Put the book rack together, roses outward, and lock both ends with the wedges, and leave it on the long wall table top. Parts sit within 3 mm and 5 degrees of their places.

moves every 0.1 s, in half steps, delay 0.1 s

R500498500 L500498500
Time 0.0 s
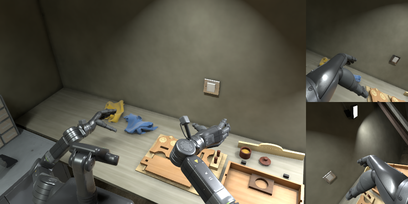C535 R548664433512533594599486493096t515488623i521606624m504606625r487607622l472604602e553678325 L442707496591536521509532406096t515512623i521394624m504394625r487393622l472396602e346755460

R499494498 L499494498
R498484496e492480493 L499484498e510496498
R496470495e487462486 L498470496e515490493
R496460495502500499500e485446485 L497460497502500499500e515478489
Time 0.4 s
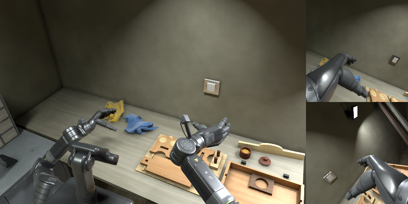C535 R548662432512533594599486493096t515488623i521606624m504606625r487607622l472604602e553676324 L442705496591536521509532406096t515512623i521394624m504394625r487393622l472396602e346755460

R498454496e485442485 L497452497e516470491
R499444498e484438488 L499444498e518462496
R500446500e485438491 L500446500e516460497
R501454502e488444492 L501454502e510462493
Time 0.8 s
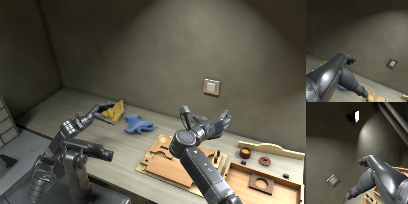C535 R548650432512532594599485493096t515488623i521606624m504606625r487607622l472604602e548661320 L441692495591535521509533406096t515512623i521394624m504394625r487393622l472396602e351746458

R501458502e490448493 L501460502e507464490
R499462503e493450494 L501462502e506466489
R500460500e493448494 L501460502e507466490
R500456500e493448494 L499458503e507464492
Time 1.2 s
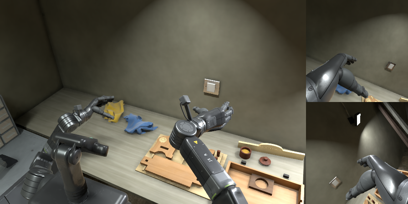C535 R548643432512532594599485493096t515488623i521606624m504606625r487607622l472604602e547652319 L441685495591536521509533406096t515512623i521394624m504394625r487393622l472396602e352740457

R501456502e492448497 L498456501e508462494
R502462504e495452498 L500460500e507464492
R501458502e495452498 L501460502e508464494
R499458503e495452498 L501460502e508464494
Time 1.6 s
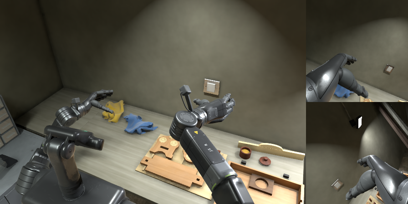C535 R548634432512532594599485493096t515488623i521606624m504606625r487607622l472604602e545642318 L441676495591536521509533406096t515512623i521394624m504394625r487393622l472396602e354733455

R499460503e496452500 L501460502e508464494
R499460503498500501500e497452499 L501460502e511464495
R501458502e497454499 L499460503498500501500e511466495
R501460502e497454499 L499460503e511466495
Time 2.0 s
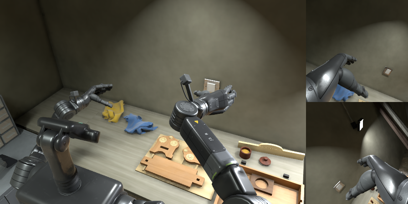C535 R548624432511533594599486493096t515488623i521606624m504606625r487607622l472604602e544629318 L442667496591536521509532406096t515512623i521394624m504394625r487393622l472396602e356723454

R501466502e499456498 L499466503e509470491
R499474503e502464499 L500474500e508480490
R498486501e502480499 L500486500e510492493
R500496500
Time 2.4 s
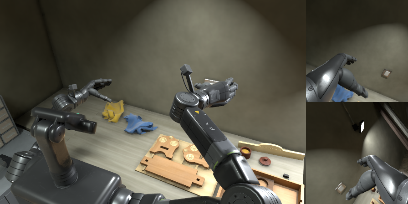C535 R548619433511533594599486493096t515488623i521606624m504606625r487607622l472604602e544622318 L442661496591536521509532406096t515512623i521394624m504394625r487393622l472396602e357719453

hold
hold
hold
hold
B500495499
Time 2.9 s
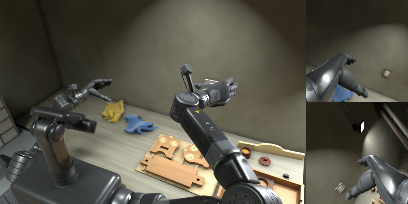C535 R549619433512533594599486493096t515488623i521606624m504606625r487607622l472604602e544622318 L442661496591536521509532406096t515512623i521394624m504394625r487393622l472396602e358719452

B501484496
B501470492
B501459489
B501454488
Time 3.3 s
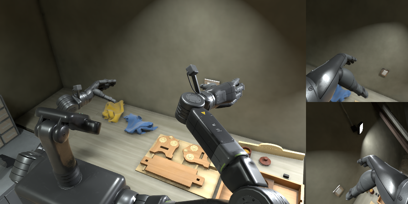C535 R556618428513533593598485491096t515488623i521606624m504606625r487607622l472604602e550622314 L450662493591536519508532405096t515512623i521394624m504394625r487393622l472396602e366719451

B502456488
B502463490
B501477494
B500491497
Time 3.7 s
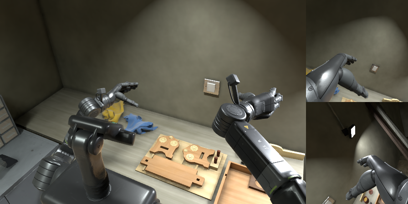C535 R580619415516533593598487488096t515488623i521606624m504606625r487607622l472604602e567621302 L476661483592537516504532405096t515512623i521394624m504394625r487393622l472396602e388719445

hold
hold
hold
hold
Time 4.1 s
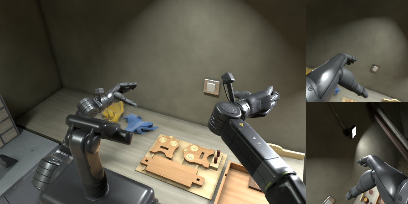C535 R575618416517533593598485488096t515488623i521606624m504606625r487607622l472604602e567621302 L472662485592536516504532405096t515512623i521394624m504394625r487393622l472396602e387719445

hold
hold
hold
hold
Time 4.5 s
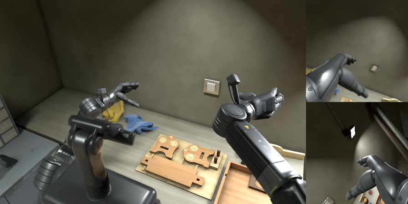C535 R578619415516533593598486488096t515488623i521606624m504606625r487607622l472604602e567622301 L475661484592536516504532405096t515512623i521394624m504394625r487393622l472396602e389719445

hold
Lt500504499i500495498m500498499
Lt498512494i500491495m500491495r500495497l500498498
Lt501519489i500481487m500483489r500487492l499491494
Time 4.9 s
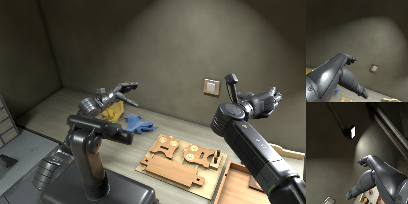C535 R577619416516533593598486488096t515488623i521606624m504606625r487607622l472604602e567622301 L474661484592536516504532405096t515515622i521392623m504392625r487393621l472396602e388719445

Lt501518486i500481485m500482487r500484489l499487490
Lt502513489i500486488m500489491r500483488l497482483
Lt500506494i500493493m500492493l498487487
Lt499502497r500493494
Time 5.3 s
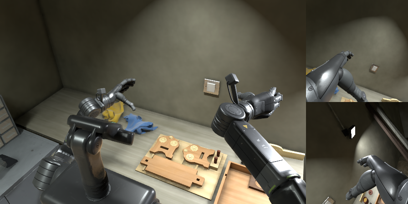C535 R577619415516533593598486488096t515488623i521606624m504606625r487607622l472604602e567622301 L474661484592536516504532405096t516535608i521372609m504374611r487374609l470381590e388719445

Ll499496495
hold
Rt500496499i500505498m500502499r500501500
Rt498488494i500513493m500509495r500506497l500502498
Rt501481489i500518489m500513492r500514492l499509494
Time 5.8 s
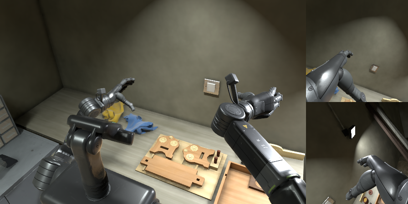C535 R577619415516533593598486488096t515487623i521607624m504607625r487607622l472604602e567622301 L474661484592536516504532405096t515536606i521370607m504370608r487369604l469376584e388719445

Rt501482487i500517488m500520486r500516489l499513490
Rt502487489i500514487r500516488l497519483
Rt499494493i500504494m500510491l498513487
Rt498498497i500504495m500504496r500506494
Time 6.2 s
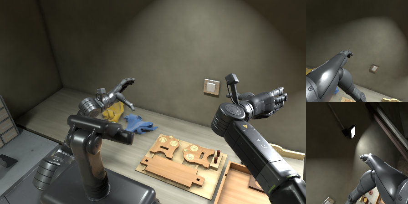C535 R577619415516533593598486488096t516465608i521627610m504628611r487627609l470620589e567622301 L474661484592536516504532405096t515536606i521370607m504370608r487369604l469376584e388719445

Rt499499499r500503497l500503496
R500502500t500503503i500496503m500496503r500495504l502496504 L500500500t500497503i500503503m500503503r500503503l501504504
R506512499496498502500t501509507i500489509m500490508r500488510l502491510 L504506500496496502500t500496505i500505504m500505504r500505504l502505506
R513526499493496503500t501512509i500489509m500488510l501495506 L509514500494494505500i500505504m500505504r500505504l502505506
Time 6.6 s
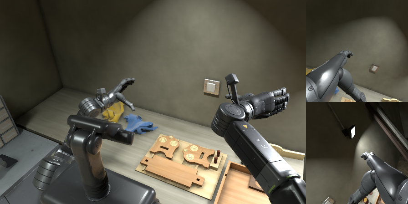C535 R577619415516533593598486488096t515465608i521626610m504628610r487627608l471620589e568623301 L474662484592536516504532405096t515535607i521372608m504372610r487371606l470379588e389719445

R522544499490492502500t501506506i500499500m500500499r500497502l500499501 L516522502489490509500t500497503i500505504m500505504r500505504
R530564499488488503500t500510505i500495501m500499499r500498501l500499501 L524532505484484514500t500497503m500504504r500505504
R536584502486484504500t500498498i500498501m500497502 L533542505481480517500t500497502i500504503m500504503
R535598504486480504500t500499499i500499502m500497503 L538550507478478519500t500497502r500502502
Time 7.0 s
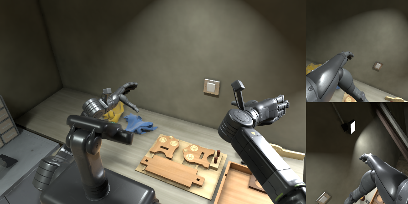C535 R581628415511540591599487494096t516476617i521619615m504623613r487620613l472616593e572629299 L477667485588543520510525404096t515531612i521377613m504377614r487377611l472382592e393718447

R530602508491478500500t500498499i500500501m500497503 L539554509476476520500i500499500m500501500r500501501
R524602514497476497500t500509504i500498501m500499500 L539556513476476520500t500495503i500502501m500502501
R513600518501476493500t500520507i500492503m500496501 L541558514476478520500t500499501i500501501m500500501
R505596522505476491500t500501501i500499500m500501500 L543562518476478520500t500496502i500503502m500501501
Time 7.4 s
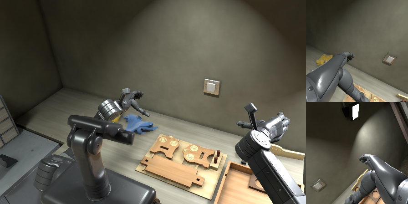C535 R588653417494546589598487513096t515480618i521616617m504618617r487618615l471615594e582658297 L486680487575560526525509404096t515526615i521380615m504380616r487379613l472382592e409716450

R500594524506478489500t500503501i500497501m500499501 L544568520476478520500t500489504i500506503m500503501
R498590525506478484500t500508502i500495502m500497501 L547572523476478520500t500501499i500499500m500499500e560490502
R496584526507478481500t500495498i500504499m500501500 L546574523477478521500
R494582527506480480500t500488496m500501501 L543574522479478521500m500498499
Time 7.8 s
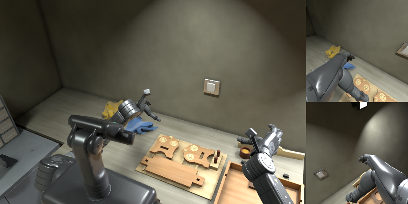C535 R589671422485544589594478527096t515488621i521612619m504616618r487618615l471615594e583675297 L495694491563573525538498408096t515520618i521383617m504381617r487379613l472382592e419715451

R493580527503482477500t499487495i500506498m500502500e494548507 L542576521480478518500e550482499
R493576527499482474500t500494497 L539576518480478520500e535466510
R491574528495482469500 L531576515482478519500e533460514
R492570526492482468500 L522574510482476519500e536464508
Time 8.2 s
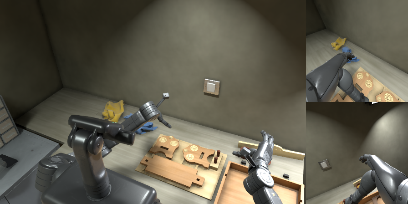C535 R588691428479546586582461541096t515476616i521618617m504618618r487618615l471615594e582690300 L505713496545587521556491417096t515526615i521380615m504379616r487379613l472382592e431708452

R493562523490484467500 L515572504484474518500e540468502
R496556520486486469500 L510570498485472520500e549478491
R497548517482488469500 L506570493485472520500e554492483
R498540514481490471500 L502566490487472519500
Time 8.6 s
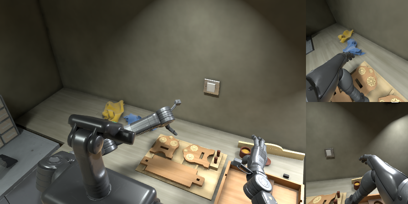C535 R587704433481557580568448553096t515476616i521618617m504618618r487618615l471615594e582693303 L508728497531593518570491429096t515526615i521380615m504379616r487379613l472382592e438704451

R497534512479492472500 L497562488488472518500
R498530510480494474500 L493556485489474516500e545492478
R499526507478494475500 L492546486490478513500e535484486
R499524507479494477500 L492532493495482509500e529480491
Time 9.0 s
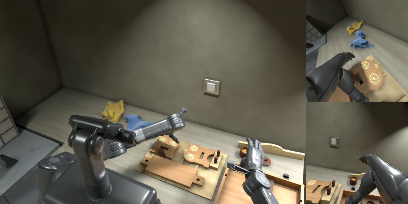C535 R587713435490573568551445566096t515476616i521618617m504618618r487618615l471615594e585690309 L507743494513598513585496447096t515526615i521380615m504379616r487379613l472382592e450703446

R499522507477494478500 L495520494496490506500e519486494
R499522507477494478500 L496508495497494503500e512488497
R499520507475494478500
R499520507475494478500 L497498499
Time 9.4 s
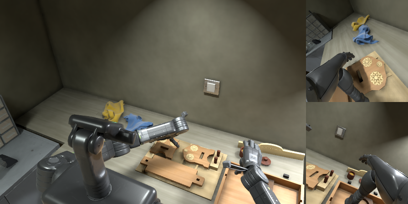C535 R588719437500584554539450577096t515476616i521618617m504618618r487618615l471615594e586689314 L506747493508599512589498454096t515526615i521380615m504379616r487379613l472382592e452700445

R500518504476494480500
R500514504479496483500
R499510503485498487500
R496506502491498491500
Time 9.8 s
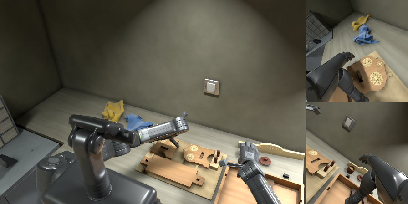C535 R589723437509591541531458585096t515476616i521618617m504618618r487618615l471615594e587689318 L506747493508599512589498454096t515526615i521380615m504379616r487379613l472382592e452700445

hold
hold
hold
hold
R497496499 L495496498
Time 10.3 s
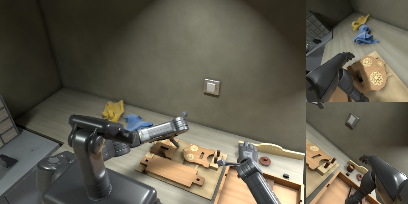C535 R589725438512592538529461587096t515476616i521618617m504618618r487618615l471615594e587690320 L506747493508599512589498454096t515526615i521380615m504379616r487379613l472382592e452700445

hold
hold
L497500499
R497496499 L497510499
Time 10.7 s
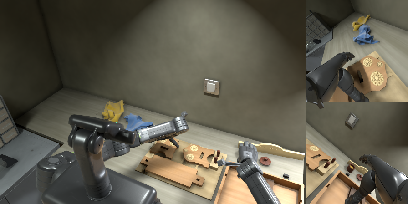C535 R589724438512592538529460587096t515476616i521618617m504618618r487618615l471615594e587690320 L506747493508599512589498454096t515526615i521380615m504379616r487379613l472382592e452701445

L499526498e501498497
L499540498e504496498
L498544501e506498495
L497536499e508502494
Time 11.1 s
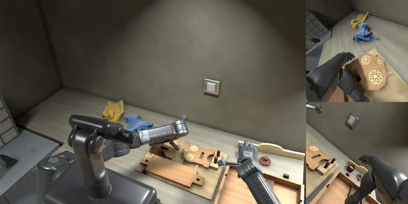C535 R589724438512592538529460587096t515476616i521618617m504618618r487618615l471615594e587690320 L506754493508599512589498454096t515526615i521380615m504379616r487379613l472382592e452700445

L497524499e505500496
hold
hold
L497498499
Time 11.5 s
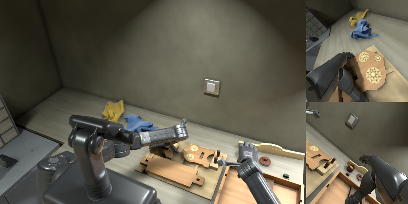C535 R589724438512592538529460587096t515476616i521618617m504618618r487618615l471615594e587690320 L506758493508599512589498454096t515526615i521380615m504379616r487379613l472382592e453701444

hold
hold
Lt492501500
Lt489493504
Lt490484507
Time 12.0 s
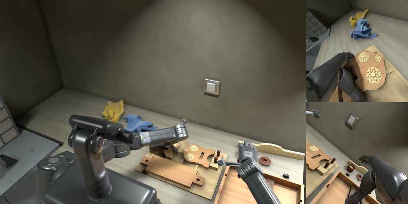C535 R589724438512592538529460587096t515476616i521618617m504618618r487618615l471615594e587690320 L506759493508599512589498454096t508525616i521380615m504379616r487379613l472382592e453701444

Lt491482505
Lt496477505
Lt500467506
Lt498473505i500502501r500502501
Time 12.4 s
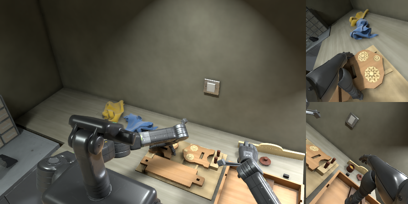C535 R589724437512592538529460587096t515476616i521618617m504618618r487618615l471615594e587690320 L507758493508599511589498454096t500508621i521377614m504378616r488377611l472382592e453701444

Lt499477505i500506503m500503501r499505502
Lt499479504i500508504
Lt501479504
Lt502477505r498505503
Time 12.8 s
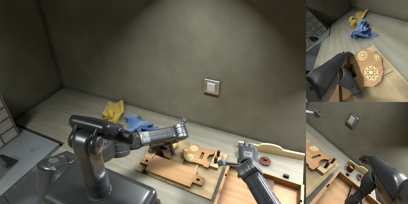C535 R589724437512592538529460587096t515476616i521618617m504618618r487618615l471615594e587690320 L507758493509599511589497454096t499508622i521376613m504377615r488376610l472382592e453701445

hold
R494498501498500501500 L496502500
R484498503 L496498500
R469502505496502502500 L496490500
R449506510495502502500 L496476500e497480508
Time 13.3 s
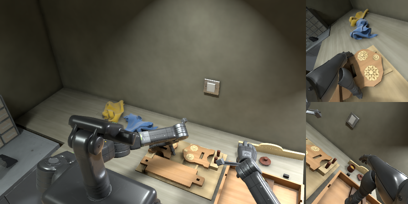C535 R587724438512592537529462588096t515476616i521618617m504618618r487618615l471615594e587690321 L507758492509599511589497454096t499508622i521376613m504377615r488375611l472382592e453701445

R430508514494502505500 L498460501502502499500e495466518
R412510518492504506500 L498448501499504498500e487462521
R398514522490504507500 L496442500497506497500e486468522
R394516523488504508500 L496442500493510494500e477474521
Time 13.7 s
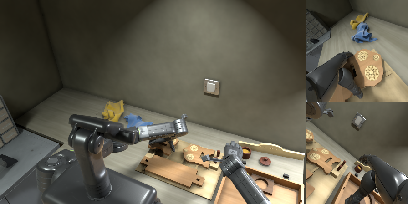C535 R569728442508595530533469589096t515476616i521618617m504618618r487618615l471615594e586697332 L506748493510599510588497452096t500508622i521376613m503376615r488375611l472382592e450694449

R392516522489504509500 L495446502491516489500e468478525
R393516521489506509500 L496452506487522486500
R392516522488504508500 L496454506486526482500
R392516524488504508500e461532590 L495454504485526481500
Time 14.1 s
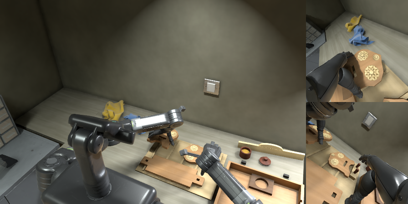C535 R550731446503597523538478590096t515476616i521618617m504618618r487618615l471615594e582704345 L507739493518598501580486442096t500508622i521376613m503376615r488375611l472382592e444691453

R394516523488504508500e454526588 L494454505485526481500
R394516523490504507500e446526585 L494456505484526479500
R393514521490504507500e440526582 L491458504485526476500
R395518521489504509500e435524580 L490464502487526475500
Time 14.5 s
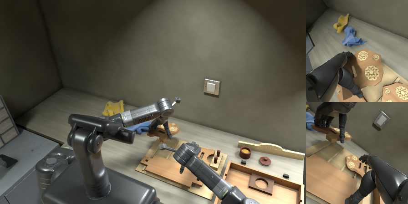C535 R524736452497599514542488590096t515476616i521618617m504618618r487618615l471615594e569711368 L506729494533593483562465430096t500507622i521376613m503376615r488375610l472382592e432688459

R400518521491504509500e433520570 L487466501489526474500
R416526518492504506500e439518554 L487468501489524474500
R433530512494504505500 L487468499488524473500
R457534506495502504500 L486472498490524472500
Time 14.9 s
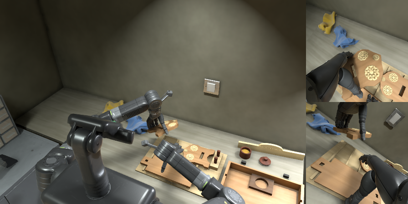C535 R508741456493599508545496589096t515476616i521618617m504618618r487618615l471615594e559714378 L504723494544585470543451424096t500507622i521375613m503376615r488375610l472382592e424688461

R475530503 L485476496491522471500
R491524500 L484478494493522470500
R499512498500500500500 L481480493495522469500
R501504497 L479484492497520469500
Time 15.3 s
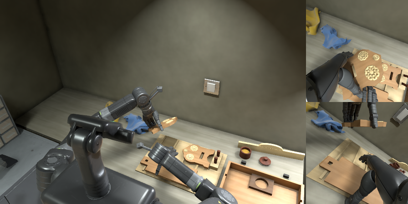C535 R503747457492599507546498589096t515476616i521618617m504618618r487618615l471615594e553718380 L501718493556570455515438423096t500507622i521375613m503376615r488375610l472382592e410693461

L477486488497518469500
L474488485499518468500
R501498497 L473490484502518466500
L471492480505516467500
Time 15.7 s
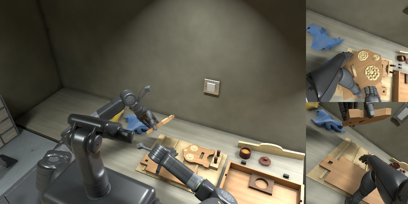C535 R503747457492599506546498589096t515476616i521618617m504618618r487618615l471615594e553718380 L497716491563557447492437423096t500507622i521375613m503376615r488375610l472382592e402698459

L468492477507514466500
L466492474511512466500
L465492472514510467500
L464494468517508468500
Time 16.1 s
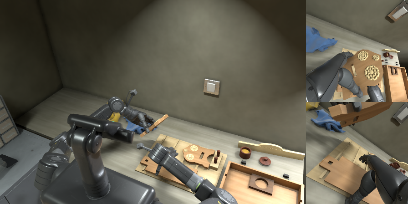C535 R503747457492599506546498589096t515476616i521618617m504618618r487618615l471615594e553718380 L489714486571543444468449420096t500507622i521375613m503376615r487375611l472382592e385708451

L462494464519506469500
L462494460522506470500
L462494460524504471500
L462494460525502473500
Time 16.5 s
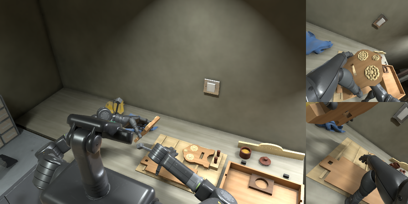C535 R503747457492599506546498589096t515476616i521618617m504618618r487618615l471615594e553718380 L482713479576536446456468416096t500507622i521375613m503376615r487375611l472382592e374712443

L464494459527502477500
L468494462524502480500
L475494468521502484500
L483494477515500489500
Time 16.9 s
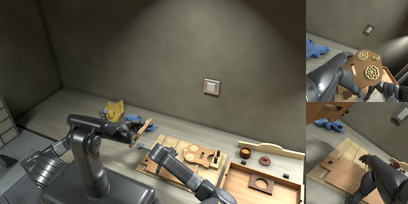C535 R503747456492599506546498589096t515476616i521618617m504618618r487618615l471615594e553718380 L474712471582533453452494413096t500507622i521375613m503376615r487375611l472382592e360715430

L491496484510500493500
hold
L500498496
hold
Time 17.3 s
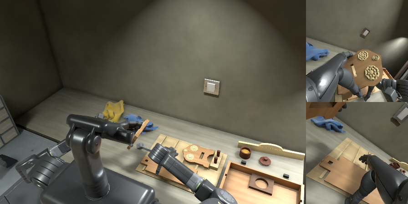C535 R503747457492599506546498589096t515476616i521618617m504618618r487618615l471615594e553718380 L473712470583532454452499412096t500507622i521375613m503376615r487375611l472382592e358716428

hold
hold
R501498497
R503498497 L504496494
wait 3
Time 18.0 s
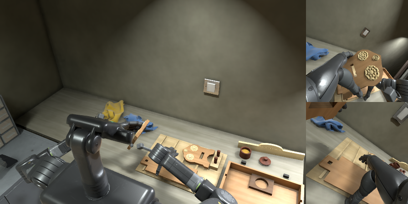C535 R503747456492599506546498589096t515476616i521618617m504618618r487618615l471615594e553718379 L473711469583532454452499412096t500507622i521375613m503376615r487375611l472382592e358716428

R503512497 L501498497
R503524497
R503536497
R504540498
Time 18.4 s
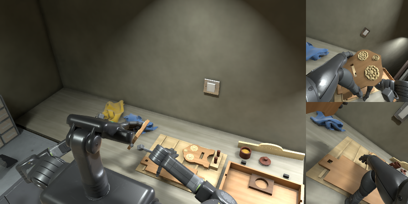C535 R503751456492599506546498589096t515476616i521618617m504618618r487618615l471615594e553720378 L473712469583532454452499412096t500507622i521375613m503376615r487375611l472382592e358716428

R503536497
R501524497e500504496
hold
hold
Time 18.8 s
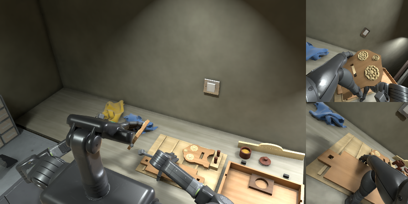C535 R503757456492599506546498589096t515476616i521618617m504618618r487618615l471615594e553722376 L473712469583532454452499412096t500507622i521375613m503376615r487375611l472382592e358716428

R501498497
hold
Rt500501501i500496502m500498502r500498502l500497502
Rt500505503i500494504m500495503r500496503l500495504
Rm500495503r500495503l500495504
Ri500500499m500495503r500494503l500495504
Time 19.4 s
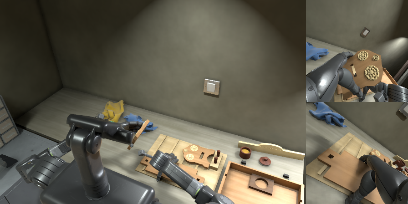C535 R504758457492599507546498589096t515479618i521615619m504615620r487615617l471612597e553722376 L473712469583532454452499412096t500507622i521376613m503376615r487375611l472382592e358716428

Ri500500499m500496503r500495503l500495503
Rt500501501i500501499m500495503r500495503l500495503
Rt500502501m500499500r500501500l500496503
Rt500504503m500501499
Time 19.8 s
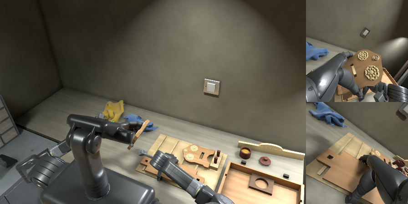C535 R504758457492599507546498589096t515481619i521615618m504611623r487611620l472606601e553722376 L473712469583532454452499412096t500507622i521376613m503376615r487375611l472382592e358716428

Rt500504503
Rt500505503r500501499l500496502
Rt500508502i500497501m500498500r500497501l500501500
Rt500522505i500490504m500494502r500496501
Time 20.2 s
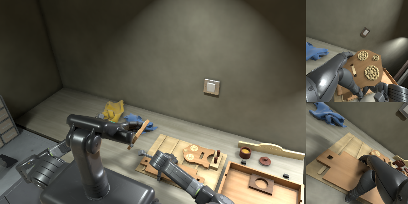C535 R503758456492599507546498589096t515484622i521616618m504612623r487613619l472604602e553722376 L473712469583532454452499412096t500507622i521376613m503376615r487375611l472382592e358716428

Rt501535505i499484505m500490502r500495502
Rt500537503i499483505m500487502r500494502l500499501
Rt500534503r501493502l501500500
Rt499533503i500483505m501486502r501492502
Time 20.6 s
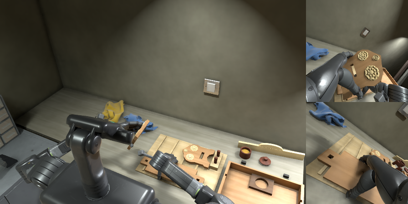C535 R503758456492599507546497589096t516492624i521612620m504611623r487612619l472605602e553722376 L473712469583532454452499412096t500507622i521376613m503376615r487375611l472382592e358716428

hold
Rl499501500
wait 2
R503496497502500504500
R505492496503500507500t498533503r501493502 L503498497
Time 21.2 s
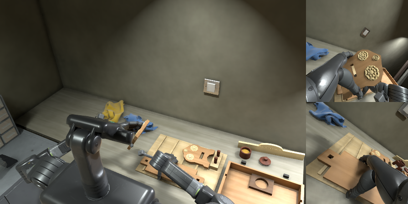C535 R503758456492599507546498589096t516491624i521612620m504611623r487611619l472606601e553722376 L473712469583532454452499412096t500507622i521376613m503376615r487375611l472382592e358716428

R508484494505500511500 L506498495500502500500
R509474491508500514500 L507498492497502499500
R515464489510500517500 L507500492
R516458486512500521500t497532503 L507500492497502499500
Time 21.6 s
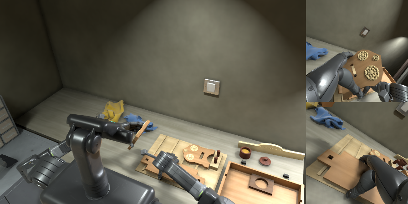C535 R505754455484598511546497589096t516491624i521612620m504611623r488612619l472606601e557722371 L474712469582531453451498413096t500507622i521376613m503376615r487375611l472382592e359716428

R519456485512500523500 L509500491
R519458485512500521500 L511502491497502499500
R522458486512500521500 L514504487
R524458485510500522500 L517506488
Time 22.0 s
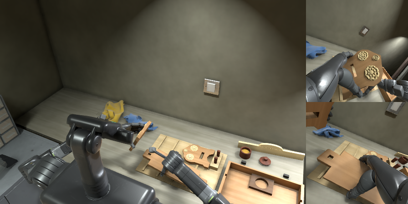C535 R508746453469593520546497589096t515491623i521612620m504611623r488612619l472606601e564722363 L476713467582530451450496414096t500507622i521376613m503376615r487375611l472382592e360718428

R526462484509500520500e530488460 L522508486
R522466486510500517500e527488464 L528512483
R517476488508500514500 L527512481
R511482491504500509500 L524510485
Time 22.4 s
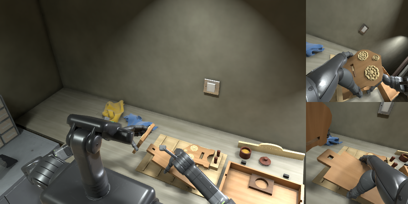C535 R512739451456586526547497588096t514491623i521612620m504611623r488612619l472606601e569720355 L481716465582530451450496414096t500507622i521376613m503376615r487375611l472382592e363720429

R506488495502500505500 L517506488
L510504493
Rt500532503r500492502
L501498497
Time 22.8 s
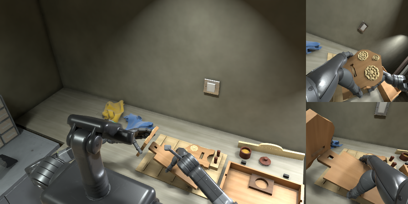C535 R513737450453584527547498588096t514491623i521612620m504611623r488612619l472606601e570720353 L484717463582530451450496414096t500507622i521376613m503376615r487375611l472382592e365722429

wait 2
L501498497
L502498495
L504500494
L506502493
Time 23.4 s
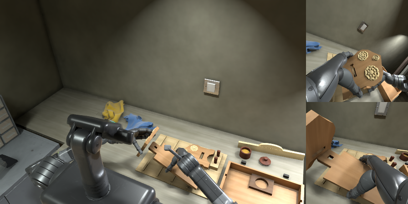C535 R513737450453584527547498588096t514491623i521612620m504611623r487611619l472606601e570720353 L484717463582530451450496414096t500507622i521376613m503376615r487375611l472382592e365722429

L507504492
L509502491502498499500
L509502491
Rt501531503i500484504m500486502 L509502491
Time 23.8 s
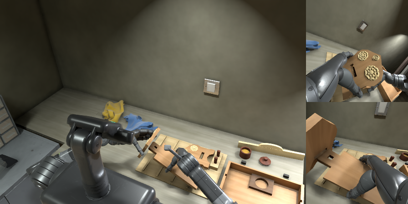C535 R513737450453584527547498588096t514491623i521612620m504611623r487611619l472606601e570720353 L486719462582530452451497413096t500507622i521376613m503376615r487375611l472382592e367723428

L507502492
L508502494
L510502493
L510502493
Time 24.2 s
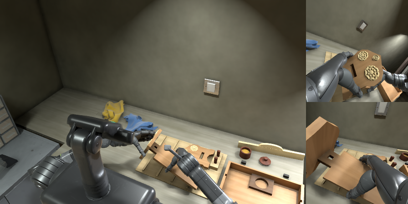C535 R513737450453584527547497588096t515490623i521611620m504611623r487611619l472606601e570720354 L488720461582530452451497413096t500507622i521376613m503376615r487375611l472382592e368725428

L509502491
L509504491
L509504491
L508502494
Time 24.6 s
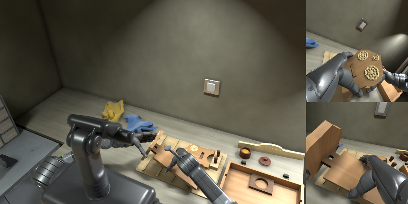C535 R513737450453584527547497588096t515490623i521611620m504611623r487611619l472606601e570720353 L490721459583530452451497413096t500507622i520376613m503376615r487375611l472382592e370726428

L508502494
L508502494
L510502493
L510502493
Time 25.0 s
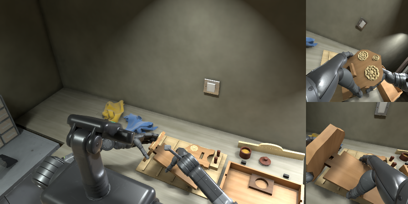C535 R513737450453584527547497588096t515490623i521611620m504611623r487611619l472606601e570720353 L492722459582530452451497413096t500507622i520376613m503376615r487375611l472382592e371727428

L509502491
Rt499531503i500485504 L507504492
L509504491
L510504493
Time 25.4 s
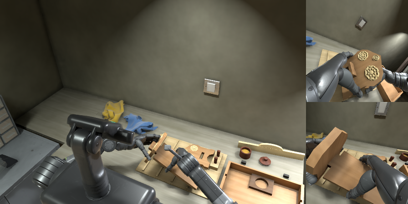C535 R513737450453584527547497588096t515490623i521611620m504611623r487611619l472606601e570720353 L494723458583530452451497413096t500507622i520376613m503376615r487375611l472382592e373729427

L508502494
L508500494
L506500493
Rr501492503
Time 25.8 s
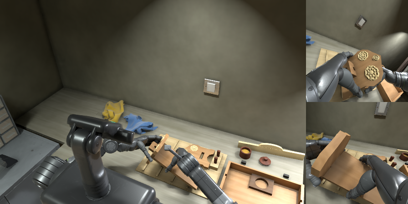C535 R513737450453584527547497588096t515490623i521611620m504610623r487611619l472606601e570720354 L496724457582530452451497413096t500507622i520376613m503376615r487375611l472382592e374730427

L501498497
L501498497
Ri500486504r501490503
Lt501484503i500506503m501504501r499504502
R498494496 Lt500495501i500502501m500501500r500501501
L501496497t500501500i500499500m500499500r500499500
Lt500502500i500499499m500498499r500499499l500499499
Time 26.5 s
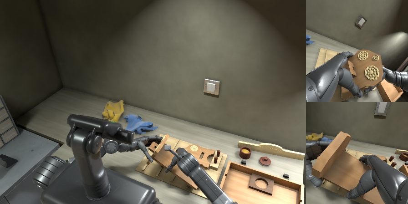C535 R513737450453584527547498588096t514490623i520611620m503610623r487611620l472606601e570720353 L496724456583530452451497413096t500507622i520375612m503376615r487375610l472382592e375730427

L499496498i500498498m500498498r500498498l499498498
L494496501t500501499i500498497m500497497r500497497l499497497
L485492505t502506497i500495495m500495495r500495495l499495495
L474484510t506516493m501495495l498494493
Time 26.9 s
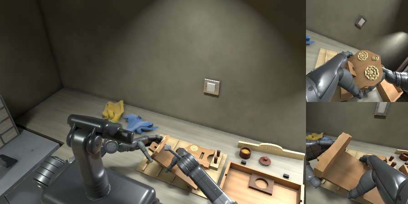C535 R513737450453584527547498588096t514490623i520611620m503610623r487611620l472606601e570720354 L495724457583530452451497413096t500509621i520373610m503373612r487372608l471380589e374729427

R499496498499500498500 L464476516t510520491i501498498m501497497l499496495
R497502499498500495500 L456466520t510515493
R495510502496500491500 L454456520t508507496i500501501m500501500l500500501
R489520505494500487500 L461454515t505502499i500503502m500502501r500501501l501502502
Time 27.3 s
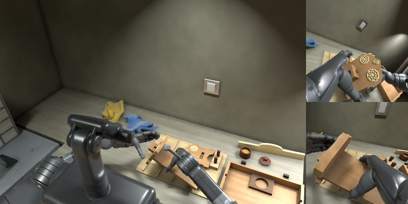C535 R513738450455585526547498588096t514490623i520611620m503610623r487611620l472606601e569720355 L487718461583530452451497413096t511530612i521370607m504369608r487369605l469375583e367723429

R485526505493500484500 L470460511i500504503m500503502r500503502l501503503
R485530505491500480500 L484472507i500504503m500504503r500504503l501502502
R486530504490500478500 L493482503i500504503m500504504r500504504l500500501
R488528503491500480500 L497490499t501501500r500503503
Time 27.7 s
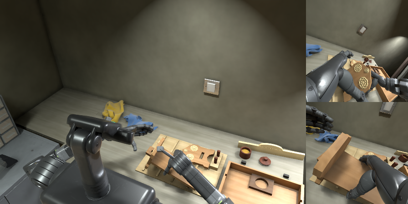C535 R510745452466592520546497589096t514490623i521611620m503610623r487611620l472606601e564721362 L482711464582530452451497413096t514531612i521374610m504373611r487372607l471380590e363719430

R492524501493500484500
R494520501494500487500
R496512500497500493500
R499506498498500496500
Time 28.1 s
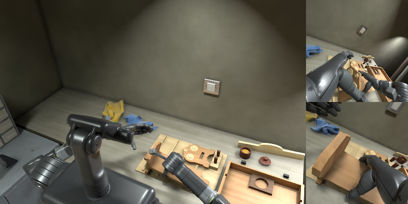C535 R509751453477596515546497589096t515490623i521611620m503610623r487611620l472606601e561722366 L482711464583530452451497413096t515531612i521376612m504375613r487374609l471379589e363719430

R501502497499500498500t499530503m501486502r501490503
hold
hold
hold
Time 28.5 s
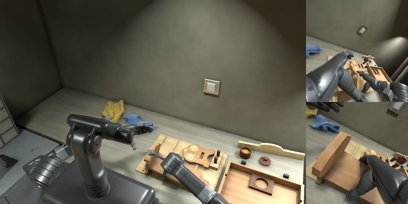C535 R509752453478597515546497589096t515490623i521611620m504610623r487610620l472606601e561722366 L482711464583530452451497413096t515531612i521376612m504375613r487374609l471379589e363719430

R499498498500500500500
Lt500498501i499503503m500510503r500503501
Lt500492506i497508508m500542502r499522506l500508508
Lt500486509i495515511m501570482r500568495l504544517
Lt500484509i495516509m502564462r502577468l507575498
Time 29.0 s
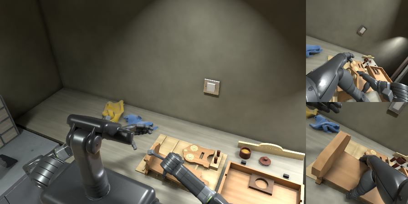C535 R509752453478597515546497589096t515490623i521611620m504610623r487610620l472606601e561722366 L482711464583530452451497413096t515524618i518384619m504421613r486407616l472395601e363719430

Lt502489505r504553451l507567463
Lt500494503m501510482r502518467l510533458
Lm500502493l502506474
Lm500501495r500500498
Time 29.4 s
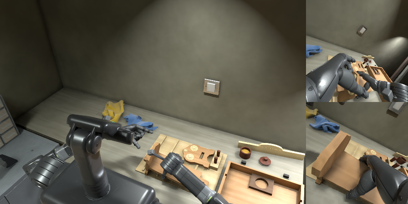C535 R509752453478597515546497589096t515490623i521611620m504610623r487610620l472606601e561722366 L482711464583530452451497413072t516513623i515396624m506455579r490460570l479462566e363719430

Lr500500498l500499497
R500500496t499518503i500492503m501492501r500494502 L501496497t499496501i500504501r500500496l500500498
R501498497t500503501i500499501m500499501r500499500 Lt499490501i500510501
Rt500499500i500501500m500501500r500501500l500501499 L504496498t499489501i500512500l500500499
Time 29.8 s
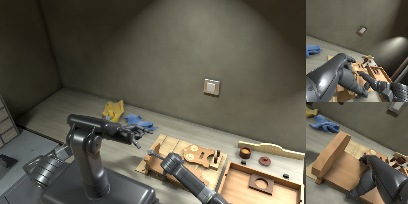C535 R509752453478597515546497589096t515489623i521612620m504611623r487611620l472606601e561722366 L482711464583530452451497413064t515508624i515402626m506456575r490460567l479461560e363719430

Rt500499500i500501499m500501499r500501499l500502499 L510496502t500487500i500508499
R501496497t500499500i500501498m500502498r500502499l500503498 L523494507499502503500t500488500i500508499
R501492497t500499500i500502498m500502498r500502498l500503498 L538492516498502505500t500488500i500512500
R503484497t500494498i500509494m500507495r500507495l500505496 L554490522500502509500t500487500i500513500
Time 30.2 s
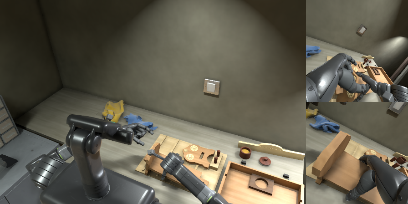C535 R508751453478597514546497589096t515486622i521614618m504613622r487613618l472608600e561722366 L485710465582531451450496414044t515494624i515414625m506456575r490460566l479461560e366719432

R507472497t500486492i500515489m500511492r500510493l500510492e511484506 L572488529499504513500t500489500i500513500
R520462495501500497500t502484490m500510492r500512491l499512489 L585488532498504516500t500490500i500512500
R538458492504498494500t499490492r500506495l499508493 L594490533500502520500t500491500i500505500
R555460486506498493500t498497497i500503498m500501499r501501499 L598498528504500523500t500492500i500505500
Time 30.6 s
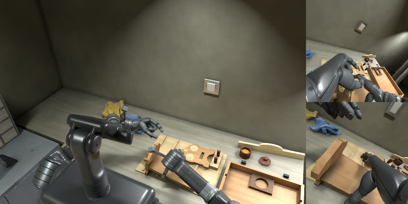C535 R512744452480597516545495589096t516470613i521628607m504624613r487625609l471619591e564718366 L503709473576539448448489415021t515479624i515430625m506456575r490460566l479461560e388719445

R575466482507498490500t499500500i500500501m500499501 L601504520505500526500t501496499i501507499m500500499r500500499
R589470478508496488500i500498502r500499501 L602512513508500527500t500501500i500501500r501500500
R595472477510496487500t501500500i500496504 L599520506510498528500t500497499i500503499r501500500
R598474478510496487500i500496504e549460434 L598528500513498529500t501486497i501512497m500500498r500500498l500500498
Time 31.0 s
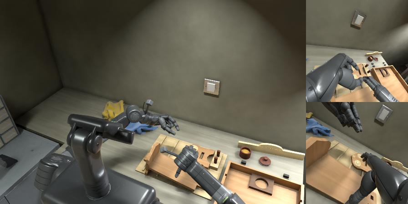C535 R531738449488597521543486589096t515470613i521627609m504624614r487624610l471620590e574712355 L524712477567555450450483415015t515475624i516433625m506456574r491460566l479461560e411712453

R598476478508496488500i500496504e545456434 L594536491515498528500t500501500i499499500m500500501r499500500l501500500
R598474480509498485500i500497502e540458432 L591544483518498525500t501495499i501505499m500500499r499500499l500500499
R598474478509498485500 L588550476521498521500t500506502i499493502m500500501r500500501l500500501
R596476479509496485500 L584552471523498518500m500500501
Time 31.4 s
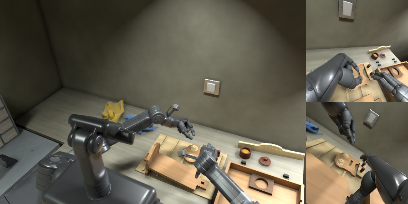C535 R552733444497596526539477589096t515470613i521623613m504623614r487624610l471620590e582703341 L544722474555573458454485413007t516469623i516438624m506456573r490460565l479461559e432707452

R596476479510496487500 L577552467526500515500
R594476480510496487500 L569550467525500511500
R594474480510498487500 L554542469520500506500
R592476481508498488500 L540534476517500503500e537498479
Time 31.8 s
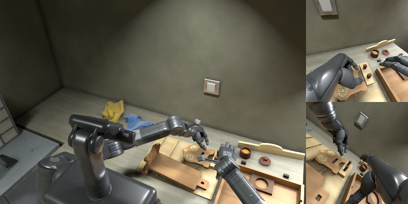C535 R571729441505595532534469589096t515470613i521623613m504623614r487624610l471620590e585698330 L557732469548582470454494411013t515473625i515433626m506456575r490460566l478461559e444706447

R580478482506498489500 L520520487512500501500e520494491
R564480487507498490500 L508508494e510492498
R542486492506498493500
R526492495
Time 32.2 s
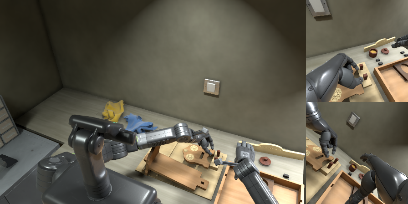C535 R588725437511592536530462588096t515470613i521623613m504623614r487624610l471620590e587691321 L562736466547585476454500411014t515473625i515433626m506456575r490460566l478461559e449705445

R509496496501500497500
hold
hold
hold
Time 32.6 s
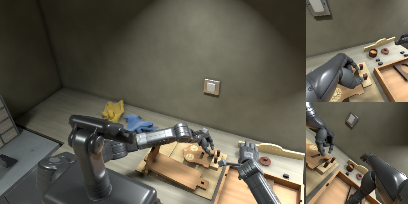C535 R590725437512592537529461587096t515470613i521623613m504623614r487624610l471620590e587690319 L562736466547585476454500411014t515473625i515433626m506456575r490460566l478461559e449705445

hold
hold
R496498500 L496498500
R494498501 L494498501
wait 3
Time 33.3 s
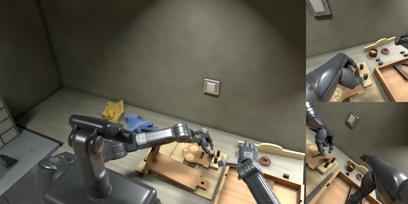C535 R590725437512592537529461587096t515470613i521623613m504623614r487624610l471620590e587690320 L562736466547585475454500411014t515473625i515433626m506456575r490460566l478461559e449705445

L502506495t500497500i500502500
L507518492t500498500i500501500e511496495
L513528490500502500500e515490495
L517530490e517486494
L515528489e520486495
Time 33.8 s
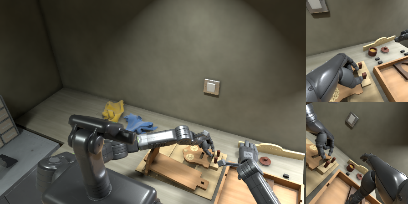C535 R590725437512592537529461587096t515470613i521623613m504623614r487624610l471620590e587690320 L563740465547585475454499411011t515471625i515434626m506456574r490460566l478461559e450704444

L512522492e515486495
L507516492e515490495
L506512495e511490495
hold
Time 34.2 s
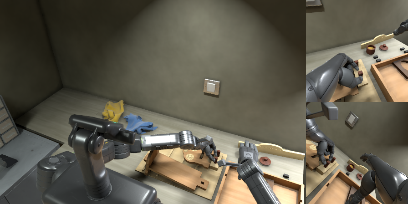C535 R590725437512592537529461587096t515470613i521623613m504623614r487624610l471620590e587690320 L567746463547585475454500411011t515471625i515434626m506456574r490460566l478461559e454701443

hold
hold
Lt499495500i500505500
hold
Lt500495500i500506500
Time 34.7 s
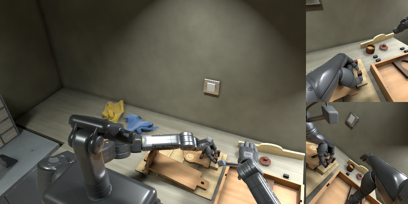C535 R590725437512592537529461587096t515470613i521623613m504623614r487624610l471620590e587690320 L567747463547585475454500411010t515470625i515435626m506456574r490460566l478461559e454701443

Lt500495500i500506500
Lt500495500i500506500
Lt500498499i500503499
Lt501494498i501506498m500500499r500500499l500500499
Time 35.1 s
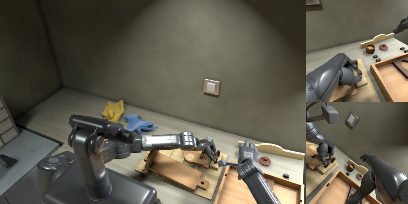C535 R590725437512592537529461587096t515470613i521623613m504623614r487624610l471620590e587690320 L567747463547585475454500411002t515465625i516441626m506456574r490460566l478461559e454701443

Lt501490496i502510496m500500497r500500497l501500497
Lt501488496i502512496
Lm500500497r500500497l501499497
Lt501488496m500500497r500500497
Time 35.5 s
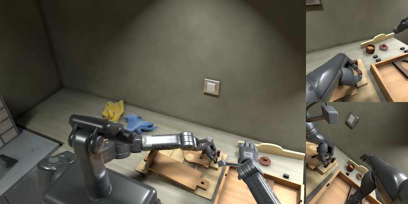C535 R590725437512592537529461587096t515470613i521623613m504623614r487624610l471620590e587690320 L567747463547585475454500411000t515465624i516442626m506456572r490460563l479461557e454701443

Li502512496m500500497r500500497l500500498
Lm500500497r500500497l500500498
hold
Lm500500497r500499497l500499498
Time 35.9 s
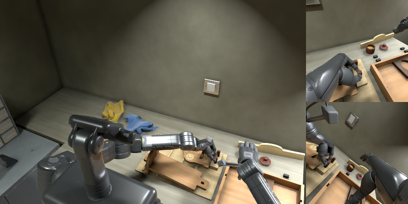C535 R590725437512592537529461587096t515470613i521623613m504623614r487624610l471620590e587690320 L567747463547585475454500411000t515464624i516442626m506456568r490460559l479460554e454701443

L497494499
L497486499m500500497l500499498e502488504
L497476499m500500497r499499499e502476510
L496468500e500466515
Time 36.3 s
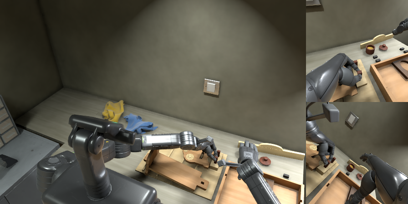C535 R590725437512592537529461587096t515470613i521623613m504623614r487624610l471620590e587690320 L567745463547585475454500411000t515464624i516442626m506456565r490459557l478459552e454699445

L497454499e500458515
L497440499t502489497m500499499r500498499l500499499e500454515
L497436497e501460513
L495446498e500472509
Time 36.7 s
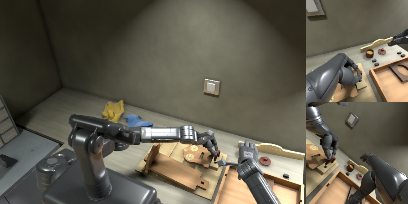C535 R590725437512592537529461587096t515470613i521623613m504623614r487624610l471620590e587690320 L567735463547585475454500411001t515464624i516443626m506455563r490458556l478458551e454692448

L497462499e502482504
hold
hold
L497496499
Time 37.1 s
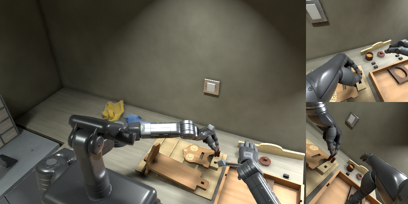C535 R590725437512592537529461587096t515470613i521623613m504623614r487624610l471620590e587690320 L567729463547585475454500411001t515465624i516443626m506455563r490457556l478458551e453688449

hold
R494496505498500501500t500502501r500497503l501498502 L490496502
R485496515496498502500t500506504i500497502m500498501 L479494507
R474498534493498503500t500501501i500498502m500498502r500498501 L461490515501498497500
R459500551487500506500t500504501i500498501m500499500r500499500l500499501 L441486524
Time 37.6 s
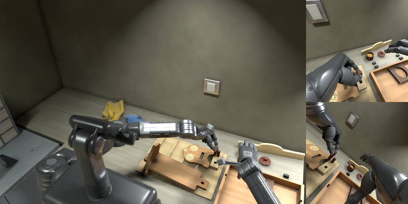C535 R588725439511593535529463588096t515473615i521621614m504622614r487622613l472618591e587692324 L565729464547585475454500411001t515465624i516443626m506455563r490457556l478458550e449688451

R446506566483500506500t500513505i500493503m500496501e493520593 L422484535499496498500e429498536
R433514576482502504500t500501500i500498501m500499501e486520610 L407480542498496496500e413494537
R426522579479504503500t500506503i500495503m500497502 L400478545498496496500e404492534
R423528574479508503500t500493497i500503499m500501501 L397478544498498496500e405494527
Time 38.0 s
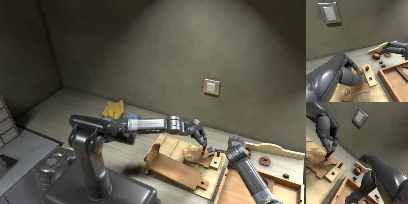C535 R577728454507597523531475592096t515479617i521617616m504620616r487621612l472617592e584697347 L548725472550584477457501410001t515465624i516443626m506455563r490457556l478458550e431687459

R424536569481508502500 L399476543499498498500e406494520
R425544567482510504500 L398478541499496498500t503488496e405492514
R427550561483510506500 L398484541499496498500e405492508
R430548558485510507500 L397490540499498498500e404494501
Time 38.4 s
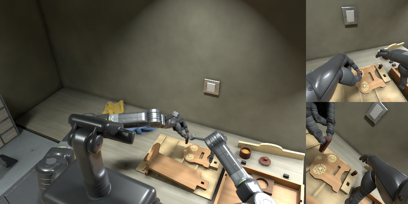C535 R563736467506599510537489592096t515475615i521619615m504621617r487621612l472617592e577700364 L530722481552583478459501409001t515465624i516443626m506455563r490457556l478458550e415686462

R439544549488508508500 L396498536499500498500e405498494
R454536538490506507500 L397506529e405496488
R471522524494506505500 L402510516e411496483
R485512511 L412514495e419498480
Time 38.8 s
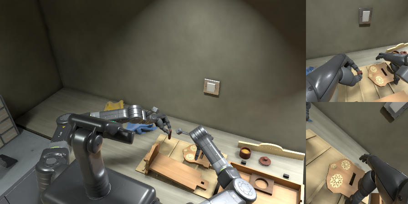C535 R550745477500600499542500591096t515474615i521619615m504621617r487621612l472617592e565703380 L508721489553582478460502408001t516464624i516443626m506455563r490457556l478458550e394685461

R495504502 L423514471
L438516445
L454516426
L468514420
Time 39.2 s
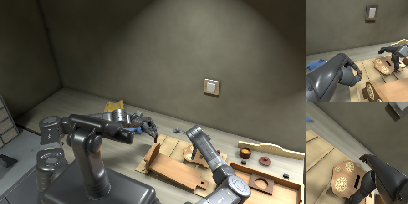C535 R548747479499600498544502590096t515474615i521619615m504621617r487621612l472617592e563703382 L491725484553582478460502408001t516464624i516443626m506455563r490457556l478458550e378686456

L479512424
L488508440
L494504457
L498502470
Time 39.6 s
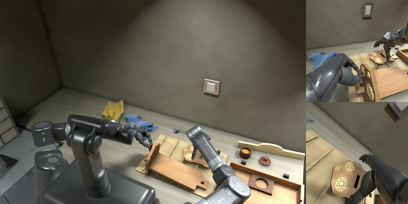C535 R548747479499600499544502590096t515474615i521619615m504621617r487621612l472617592e563703382 L486728470553582478460502408001t516464624i516443626m506455563r490457556l478458550e371688453

L501500482t501489497
hold
hold
hold
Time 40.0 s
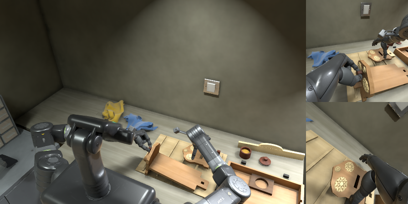C535 R548747479499600499544502590096t515474615i521619615m504621617r487621612l472617592e563703382 L485728466553582478460501408001t516465625i516443626m506455563r490457556l478458550e370689452

hold
R501498497
R503498497 L503498497e503494503
R505498496
L503498497t501488496
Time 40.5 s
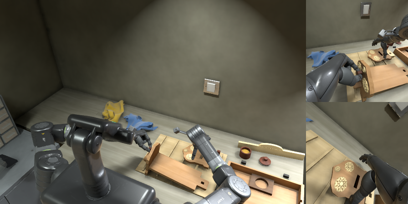C535 R548747479499600499544502590096t515474615i521619615m504621617r487621612l472617592e563703382 L486728466553582478460501409001t516465625i516443626m506455563r490457556l478458550e371689452

hold
hold
hold
L501500497
L501502497501500502500
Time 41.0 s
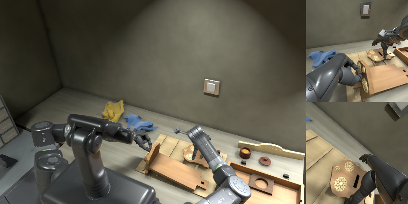C535 R548747479499600499544502590096t515474615i521619615m504621617r487621612l472617592e563703382 L486728466553582478460501409001t516464624i516443626m506455563r490457556l478458550e371688452

L501506497503502503500
L501508497503502503500
L498510496
L498510496501500502500
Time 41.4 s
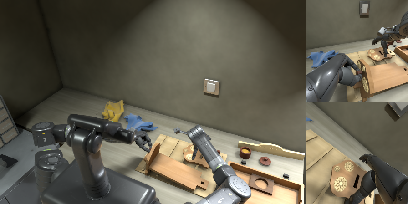C535 R548747479499600499544502590096t515474615i521619615m504621617r487621612l472617592e563703382 L486730466551583478459502409001t516464624i516443626m506455563r490457556l478458550e371689452

L499508498
L499508498
L499508498
L499506498
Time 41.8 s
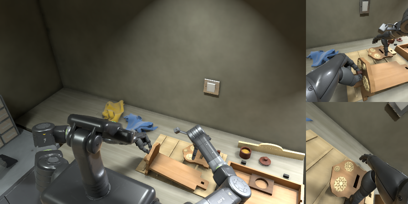C535 R548747479499600499544502590096t515474615i521619615m504621617r487621612l472617592e563703382 L485733466551583479459502409001t516464624i516443626m506455563r490457556l478458550e371690452

hold
hold
L501498497
L499502498
L499506498
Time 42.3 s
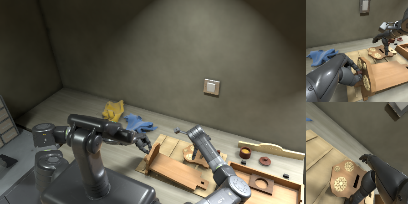C535 R548747479499600499544502590096t515474615i521619615m504621617r487621612l472617592e563703382 L485734466551583479459502409001t516464624i516443626m506455563r490457556l478458550e371691452

L501510497503500501500
L501512497503500503500
L501514497502500504500
L503514497502500504500
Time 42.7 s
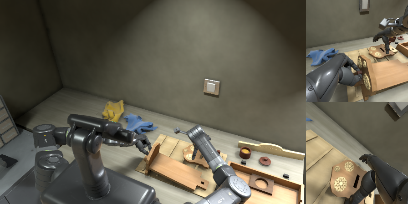C535 R548747479499600499544502590096t515474615i521619615m504621617r487621612l472617592e563703382 L485737466550584480459502409001t516464624i516443626m506455563r490457556l478458550e372692452

L503512497502500504500
L503512497502500504500
L501510497
L498508496
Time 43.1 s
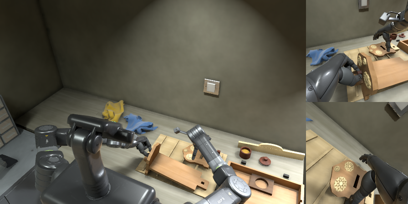C535 R548747479499600499544502590096t515474615i521619615m504621617r487621612l472617592e563703382 L486739466548586480458502409001t516464624i516443626m506455563r490457556l478458550e373693452

L499504498
L499504498
hold
hold
L501498497500500500500
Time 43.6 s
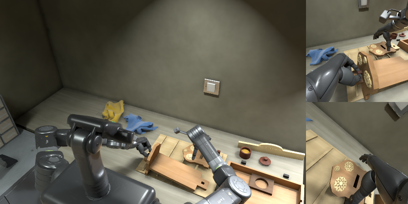C535 R548747479499600499544502590096t515474615i521619615m504621617r487621612l472617592e563703382 L485740466548586481458503409001t516464624i516443626m506455563r490457556l478458550e373694452

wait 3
L501498497
hold
Lt500489496
hold
Lt500489497
R501506497 Lt500495499i501506498
R500520496 Lt501500500i500499500
R498534495 L497496499t500501500
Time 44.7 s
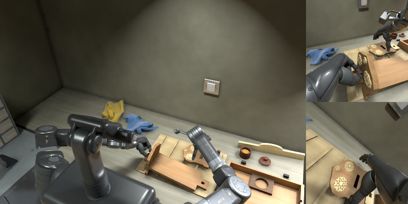C535 R548749479499600498544502590096t515474615i521620615m504621617r487621612l472617592e563704382 L486740466548586480458503409002t515465625i516442626m506455563r490457556l478458550e373694452

R498544496 L496494500t500501500i500498500
R500540496 L488480503t500502500i500498500
R500530496 L479460507t500503500i499497500
R501516497 L475454509t500507500i499492500m500499503r500500503l500501501
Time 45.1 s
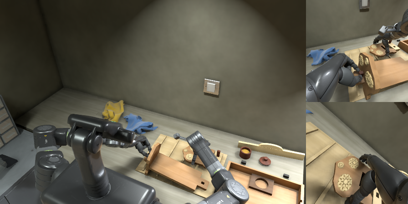C535 R548758478499600498544502590096t515474615i521620615m504621617r487621612l472617592e561708381 L483736467548586481458503409006t516468625i516439626m506455563r490457556l478458550e370691451

L479460507m500501506r500501504l501502505
L487474506m500503506r500502507l500502504
Li500499500m500501506r500501504l501501506
Lm500499504r500500503
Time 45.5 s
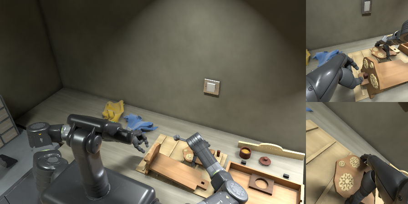C535 R548759478499600499544502590096t515474615i521620615m504621617r487621612l472617592e561708381 L480731469548586481458503409014t515473625i515432626m506457569r490459562l478460555e367688451

Lm500499503r500500502l501501504
Rt499499500 Lm500500502r500500502l500500502
Rt487503502 Ll500500501
Rt488513506 Lm500500502r500501501
Rt487519506
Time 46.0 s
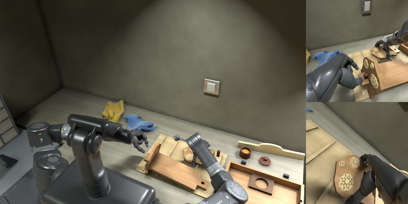C535 R548759479499600499544502590096t511475616i521620615m504621617r487621612l472617592e561708381 L480731469548586480458503409015t515474625i515432626m506456573r490458565l479461559e367688451

Rt495523505 Lr500501501
Rt498534506
Rt498533505
Rt495527504i500495503m500498501r500497502
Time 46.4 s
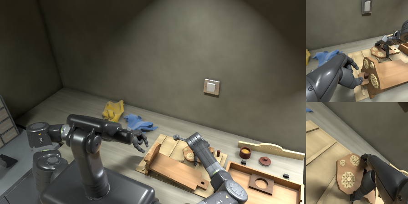C535 R548758479499600498544502590096t503492622i521623613m504622616r487623612l472617592e561708381 L480731469548586480458503409015t515474625i515432626m507456574r490460566l479461559e367688451

Rt495524503i500492505m500495502r500494503
hold
hold
Ri500490505 Li500499500
Lt499509501i499488500m499499505r500500502
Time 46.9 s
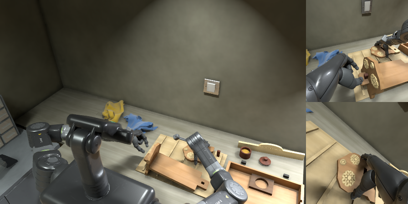C535 R548758479499600498544502590096t502493622i521626612m504624616r488625611l472617592e561708381 L480731469548586480458503409015t515474625i515432626m507456574r490460566l479461559e367688451

Lt499529500i500467496m498488524r499499515l501503506
Lt499547493i503451488m497452540r496473543l499492531
Lt500548484i502453482m497429530r495432543l494456545
Lt500533483i505472486m500433508r497415519l488419520
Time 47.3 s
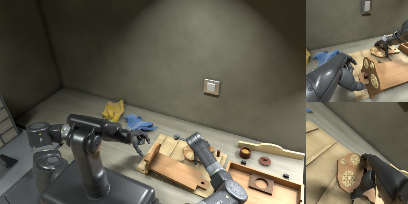C535 R548758479499600498544502590096t502493622i521625612m504624616r488625611l472617592e561708381 L480731469548586480458503409066t514502625i516399622m504441603r489457587l479463571e367688451

Lt500516488i504487491m501462494r501444498l489426492
Lt501506495i503496497m501482493l496459478
Lt501502497m500492496r501490494l502489489
R505500496 L502494495t500497503i500504504m500502503r500499501l504503503
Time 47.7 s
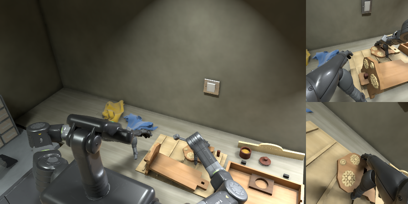C535 R548758479499600498544502590096t502493622i521625612m504624616r488625611l472617592e561708381 L480731469548586480458503409096t515535608i521370607m504372610r487376609l468378587e367688451

R505496496 L502484495t500489508i500510508m500510508r500503504l503507508
R505488496 L503470492t500490508i500508506m500506505l501503504
R505472496 L511450484500502500500t500494504i500505503m500501500r500505504l501503503
R505454496503498501500 L520436476503504501500t500504498i500503502m500502502r500502502l501502502
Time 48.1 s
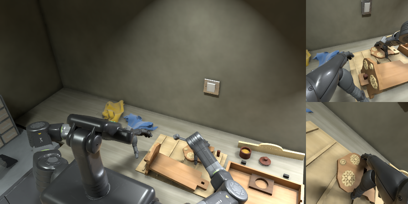C535 R548757479499600498544502590096t502494622i521625612m504624616r488625611l472617592e561707381 L480727468548586480458502409096t515526615i521379614m504378615r487377611l471382592e368686451

R500436491504496505500 L535430467506506504500t500502499i500504503m500504504r500504503e540476526
R499422483504494509500 L549436458512506508500t500499500e562476536
R496412476507492515500 L561452455516506512500t500497502l500501501e584478541
R495406469510492522500 L569468454518506516500t500496502m500502500
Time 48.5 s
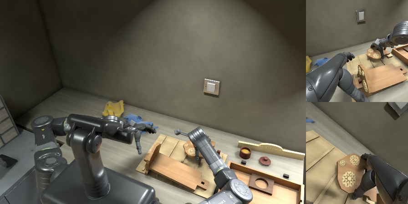C535 R548744477494600501542501591096t498494622i521625612m504624616r488626610l472617592e567703378 L488714461544588484455506411096t515526615i521383617m504381618r487382615l472384594e380681458

R495406459510490528500e541478460 L574486454519504518500t500489505i500507503m500505501
R496412451510488533500e543482450 L574502456520502520500t500499501i501500500m500501500
R500420445511490534500 L572520459519502522500m500499500
R504432441512492536500 L567534463516500526500t500504498
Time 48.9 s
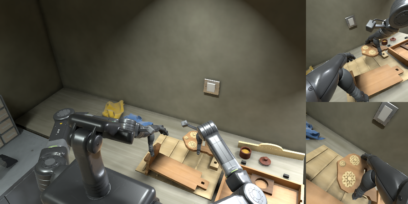C535 R546727470477597507536502593096t498494622i521625612m504624616r488626610l472617592e573700371 L501712454533594494452511413096t515520618i521386619m504385619r487382615l472385594e399679463

R510444439512496536500 L561550470512496527500
R515456436512498536500 L556564477509494529500m500499500
R516468434510500537500 L544578485506494528500e594514480
R518476433510504537500 L533582490503494527500
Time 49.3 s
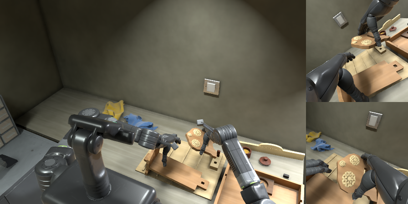C535 R547715457453587514532502595096t497494622i521625612m504624616r488626610l472617592e580701355 L514723448513599503451509413096t515523616i522383617m504383619r487382615l472385594e425681462

R519482435510506537500 L520576495500494520500
R517486435509508535500 L510566498499496513500
R514488439509510535500 L503548501501498506500
R513488441509510535500 L499530498
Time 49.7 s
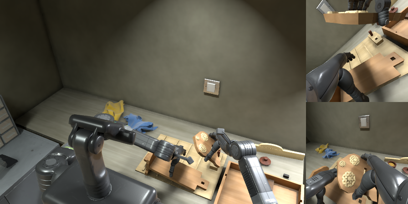C535 R551711444433571523535503594096t497494621i520625612m504624616r488626610l472617592e583703336 L519739447497600504454502411096t515523616i522383617m504382619r487382615l472385594e437686458

R511488442508510533500 L497514499
R511488447508512532500
R508488455506512528500
R504490465505510522500
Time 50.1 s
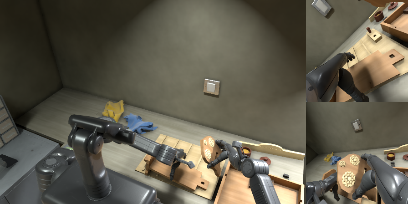C535 R553708432420550533542506591096t497494621i520625612m504624616r488626610l472617592e583701317 L519744447496600505454502411096t515523616i522383617m504382619r487382615l472385594e438688457

R500492476503506516500e497484464
R500494485502502510500e499486478
hold
hold
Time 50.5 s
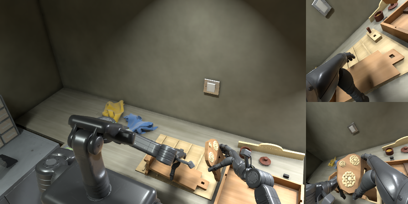C535 R554706427416539539546509589096t497494621i520625612m504624616r488626610l472617592e582697308 L519744447496600504454502411096t515523616i522383617m504382619r487382615l472385594e438688457

R497498499500500500500
hold
hold
hold
R496496500
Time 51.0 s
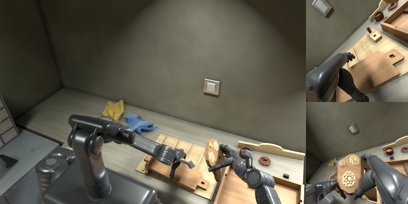C535 R555706426416538539546509589096t497494621i520625612m504624616r488626610l472617592e582697308 L519744447496600505454502411096t515523616i522383617m504382619r487382615l472385594e438688457

R494496501 L496498500
R492498501 L494498501
hold
L496498500
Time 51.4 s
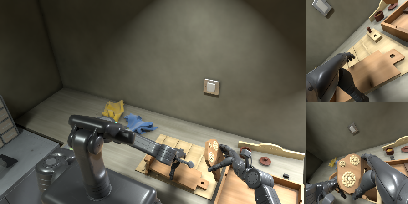C535 R554706427416538539545509589096t497494621i520625612m504624616r488626610l472617592e582697309 L519744447497600505454502411096t515523616i522383617m504382619r487382615l472385594e437688457

hold
hold
L497510499
L497524499e503508497
L497538499e505512496
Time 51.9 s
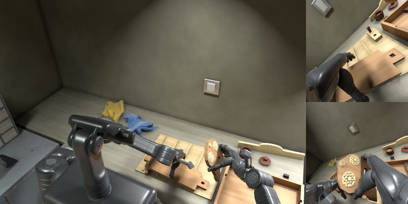C535 R554706427416538539545509589096t497494621i520625612m504624616r488626610l472617592e582698309 L519745447496600504454502411096t515523616i522383617m504382619r487382615l472385594e437689457

L498540501
L496536500
L497522499
L497510499
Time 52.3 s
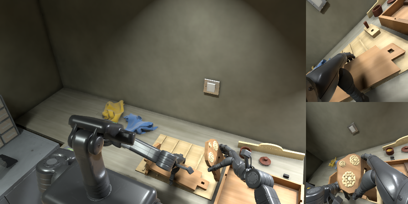C535 R554706427416538539545509589096t497494621i520625612m504624616r488626610l472617592e582698309 L519753447496600504454502411096t515523616i522383617m504382619r487382615l472385594e437692456

L497502499
hold
hold
Lt500499501i500502501m500503502r500503502l500503502
Lt500496503i500504503m500506504r500505503l500505504
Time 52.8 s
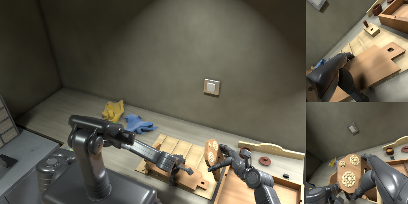C535 R554706427416538539545509589096t497494621i520625612m504624616r488626610l472617592e582698309 L519754447497600505454502411096t515523616i522383617m504382619r487382615l472385595e437693456

Lt500495503r500505503l500505504
Li500499499m500506503r500505503l500505504
Lm500506503r500505503l500504503
Lt500499501m500501500r500501500l500506504
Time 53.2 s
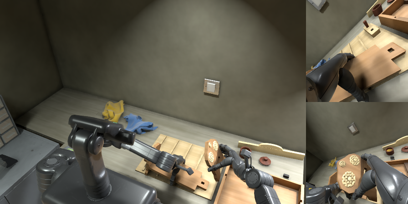C535 R554706427416538539545509589096t497494621i520625612m504624616r488626610l472617592e582698309 L519754447497600505454503411096t515518620i522384618m504389623r487388619l472392600e437693456

Lt500497501r500499499l500507504
Lt500495503i500498500
Li500498500l500505503
Lt500496502i499499499l500503502
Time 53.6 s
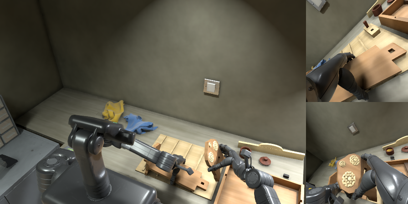C535 R554706427416538539545509589096t497494621i520625612m504624616r488626610l472617592e582698309 L519754447496600505454503412096t515516622i522382617m504389623r487388618l472394601e437693456

Lt501492502i499505502m500503501l499500500
R497496499 Li500506502
Li500505503m500505502l500501501
Lt500495501m500505501
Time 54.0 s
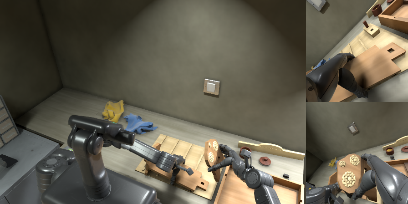C535 R554706427416538539545509589096t497494621i520625612m504624616r488626610l472617592e582698309 L519754447496600505453503412096t515512622i521387619m504389623r487387618l472394601e437693456

Lt500494502i500502501m500505501
Lt499493502i500503501m500505501r500501500l500502501
Lt500491502i500503501
Lt500490502i500503501m500506501
Lt500489502i500504501
Lt500489503i500505502m500507502l500503502
Lt499488503
Lt499486503i500505502m500508501
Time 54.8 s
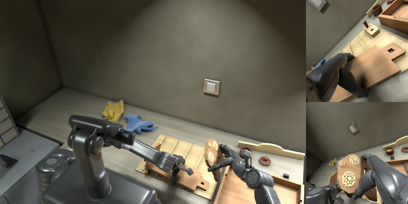C535 R554706427416538539545509589096t497494621i520625612m504624616r488626610l472617592e582698308 L519754447497600505453503412096t515511623i521388620m504389623r487388618l472394601e437693456

hold
Lt500484503i500507502r500501501
Lt500483503r500502501
Lt500481504i500507503m500509502
Lt500480503i500508503r500503501
hold
Lt500478503i500509503m500511502
hold
Lt500476503i500510503r500504501
hold
Lt500474504i499511504m501512502
R496498500 L496498502497498499500t500472503i499512504
L496494502498498495500
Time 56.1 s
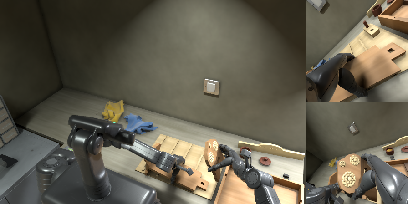C535 R554706427416538539545509589096t497494621i520625612m504624616r488626610l472617592e582698309 L519754447497600505453503412096t515510623i521388620m504389623r487389618l472394601e437693456

R494498501501502502500 L492488501496500491500t500470503i500513504m500513502
R492498501502502504500 L490478502493500485500t499469503i500514504l499503502
R491498500500502504500 L488470503492500482500
R489498500500502504500 L486468504490500478500t499468503m501514502r501504502
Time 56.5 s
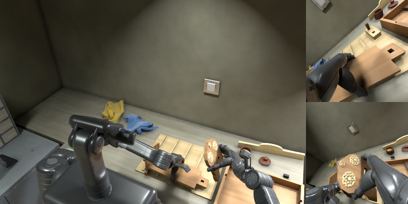C535 R553706427416536540546510588096t497494621i520625612m504624616r488626610l472617592e582698308 L518751447506600501454503411096t515510623i521388620m504389623r487388618l472395602e431693458

R490498502500502504500 L485466505490500478500
R492498501502500504500 L483466506488500477500
R492498501502502504500 L484468507488500477500r500506502l500502501e447498509
R490500502500502504500 L482470508488500477500e448498506
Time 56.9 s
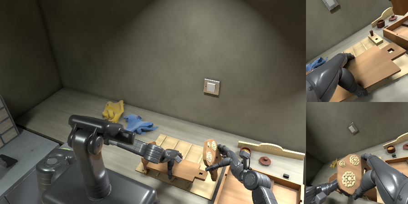C535 R552707428415534541547511588096t497494621i520625612m504624616r488626610l472617592e582699308 L516745448520598494454503411096t515510623i521388620m504389623r488388619l472396602e423693460

R484502503500502504500 L482468508488500477500e445498505
R481504506 L479470507488500477500e444504501
R475506509501500502500 L479474507490500478500e447502500
R471508513 L482478508492500482500
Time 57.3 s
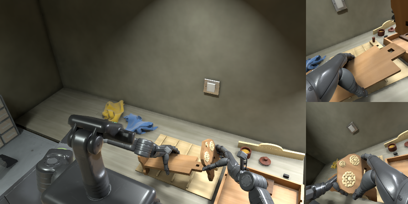C535 R548708429415531542547512587096t497494621i520625612m504624616r488626610l472617592e582700310 L513738450536592485455504411096t515510623i521388620m504390623r487389619l472397603e408693461

R471510513 L485480507491498484500
R474510511 L489486505492498488500
R479506507 L492492501497500493500
R485502505
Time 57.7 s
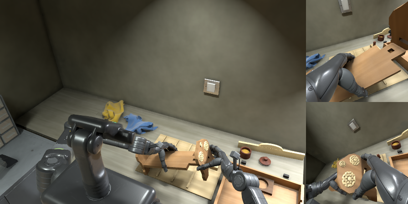C535 R544710432415531542547513587096t497494621i520625612m504624616r488626610l472617592e581703312 L511736451544588481455503411096t515510623i521388620m504389623r487389619l472397603e403693461

R490500502
L497496499
L497496499499500498500
Lt498468503r501507502l499500500
hold
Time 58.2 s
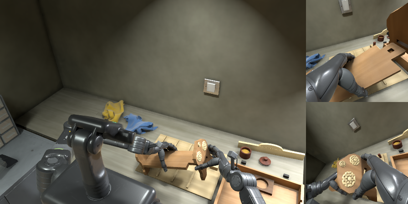C535 R542711432415531542547512587096t497494621i520625612m504624616r488626610l472617592e581704313 L511735451544588481455503411096t515510623i521388620m504389623r487389619l472396603e402694460

R496498500
R494500501
R492502501
R491502504
R489502505
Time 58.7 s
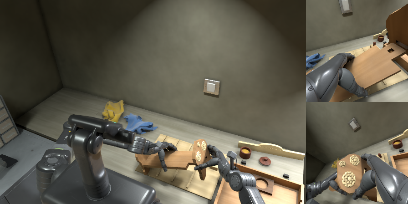C535 R542711433415531542547513587096t497494621i520625612m504624616r488626610l472617592e581704314 L511735451544588481455503411096t514510623i521388620m504389623r487389619l472396603e402694460

R488502503
R488502503
R488502503
R488502503
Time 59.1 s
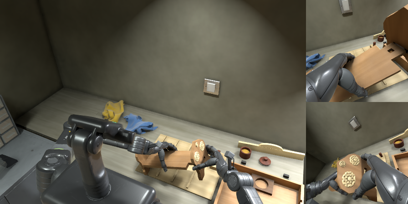C535 R540712434415531542547513587096t497494621i520625612m504624616r488626610l472617592e581705315 L511735451544588481456503411096t514510623i521388620m504389623r487389619l472396603e402694460

R486502504
R486500504
R486500504
R488502503
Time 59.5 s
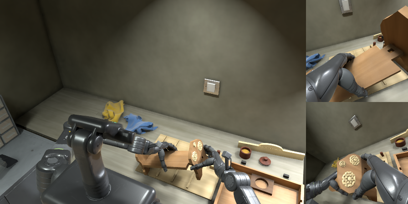C535 R538713435415531542547512587096t497494621i520625612m504624616r488626610l472617592e580707316 L511735451544588481455503411096t514510623i521388620m504389623r487389619l472396603e402694460

R488502503
R488502503
R486502504
R486502504
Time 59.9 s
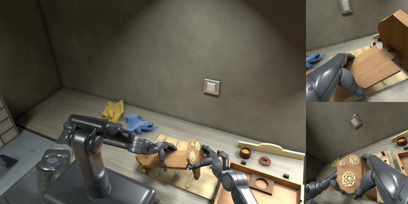C535 R536714436415531542547512587096t497494621i520625612m504624616r488626610l472617592e580708318 L511735451544588481455503411096t514510623i521388620m504389623r487389619l472396602e402694460

R488500503
R488500503
R488502503
R488502503
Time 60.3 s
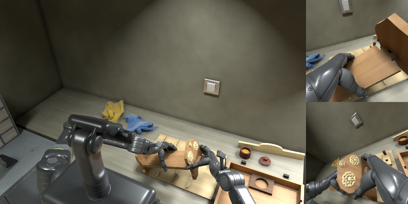C535 R534715437415531542547513587096t497494621i520625612m504624616r488626610l472617592e579710319 L511735451544588481455503411096t514510623i521388620m504389623r487389619l472396602e402694460

R488502503
R486502504
R486502504
R488500503
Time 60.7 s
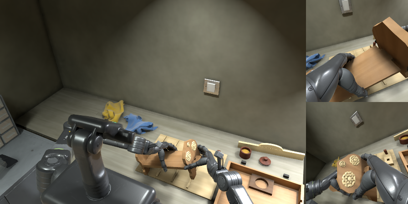C535 R531716438415531542547512587096t497494621i520625612m504624616r488626610l472617592e578712321 L511735451544588481455503411096t514510623i521388620m504389623r487389619l472396602e402694460

R490500502
R490500502
R494500501
hold
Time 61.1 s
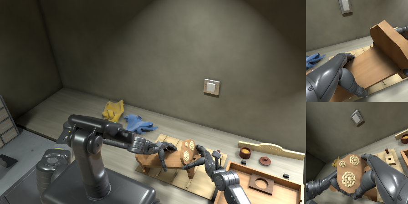C535 R530717439415531542547512587096t497494621i520625612m504624616r488626610l472617592e577713322 L511735451544588481456503410096t514510623i521388620m504389623r487389619l472396602e402694460

hold
Rt501523504
R496498500t500511502i500496502m500497501r500497502 Lt500469503m500514502
Rt501500500i500501500m500501500r500501500 L497496499
R496496500t500499500i500501499m500501499r500501499l500501499
R497496499t500498500i500501499m500502499r500501498l500502498
R503496497t500498500i500502498m500502498r500502498l499503497
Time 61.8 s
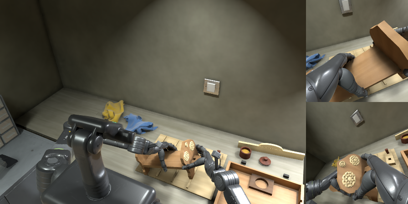C535 R530717439415531542547512587096t497493621i520626612m504625615r488627609l472618592e577713322 L511735451544588481455503411096t514510623i521388620m504390624r487389619l472396602e402694460

R510494493t500497499i500503497m500503497r500503497l499503497
R520488487t506487494i500505495m500506493r500504496l498505494
R529480481t511480491i501503497m500504495l498505494
R540470476t512482492i501501499r500501499 L498498496501500502500
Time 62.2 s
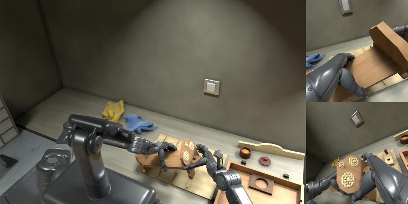C535 R533715437415531542547512587096t500484618i520630607m504630610r488631605l470622587e579710319 L511736451544588481455503411096t514510623i521388620m504390624r487389619l472396602e402694460

R543462474t511490495m500499500l500501498 L502504495502500505500
R539458478t507496498i500499501m500497502l501499501 L506508495505500511500
R529460482t505499500i500497502m500496503r500498501l501498503 L510512493507500516500
R517468488i500496503m500495504r500497502l500498502 L514516492508500518500
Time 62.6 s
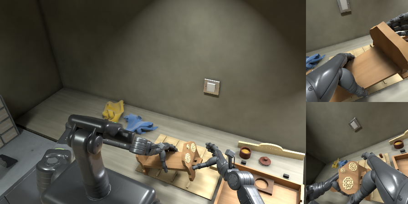C535 R542709433415531542547512587096t513469611i521630607m504630609r488631604l470623586e581703314 L512737451540590483455503411096t514510623i521388620m504389624r488389619l472396602e405694461

R508478494i500496503r500496503 L514520492511500519500
R501486497i500496503r500496504l500499501 L514522492512500521500
L513522490512500521500
L511520491509500520500e557492494
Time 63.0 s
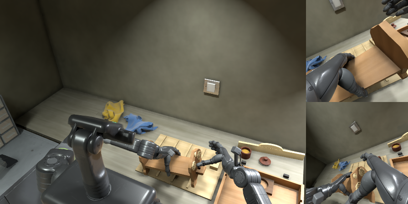C535 R545704432415531542547513587096t515470612i521625611m504625613r488627608l470621588e582700313 L515743449524597491455503411096t515510623i521388620m504390624r487389619l472396603e419693460

L509518491508500518500e548494494
L506512495508500512500e537494494
L504510494506500508500
L501504497
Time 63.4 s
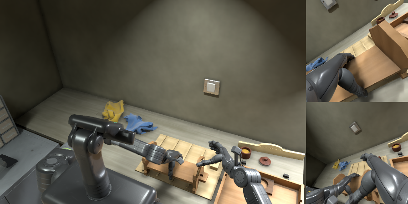C535 R545704432415531542547512587096t515470612i521624612m504625613r488626609l470621588e582700313 L517748448513599497454503411096t515510623i521388620m504390624r487389619l472396603e427692459

L499502498501500502500
L497500499501500502500
hold
hold
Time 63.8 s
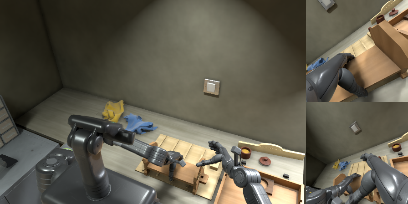C535 R544704431415531542547512587096t515470612i521624612m504625613r488626609l470621588e582700313 L517748448510599499454503411096t515510623i521388620m504390624r487389619l472396603e428692459

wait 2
Rt500501501i499498503m500492503r499498501
Rt501506505i497492507m500465504r499475507l501493507 Lt499469503m501515502r500508503
Rt500513509i495486510m501432485r500435497l503460518
Rt499515509i495484509m502434466r502425471l507427501
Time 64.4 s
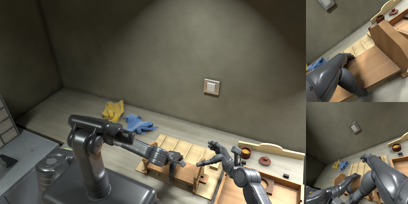C535 R544704432415531542547512587096t515472614i520622615m504611617r487618612l471619590e582701313 L517748448510599499454504411096t515510623i521388620m504390624r487389619l472396603e428692459

Rt502512505m502460461r503447454l507431466
Rt500506502i499494502l505464456 Lr501509503
Rt500502501l501492472
Rm501499496l500500491
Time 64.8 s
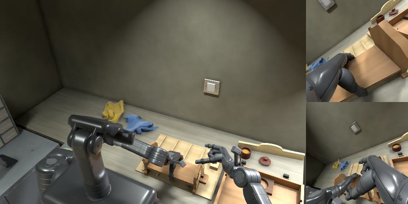C535 R545704431415531542547512587073t516487623i515606624m506545578r490541574l478539570e582700313 L517748448510599499454504411096t515510623i521388620m504390624r487389620l472396603e428692459

Rr500500495l501500496
R498498501t500509502i500490502
R508500507499500498500t500512502i500485502
R518504516499500492500t500512501i500484501
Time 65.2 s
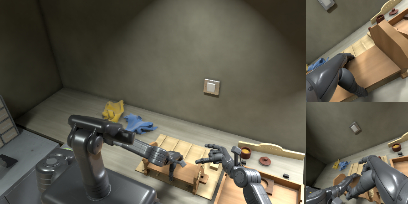C535 R545704432415531542547512587064t515492624i515599625m507544574r490540567l479539560e582701314 L517748448510599499454504411096t515510623i521388620m504390624r487389620l472396603e428692459

R533508529496500486500t500511500i500488500
R545514541494498481500t500510500i500488500
R555522554491498475500t500510500i500487500
R560528561489496470500t500510500i500488500
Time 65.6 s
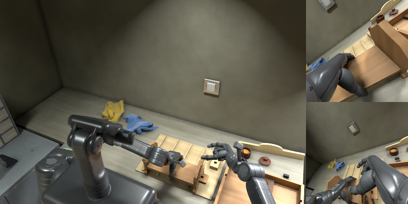C535 R553707439418542540548510587041t515507625i515581625m507544574r490540566l479539559e583704324 L517748448510599499454504411096t515510623i521388620m504390624r487389620l472396603e428692459

R558534562488496468500t500509500i500488500
R554540561488496468500t500509500i500495500
R549546561491496469500t500509500i500496500
R547550560490496467500t500503500
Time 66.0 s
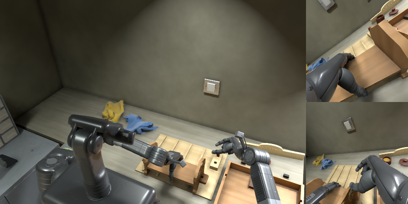C535 R566717452428562532546508588023t515518625i515569625m507544574r490540566l479539559e582705341 L517748448510599499454504411096t515510623i521389620m504390624r487389620l472396603e428692459

R544554559490498467500t500508498i501488497m500500499r500500499l500500499e490492570 Lt498469503i500513504
R541554558492500468500t500503500i500499500m499500500r500500499l500500501e488490567
R538552551494500472500t500506499i500497499l500500501
R530544542496500476500t501514497i502490497m500500498r500500498l500500498
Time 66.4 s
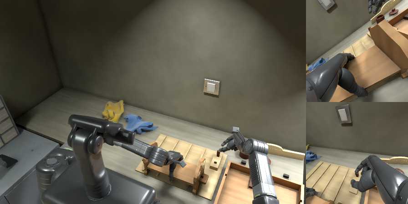C535 R576728463441576526545504589013t515525624i516562624m506544573r490540566l479539559e580704352 L517748448510599499454504411096t515510623i521388620m504390624r487389620l472396603e428692459

R521534528498502481500t500502500i500501500m500500501r500500501l500500499
R512522517499502487500t499497501i499507502m500500501r500500501l500500501
R503508507l500500501
R499500503
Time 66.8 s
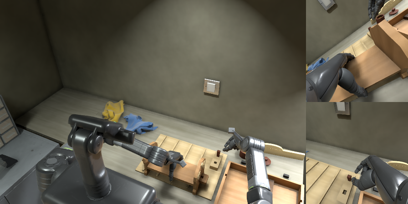C535 R581736469452584524545501589009t515530624i516563625m506544574r490540566l479539559e577704360 L517748448510599499454504411096t515510623i521388620m504390624r487389620l472396603e429692459

hold
Rt500499500
R496498500t500502500i500499500
R492508501
R485518505t500501500
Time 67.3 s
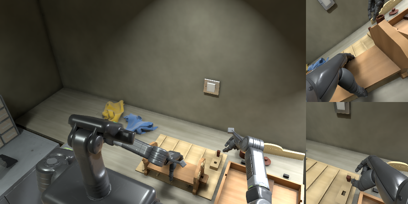C535 R582737470452585524546500589012t515528624i515566626m506544574r490540566l478539559e577704360 L517748448510599499454504411096t515510623i521388620m504390624r487389620l472396603e429692459

R480528509
R478532510
R481530506
R483522506i499499500
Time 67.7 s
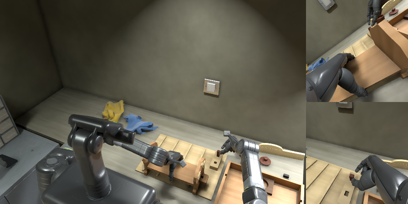C535 R578743472452585524546500589012t515528624i515566626m506544574r490540566l478539559e575707361 L517748448510599499454504411096t515510623i521388620m504390624r488389620l472396603e428692459

R486516504
R490512502i500499500
hold
R496500500
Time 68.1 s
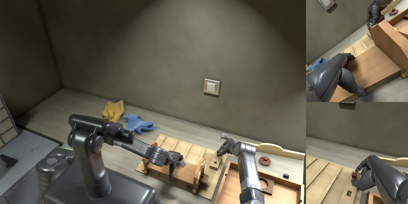C535 R576747473452584524546500589011t515528624i515565626m506544574r490540566l478539559e573709362 L517748448510599499454504411096t515510623i521388620m504390624r487389620l472396603e429692459

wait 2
R497496499t500503500i500496500
Rt500505500i500494500
Ri500494500
Rt500504500i501494500
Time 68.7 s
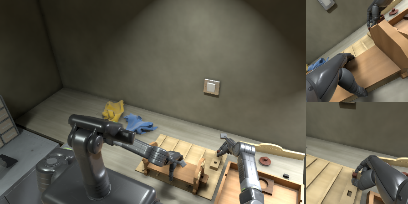C535 R576747473452585524546500589007t515531624i515562626m506544574r490540566l478539559e573709362 L517748448510599499454504411096t515510623i521388620m504390624r487389620l472396603e429692459

Rt500504500i501494500
Rt500504500i501494500
Rt500503499i500495498
Rt501508497i501491496m500500498r500500498l501500498
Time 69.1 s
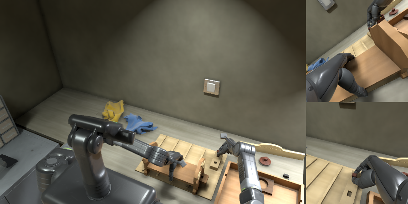C535 R576747473452584524546500589002t515533625i516557627m506544574r490540566l478539559e573709362 L517748448510599499454504411096t515510623i521388620m504390624r487389620l472396603e429692459

Rt501512496i502489495m500500497r500500497
Rm500500497r500500497l501500497
Rt501512496i502489496m500500497r500500497
Rm500500497r500500497l501500498
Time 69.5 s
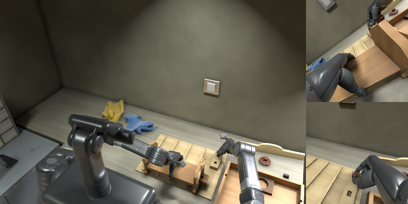C535 R576747473452585524546500589001t515534624i516556625m506544571r490540563l479539557e573709362 L517748448510599499454504411096t515510623i521388620m504390624r487389620l472396603e429692459

Rm500500497r500500497l500500498
hold
Rm500500497r500500497l500500498
R497496499
R497490499t502511497m500500497r500501498l500501498
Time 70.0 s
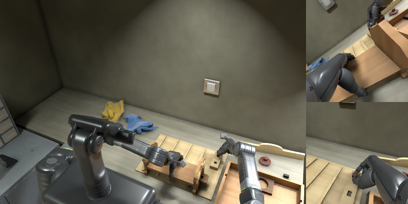C535 R576747473452585524546500589001t515534624i516556625m506544567r490540559l479539553e573709362 L517748448510599499454504411096t515510623i521388620m504390624r487389620l472396603e429692459

R497480499
R497470499t502512497m500500497r500501499l500501499
R497460499
R497446499m500501498r499501499l500501499
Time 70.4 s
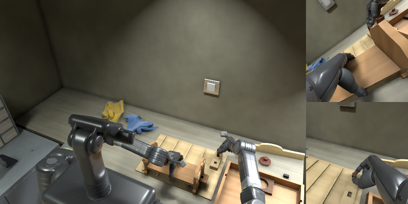C535 R576743473452585524546500589001t515534624i516556625m506544564r490541557l478541552e574708362 L517748448510599499454504411096t515510623i521388620m504390624r487389620l472396603e429692459

R497436499
R497442499
R497454499r500502499
R497474499
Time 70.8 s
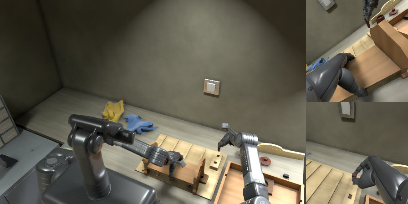C535 R576730473452585524546500589001t515534624i516556625m506545562r490542556l478541551e576703362 L517748448510599499454504411096t515510623i521388620m504390624r488389620l472396603e429692459

hold
hold
R497498497
R492496488
R487496475501500502500
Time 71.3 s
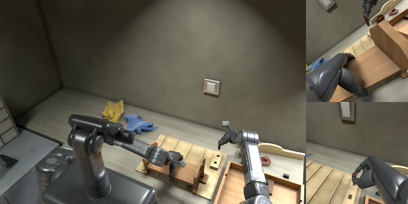C535 R576729473452585524546500589001t515534624i516556625m506545562r490543556l478541551e577702362 L517748448510599499454504411096t515510623i521388620m504390624r488389620l472396603e429692459

R477496458501502506500e517502455
R469496440500504509500e521506438
R461496423500504511500e520508423
R453498414500504511500
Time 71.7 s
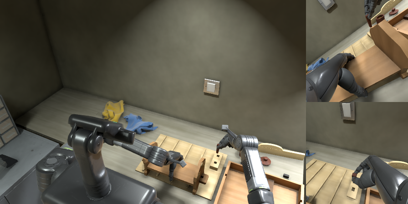C535 R572729465450583525547502588001t515534624i516556625m506545562r490543556l478541551e580703353 L517748448510599499454504411096t515510623i521389620m504390624r487389620l472396603e429692459

R447496412500504511500
R444498415500502509500
R443498422
R443500431
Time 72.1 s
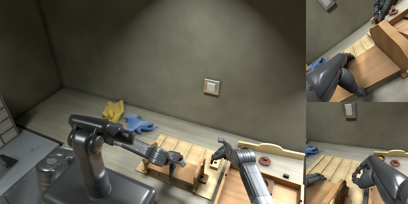C535 R561729447445579528550504587001t515534624i516556625m506545562r490543556l478541551e583704335 L517748448510599499454504411096t514510623i521388620m504390624r487389620l472396603e428692459

R449502444499498503500
R460500459
R473500475
R483500486
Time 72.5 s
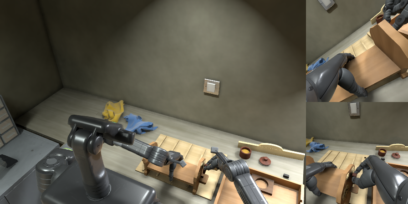C535 R551729434444578527549505587001t515534624i516556625m506545562r490543556l478541551e584702323 L517748448510599499454504411096t515510623i521388620m504390624r487389620l472396603e428692459

R490498493
hold
hold
hold
hold
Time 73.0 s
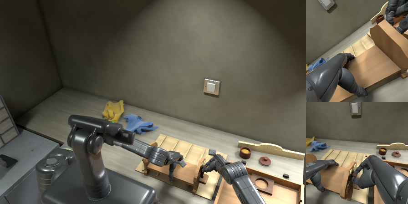C535 R549729433444578527549506587001t515534624i516556625m506545562r490543556l478541551e584701322 L517748448510599499454504411096t514510623i521388620m504390624r487389620l472396603e428692459

R497500499
R497502499
R497506499
R497508499
R497510499502500499500 Lt498470503m501516502r500508502l500501500
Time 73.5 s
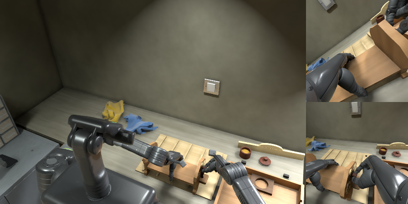C535 R549730433444578527549506587001t515534624i516556625m506545562r490543556l478541551e583702322 L517748448510599499454504411096t514510623i521388620m504390624r487389620l472396603e428692459

R497510499
R497508499
R497508499
R497508499
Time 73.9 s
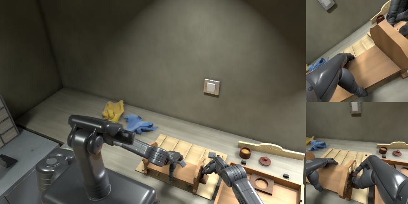C535 R550733433444578527549505587001t515534624i516556625m506545562r490543556l478541551e583703322 L517748448510599499454504411096t514511623i521389620m504390624r487389620l473398603e428692459

R497508499
R496504500
hold
R497498499
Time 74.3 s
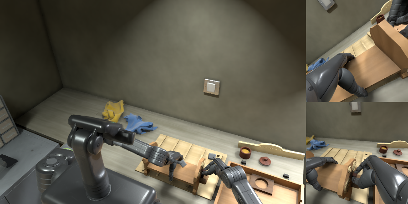C535 R549735433444578527549505587001t515534624i516556625m506545562r490543556l478541551e583703322 L517748448510599499454504411096t514511623i521389620m504390624r487389620l473398603e428692459

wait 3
R497500499t503512496 Lr500507502l499498499
R497504499
R496510500499502498500
R494512501498502496500
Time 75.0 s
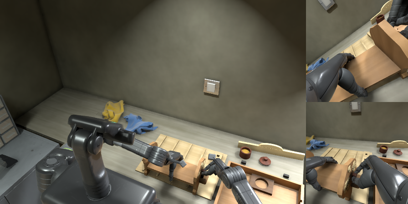C535 R550736433444578528549505587001t516534624i516556625m506545562r490543556l478541551e582704322 L517748448510599499454504411096t514510623i521389620m504390624r487389620l472396602e428692459

R492514501498500496500 Ll500501500
R492514501498500496500
R494512501498500496500
R496510500498500496500
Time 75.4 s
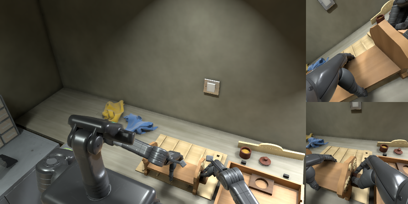C535 R549739433446580527550505587001t516534624i516556625m506545562r490543556l478541551e582705322 L517748448510599499454504411096t514510623i521389620m504390624r487389620l473397603e428692459

R496510500
R496508500
R496504500
R497502499
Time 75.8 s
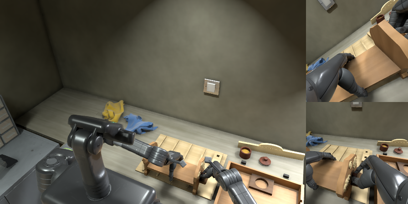C535 R548741433447581526550504587001t516534624i516556625m506545562r490543556l478541551e581706323 L517748448510599499454504411096t514510623i521389620m504390624r487389620l473397603e428692459

R497502499
hold
Lt499469503m500516502l499498499
Rt500512496
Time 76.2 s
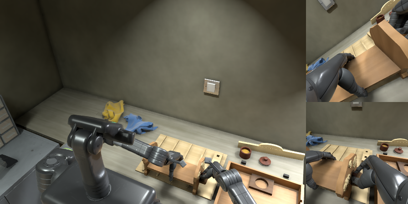C535 R548742433447581526550504587001t516534624i516556625m506545562r490543556l478541551e581707323 L517748448510599499454504411096t514510623i521389620m504390624r487389620l473397603e428692459

Rt500509497i501492497
R498498501t500503499i500497499 L497498499
R498496501t500499500i500501500 L497496499
R499494498t500499500i500501500 Lt499470503r501507502l499501500
R503488497t500499500i500502500
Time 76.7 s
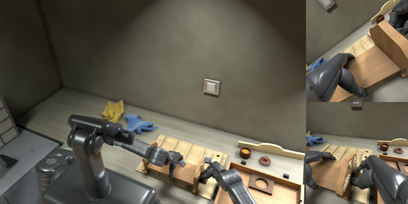C535 R549742433447581526550505587003t516533624i516557626m506545562r490543556l478541551e581707323 L517748448510599499454504411096t514510623i521389620m504390624r487389620l472396602e428692459

R510476493t501498500i500502500
R517464488t500494500i499507500m500500502r500499501l500499501
R528452483t500493500i499509500r500499502l501498503
R535442480t499496500i499507500m500499507r500498506l501498505e516452477 L497494499
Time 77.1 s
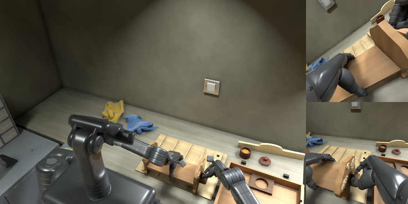C535 R551738432447581526550505587008t516530624i516560626m506545563r490543556l478541551e583704321 L517748448510599499454504411096t514510623i521389620m504390624r487389620l472397603e428692459

R535442480m500497506r500499504l500499503e514452478 L494484501
R529452482m500499507r500499506l500500502 L486472504
R520468487m500500505r500499505l500500502 L472460515
R511480491r500499503 L452458524l499496498
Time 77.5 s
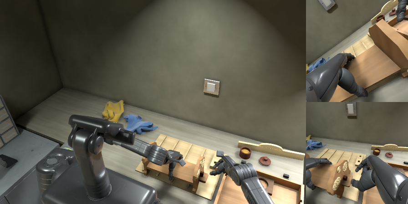C535 R559727428447581526550504587014t515526624i515568626m506543570r490541562l478539556e585695317 L516746448510599498454503411096t515510623i521389620m504390624r487389620l472399604e427691459

R502490495r500500502 L432464535
R499494498m500500501l501500502 L416470542e414472512
L408480548e400472507
L404488550e392480498
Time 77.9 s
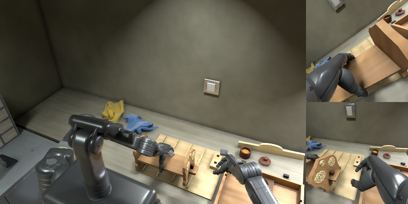C535 R561724427447581526550505587015t515526624i515568626m506543574r490540566l479539558e586693315 L501739456511599498454503411096t515510623i521389620m504390624r487389620l471395602e407685463

Rl500500501 L403496548e392486489
L403496548e395484481
L401498549e394484473
L402496550e395480466
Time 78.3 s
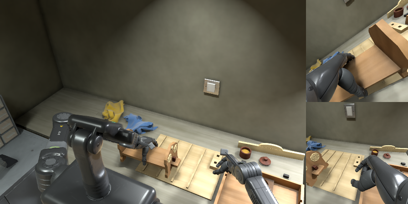C535 R561724427447581526550505587015t515526624i515568626m506543574r490540566l479539559e586692315 L481739467511599498454503411096t515510623i521389620m504390624r487389620l471395602e383682459

L402496550e399480460
L404494550e408478456
L403496548e417480452
L406498549e425482450
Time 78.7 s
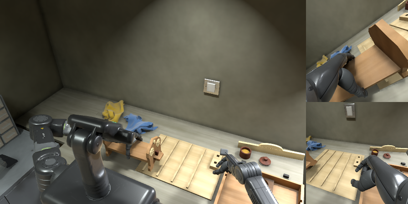C535 R560724427447581526550505587015t515526624i515568626m506543574r490540566l479539559e586693315 L461740478511599498454503411096t515510623i521389620m504390624r487389620l471395602e363678450

L414502543e438486454
L421506540e451492459
L433514532503500501500e463496466
L446520526e473498475
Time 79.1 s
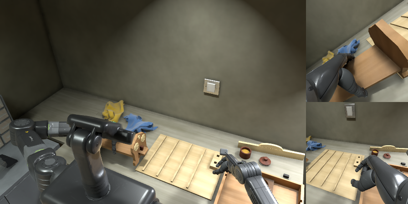C535 R560724427447581526550504587015t515526624i515568626m506543574r490540566l479539559e586693315 L445741487511599498454503411096t515510623i521389620m504390624r487389620l471395602e354677443

L460524518e484502483
L471524513e491502491
L482520508e496502495
L489516505e503502501
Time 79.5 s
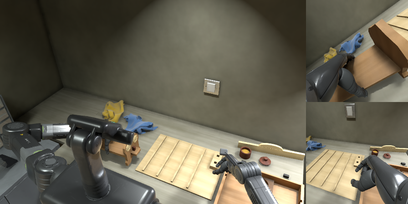C535 R560724427447581526550505587015t515526624i515568626m506543574r490540566l479539559e586693315 L435748492511599499454504411096t515510623i521389620m504390624r487389620l471395602e350677439

L495510502
L499506498
hold
L501502497
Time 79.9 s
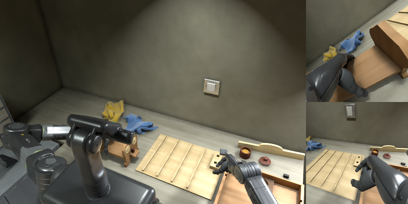C535 R560724427447581526550504587015t515526624i515568626m506543574r490540566l479539559e586692315 L434750493511599499454504411096t515510623i521389620m504390624r487389620l471395602e350677439

L499502498
hold
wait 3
R503500501
hold
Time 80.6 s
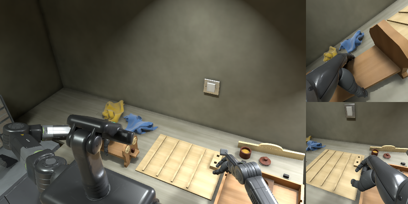C535 R561724427447581526550504587015t515526624i515568626m506543574r490540566l479539559e585693315 L434750492510599500454504411096t515510623i521389620m504390624r488389619l471395602e350677439

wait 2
L499504498t499485502i500507502m501508501r500504501
L499502498t500501500i500500501m500501500r500500501
Li500499499m500499499r500499500l500499499
Lt500502500i500499499m500499499r500499499l500498499
L499498498t500501500i500499498m500498499r500498498l500497498
L499492498t500501500i500498498m500498498r500497498l500496497
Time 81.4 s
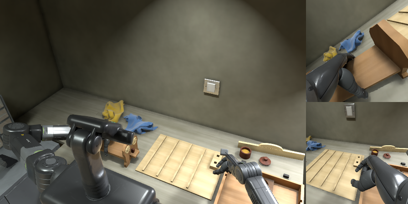C535 R561724427447581526550504587015t515526624i515568626m506543574r490540566l479539559e585693315 L434751492510599499454504411096t514514622i521386619m504388623r487387619l471394602e350677439

L500480500499500498500t500507497i500490493m500492494r500492495l500491493
L502466504501500497500t501514492i500485489m500490492r500491493l500488490
L502450514505500498500t504517489i500488491m500490492r500488490
L505440526509500496500t501511492m500493495r500493494
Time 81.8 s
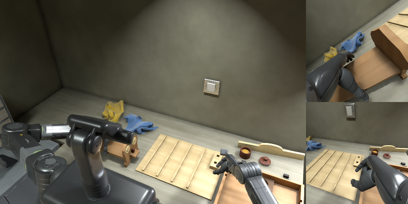C535 R561724427447581526550504587015t515526624i515568626m506543574r490540566l479539559e585693315 L434747493511599499454504411096t515521619i521377612m504380617r487380614l472387596e349676438

L508434542513500494500t499504497m500498499l499496496
L507434556515500493500r500501501
L511432563517500490500i500501501r500502502
L511432568519500489500i500502502
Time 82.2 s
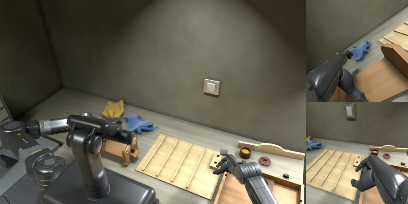C535 R561724427447581526550504587015t515526624i515568626m506543574r490540566l479539559e585693315 L436732503516598509455515412096t515531612i521371607m504375613r487374608l471379588e350674439

L511432568520500491500i500503504
L510434566520500491500i500504504
L509440559519500489500
L507450550516500491500t500500499e513488514
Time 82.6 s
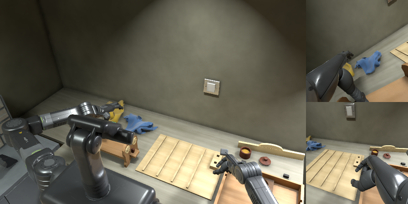C535 R561724427447581526550504587015t515526624i515568626m506543574r490540566l479539559e585693315 L438720516522595521456529415096t515531612i521374611m504375613r487375610l471379588e352673441

L505462535511500495500e511490510
L504474523507500497500
L500488511
hold
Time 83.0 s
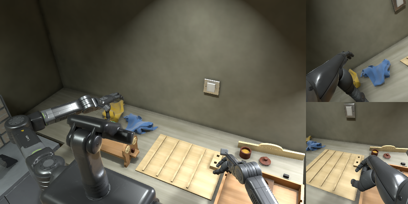C535 R561724427447581526550504587015t515526624i515568626m506543574r490540566l479539559e585693315 L440712525526592529457538418096t515531611i521375612m504375613r487375610l471379588e354672443

L499498498502498499500
hold
hold
hold
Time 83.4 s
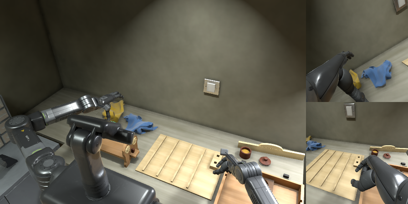C535 R561724427447581526550505587015t515526624i515568626m506543574r490540566l479539559e585693315 L440711526527592530458539418096t515531611i521375612m504375613r487375610l471379588e354672443

hold
hold
hold
hold
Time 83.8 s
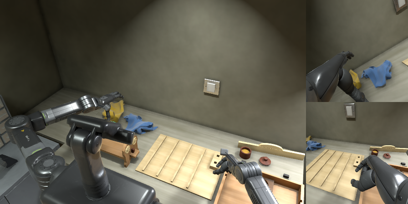C535 R561724427447581526550504587015t515526624i515568626m506543574r490540566l479539559e585693315 L440711526527592530458539418096t515531611i521375612m504375613r487375610l471379588e354672443

hold
hold
hold
hold
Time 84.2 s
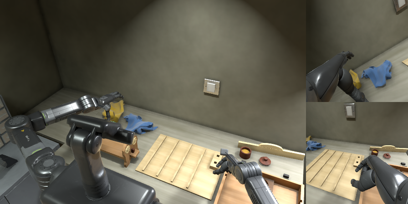C535 R561724427447581526550504587015t515526624i515568626m506543574r490540566l479539559e585693315 L440711526527592530458539418096t515531611i521375612m504375613r487375610l471379588e354672443

done
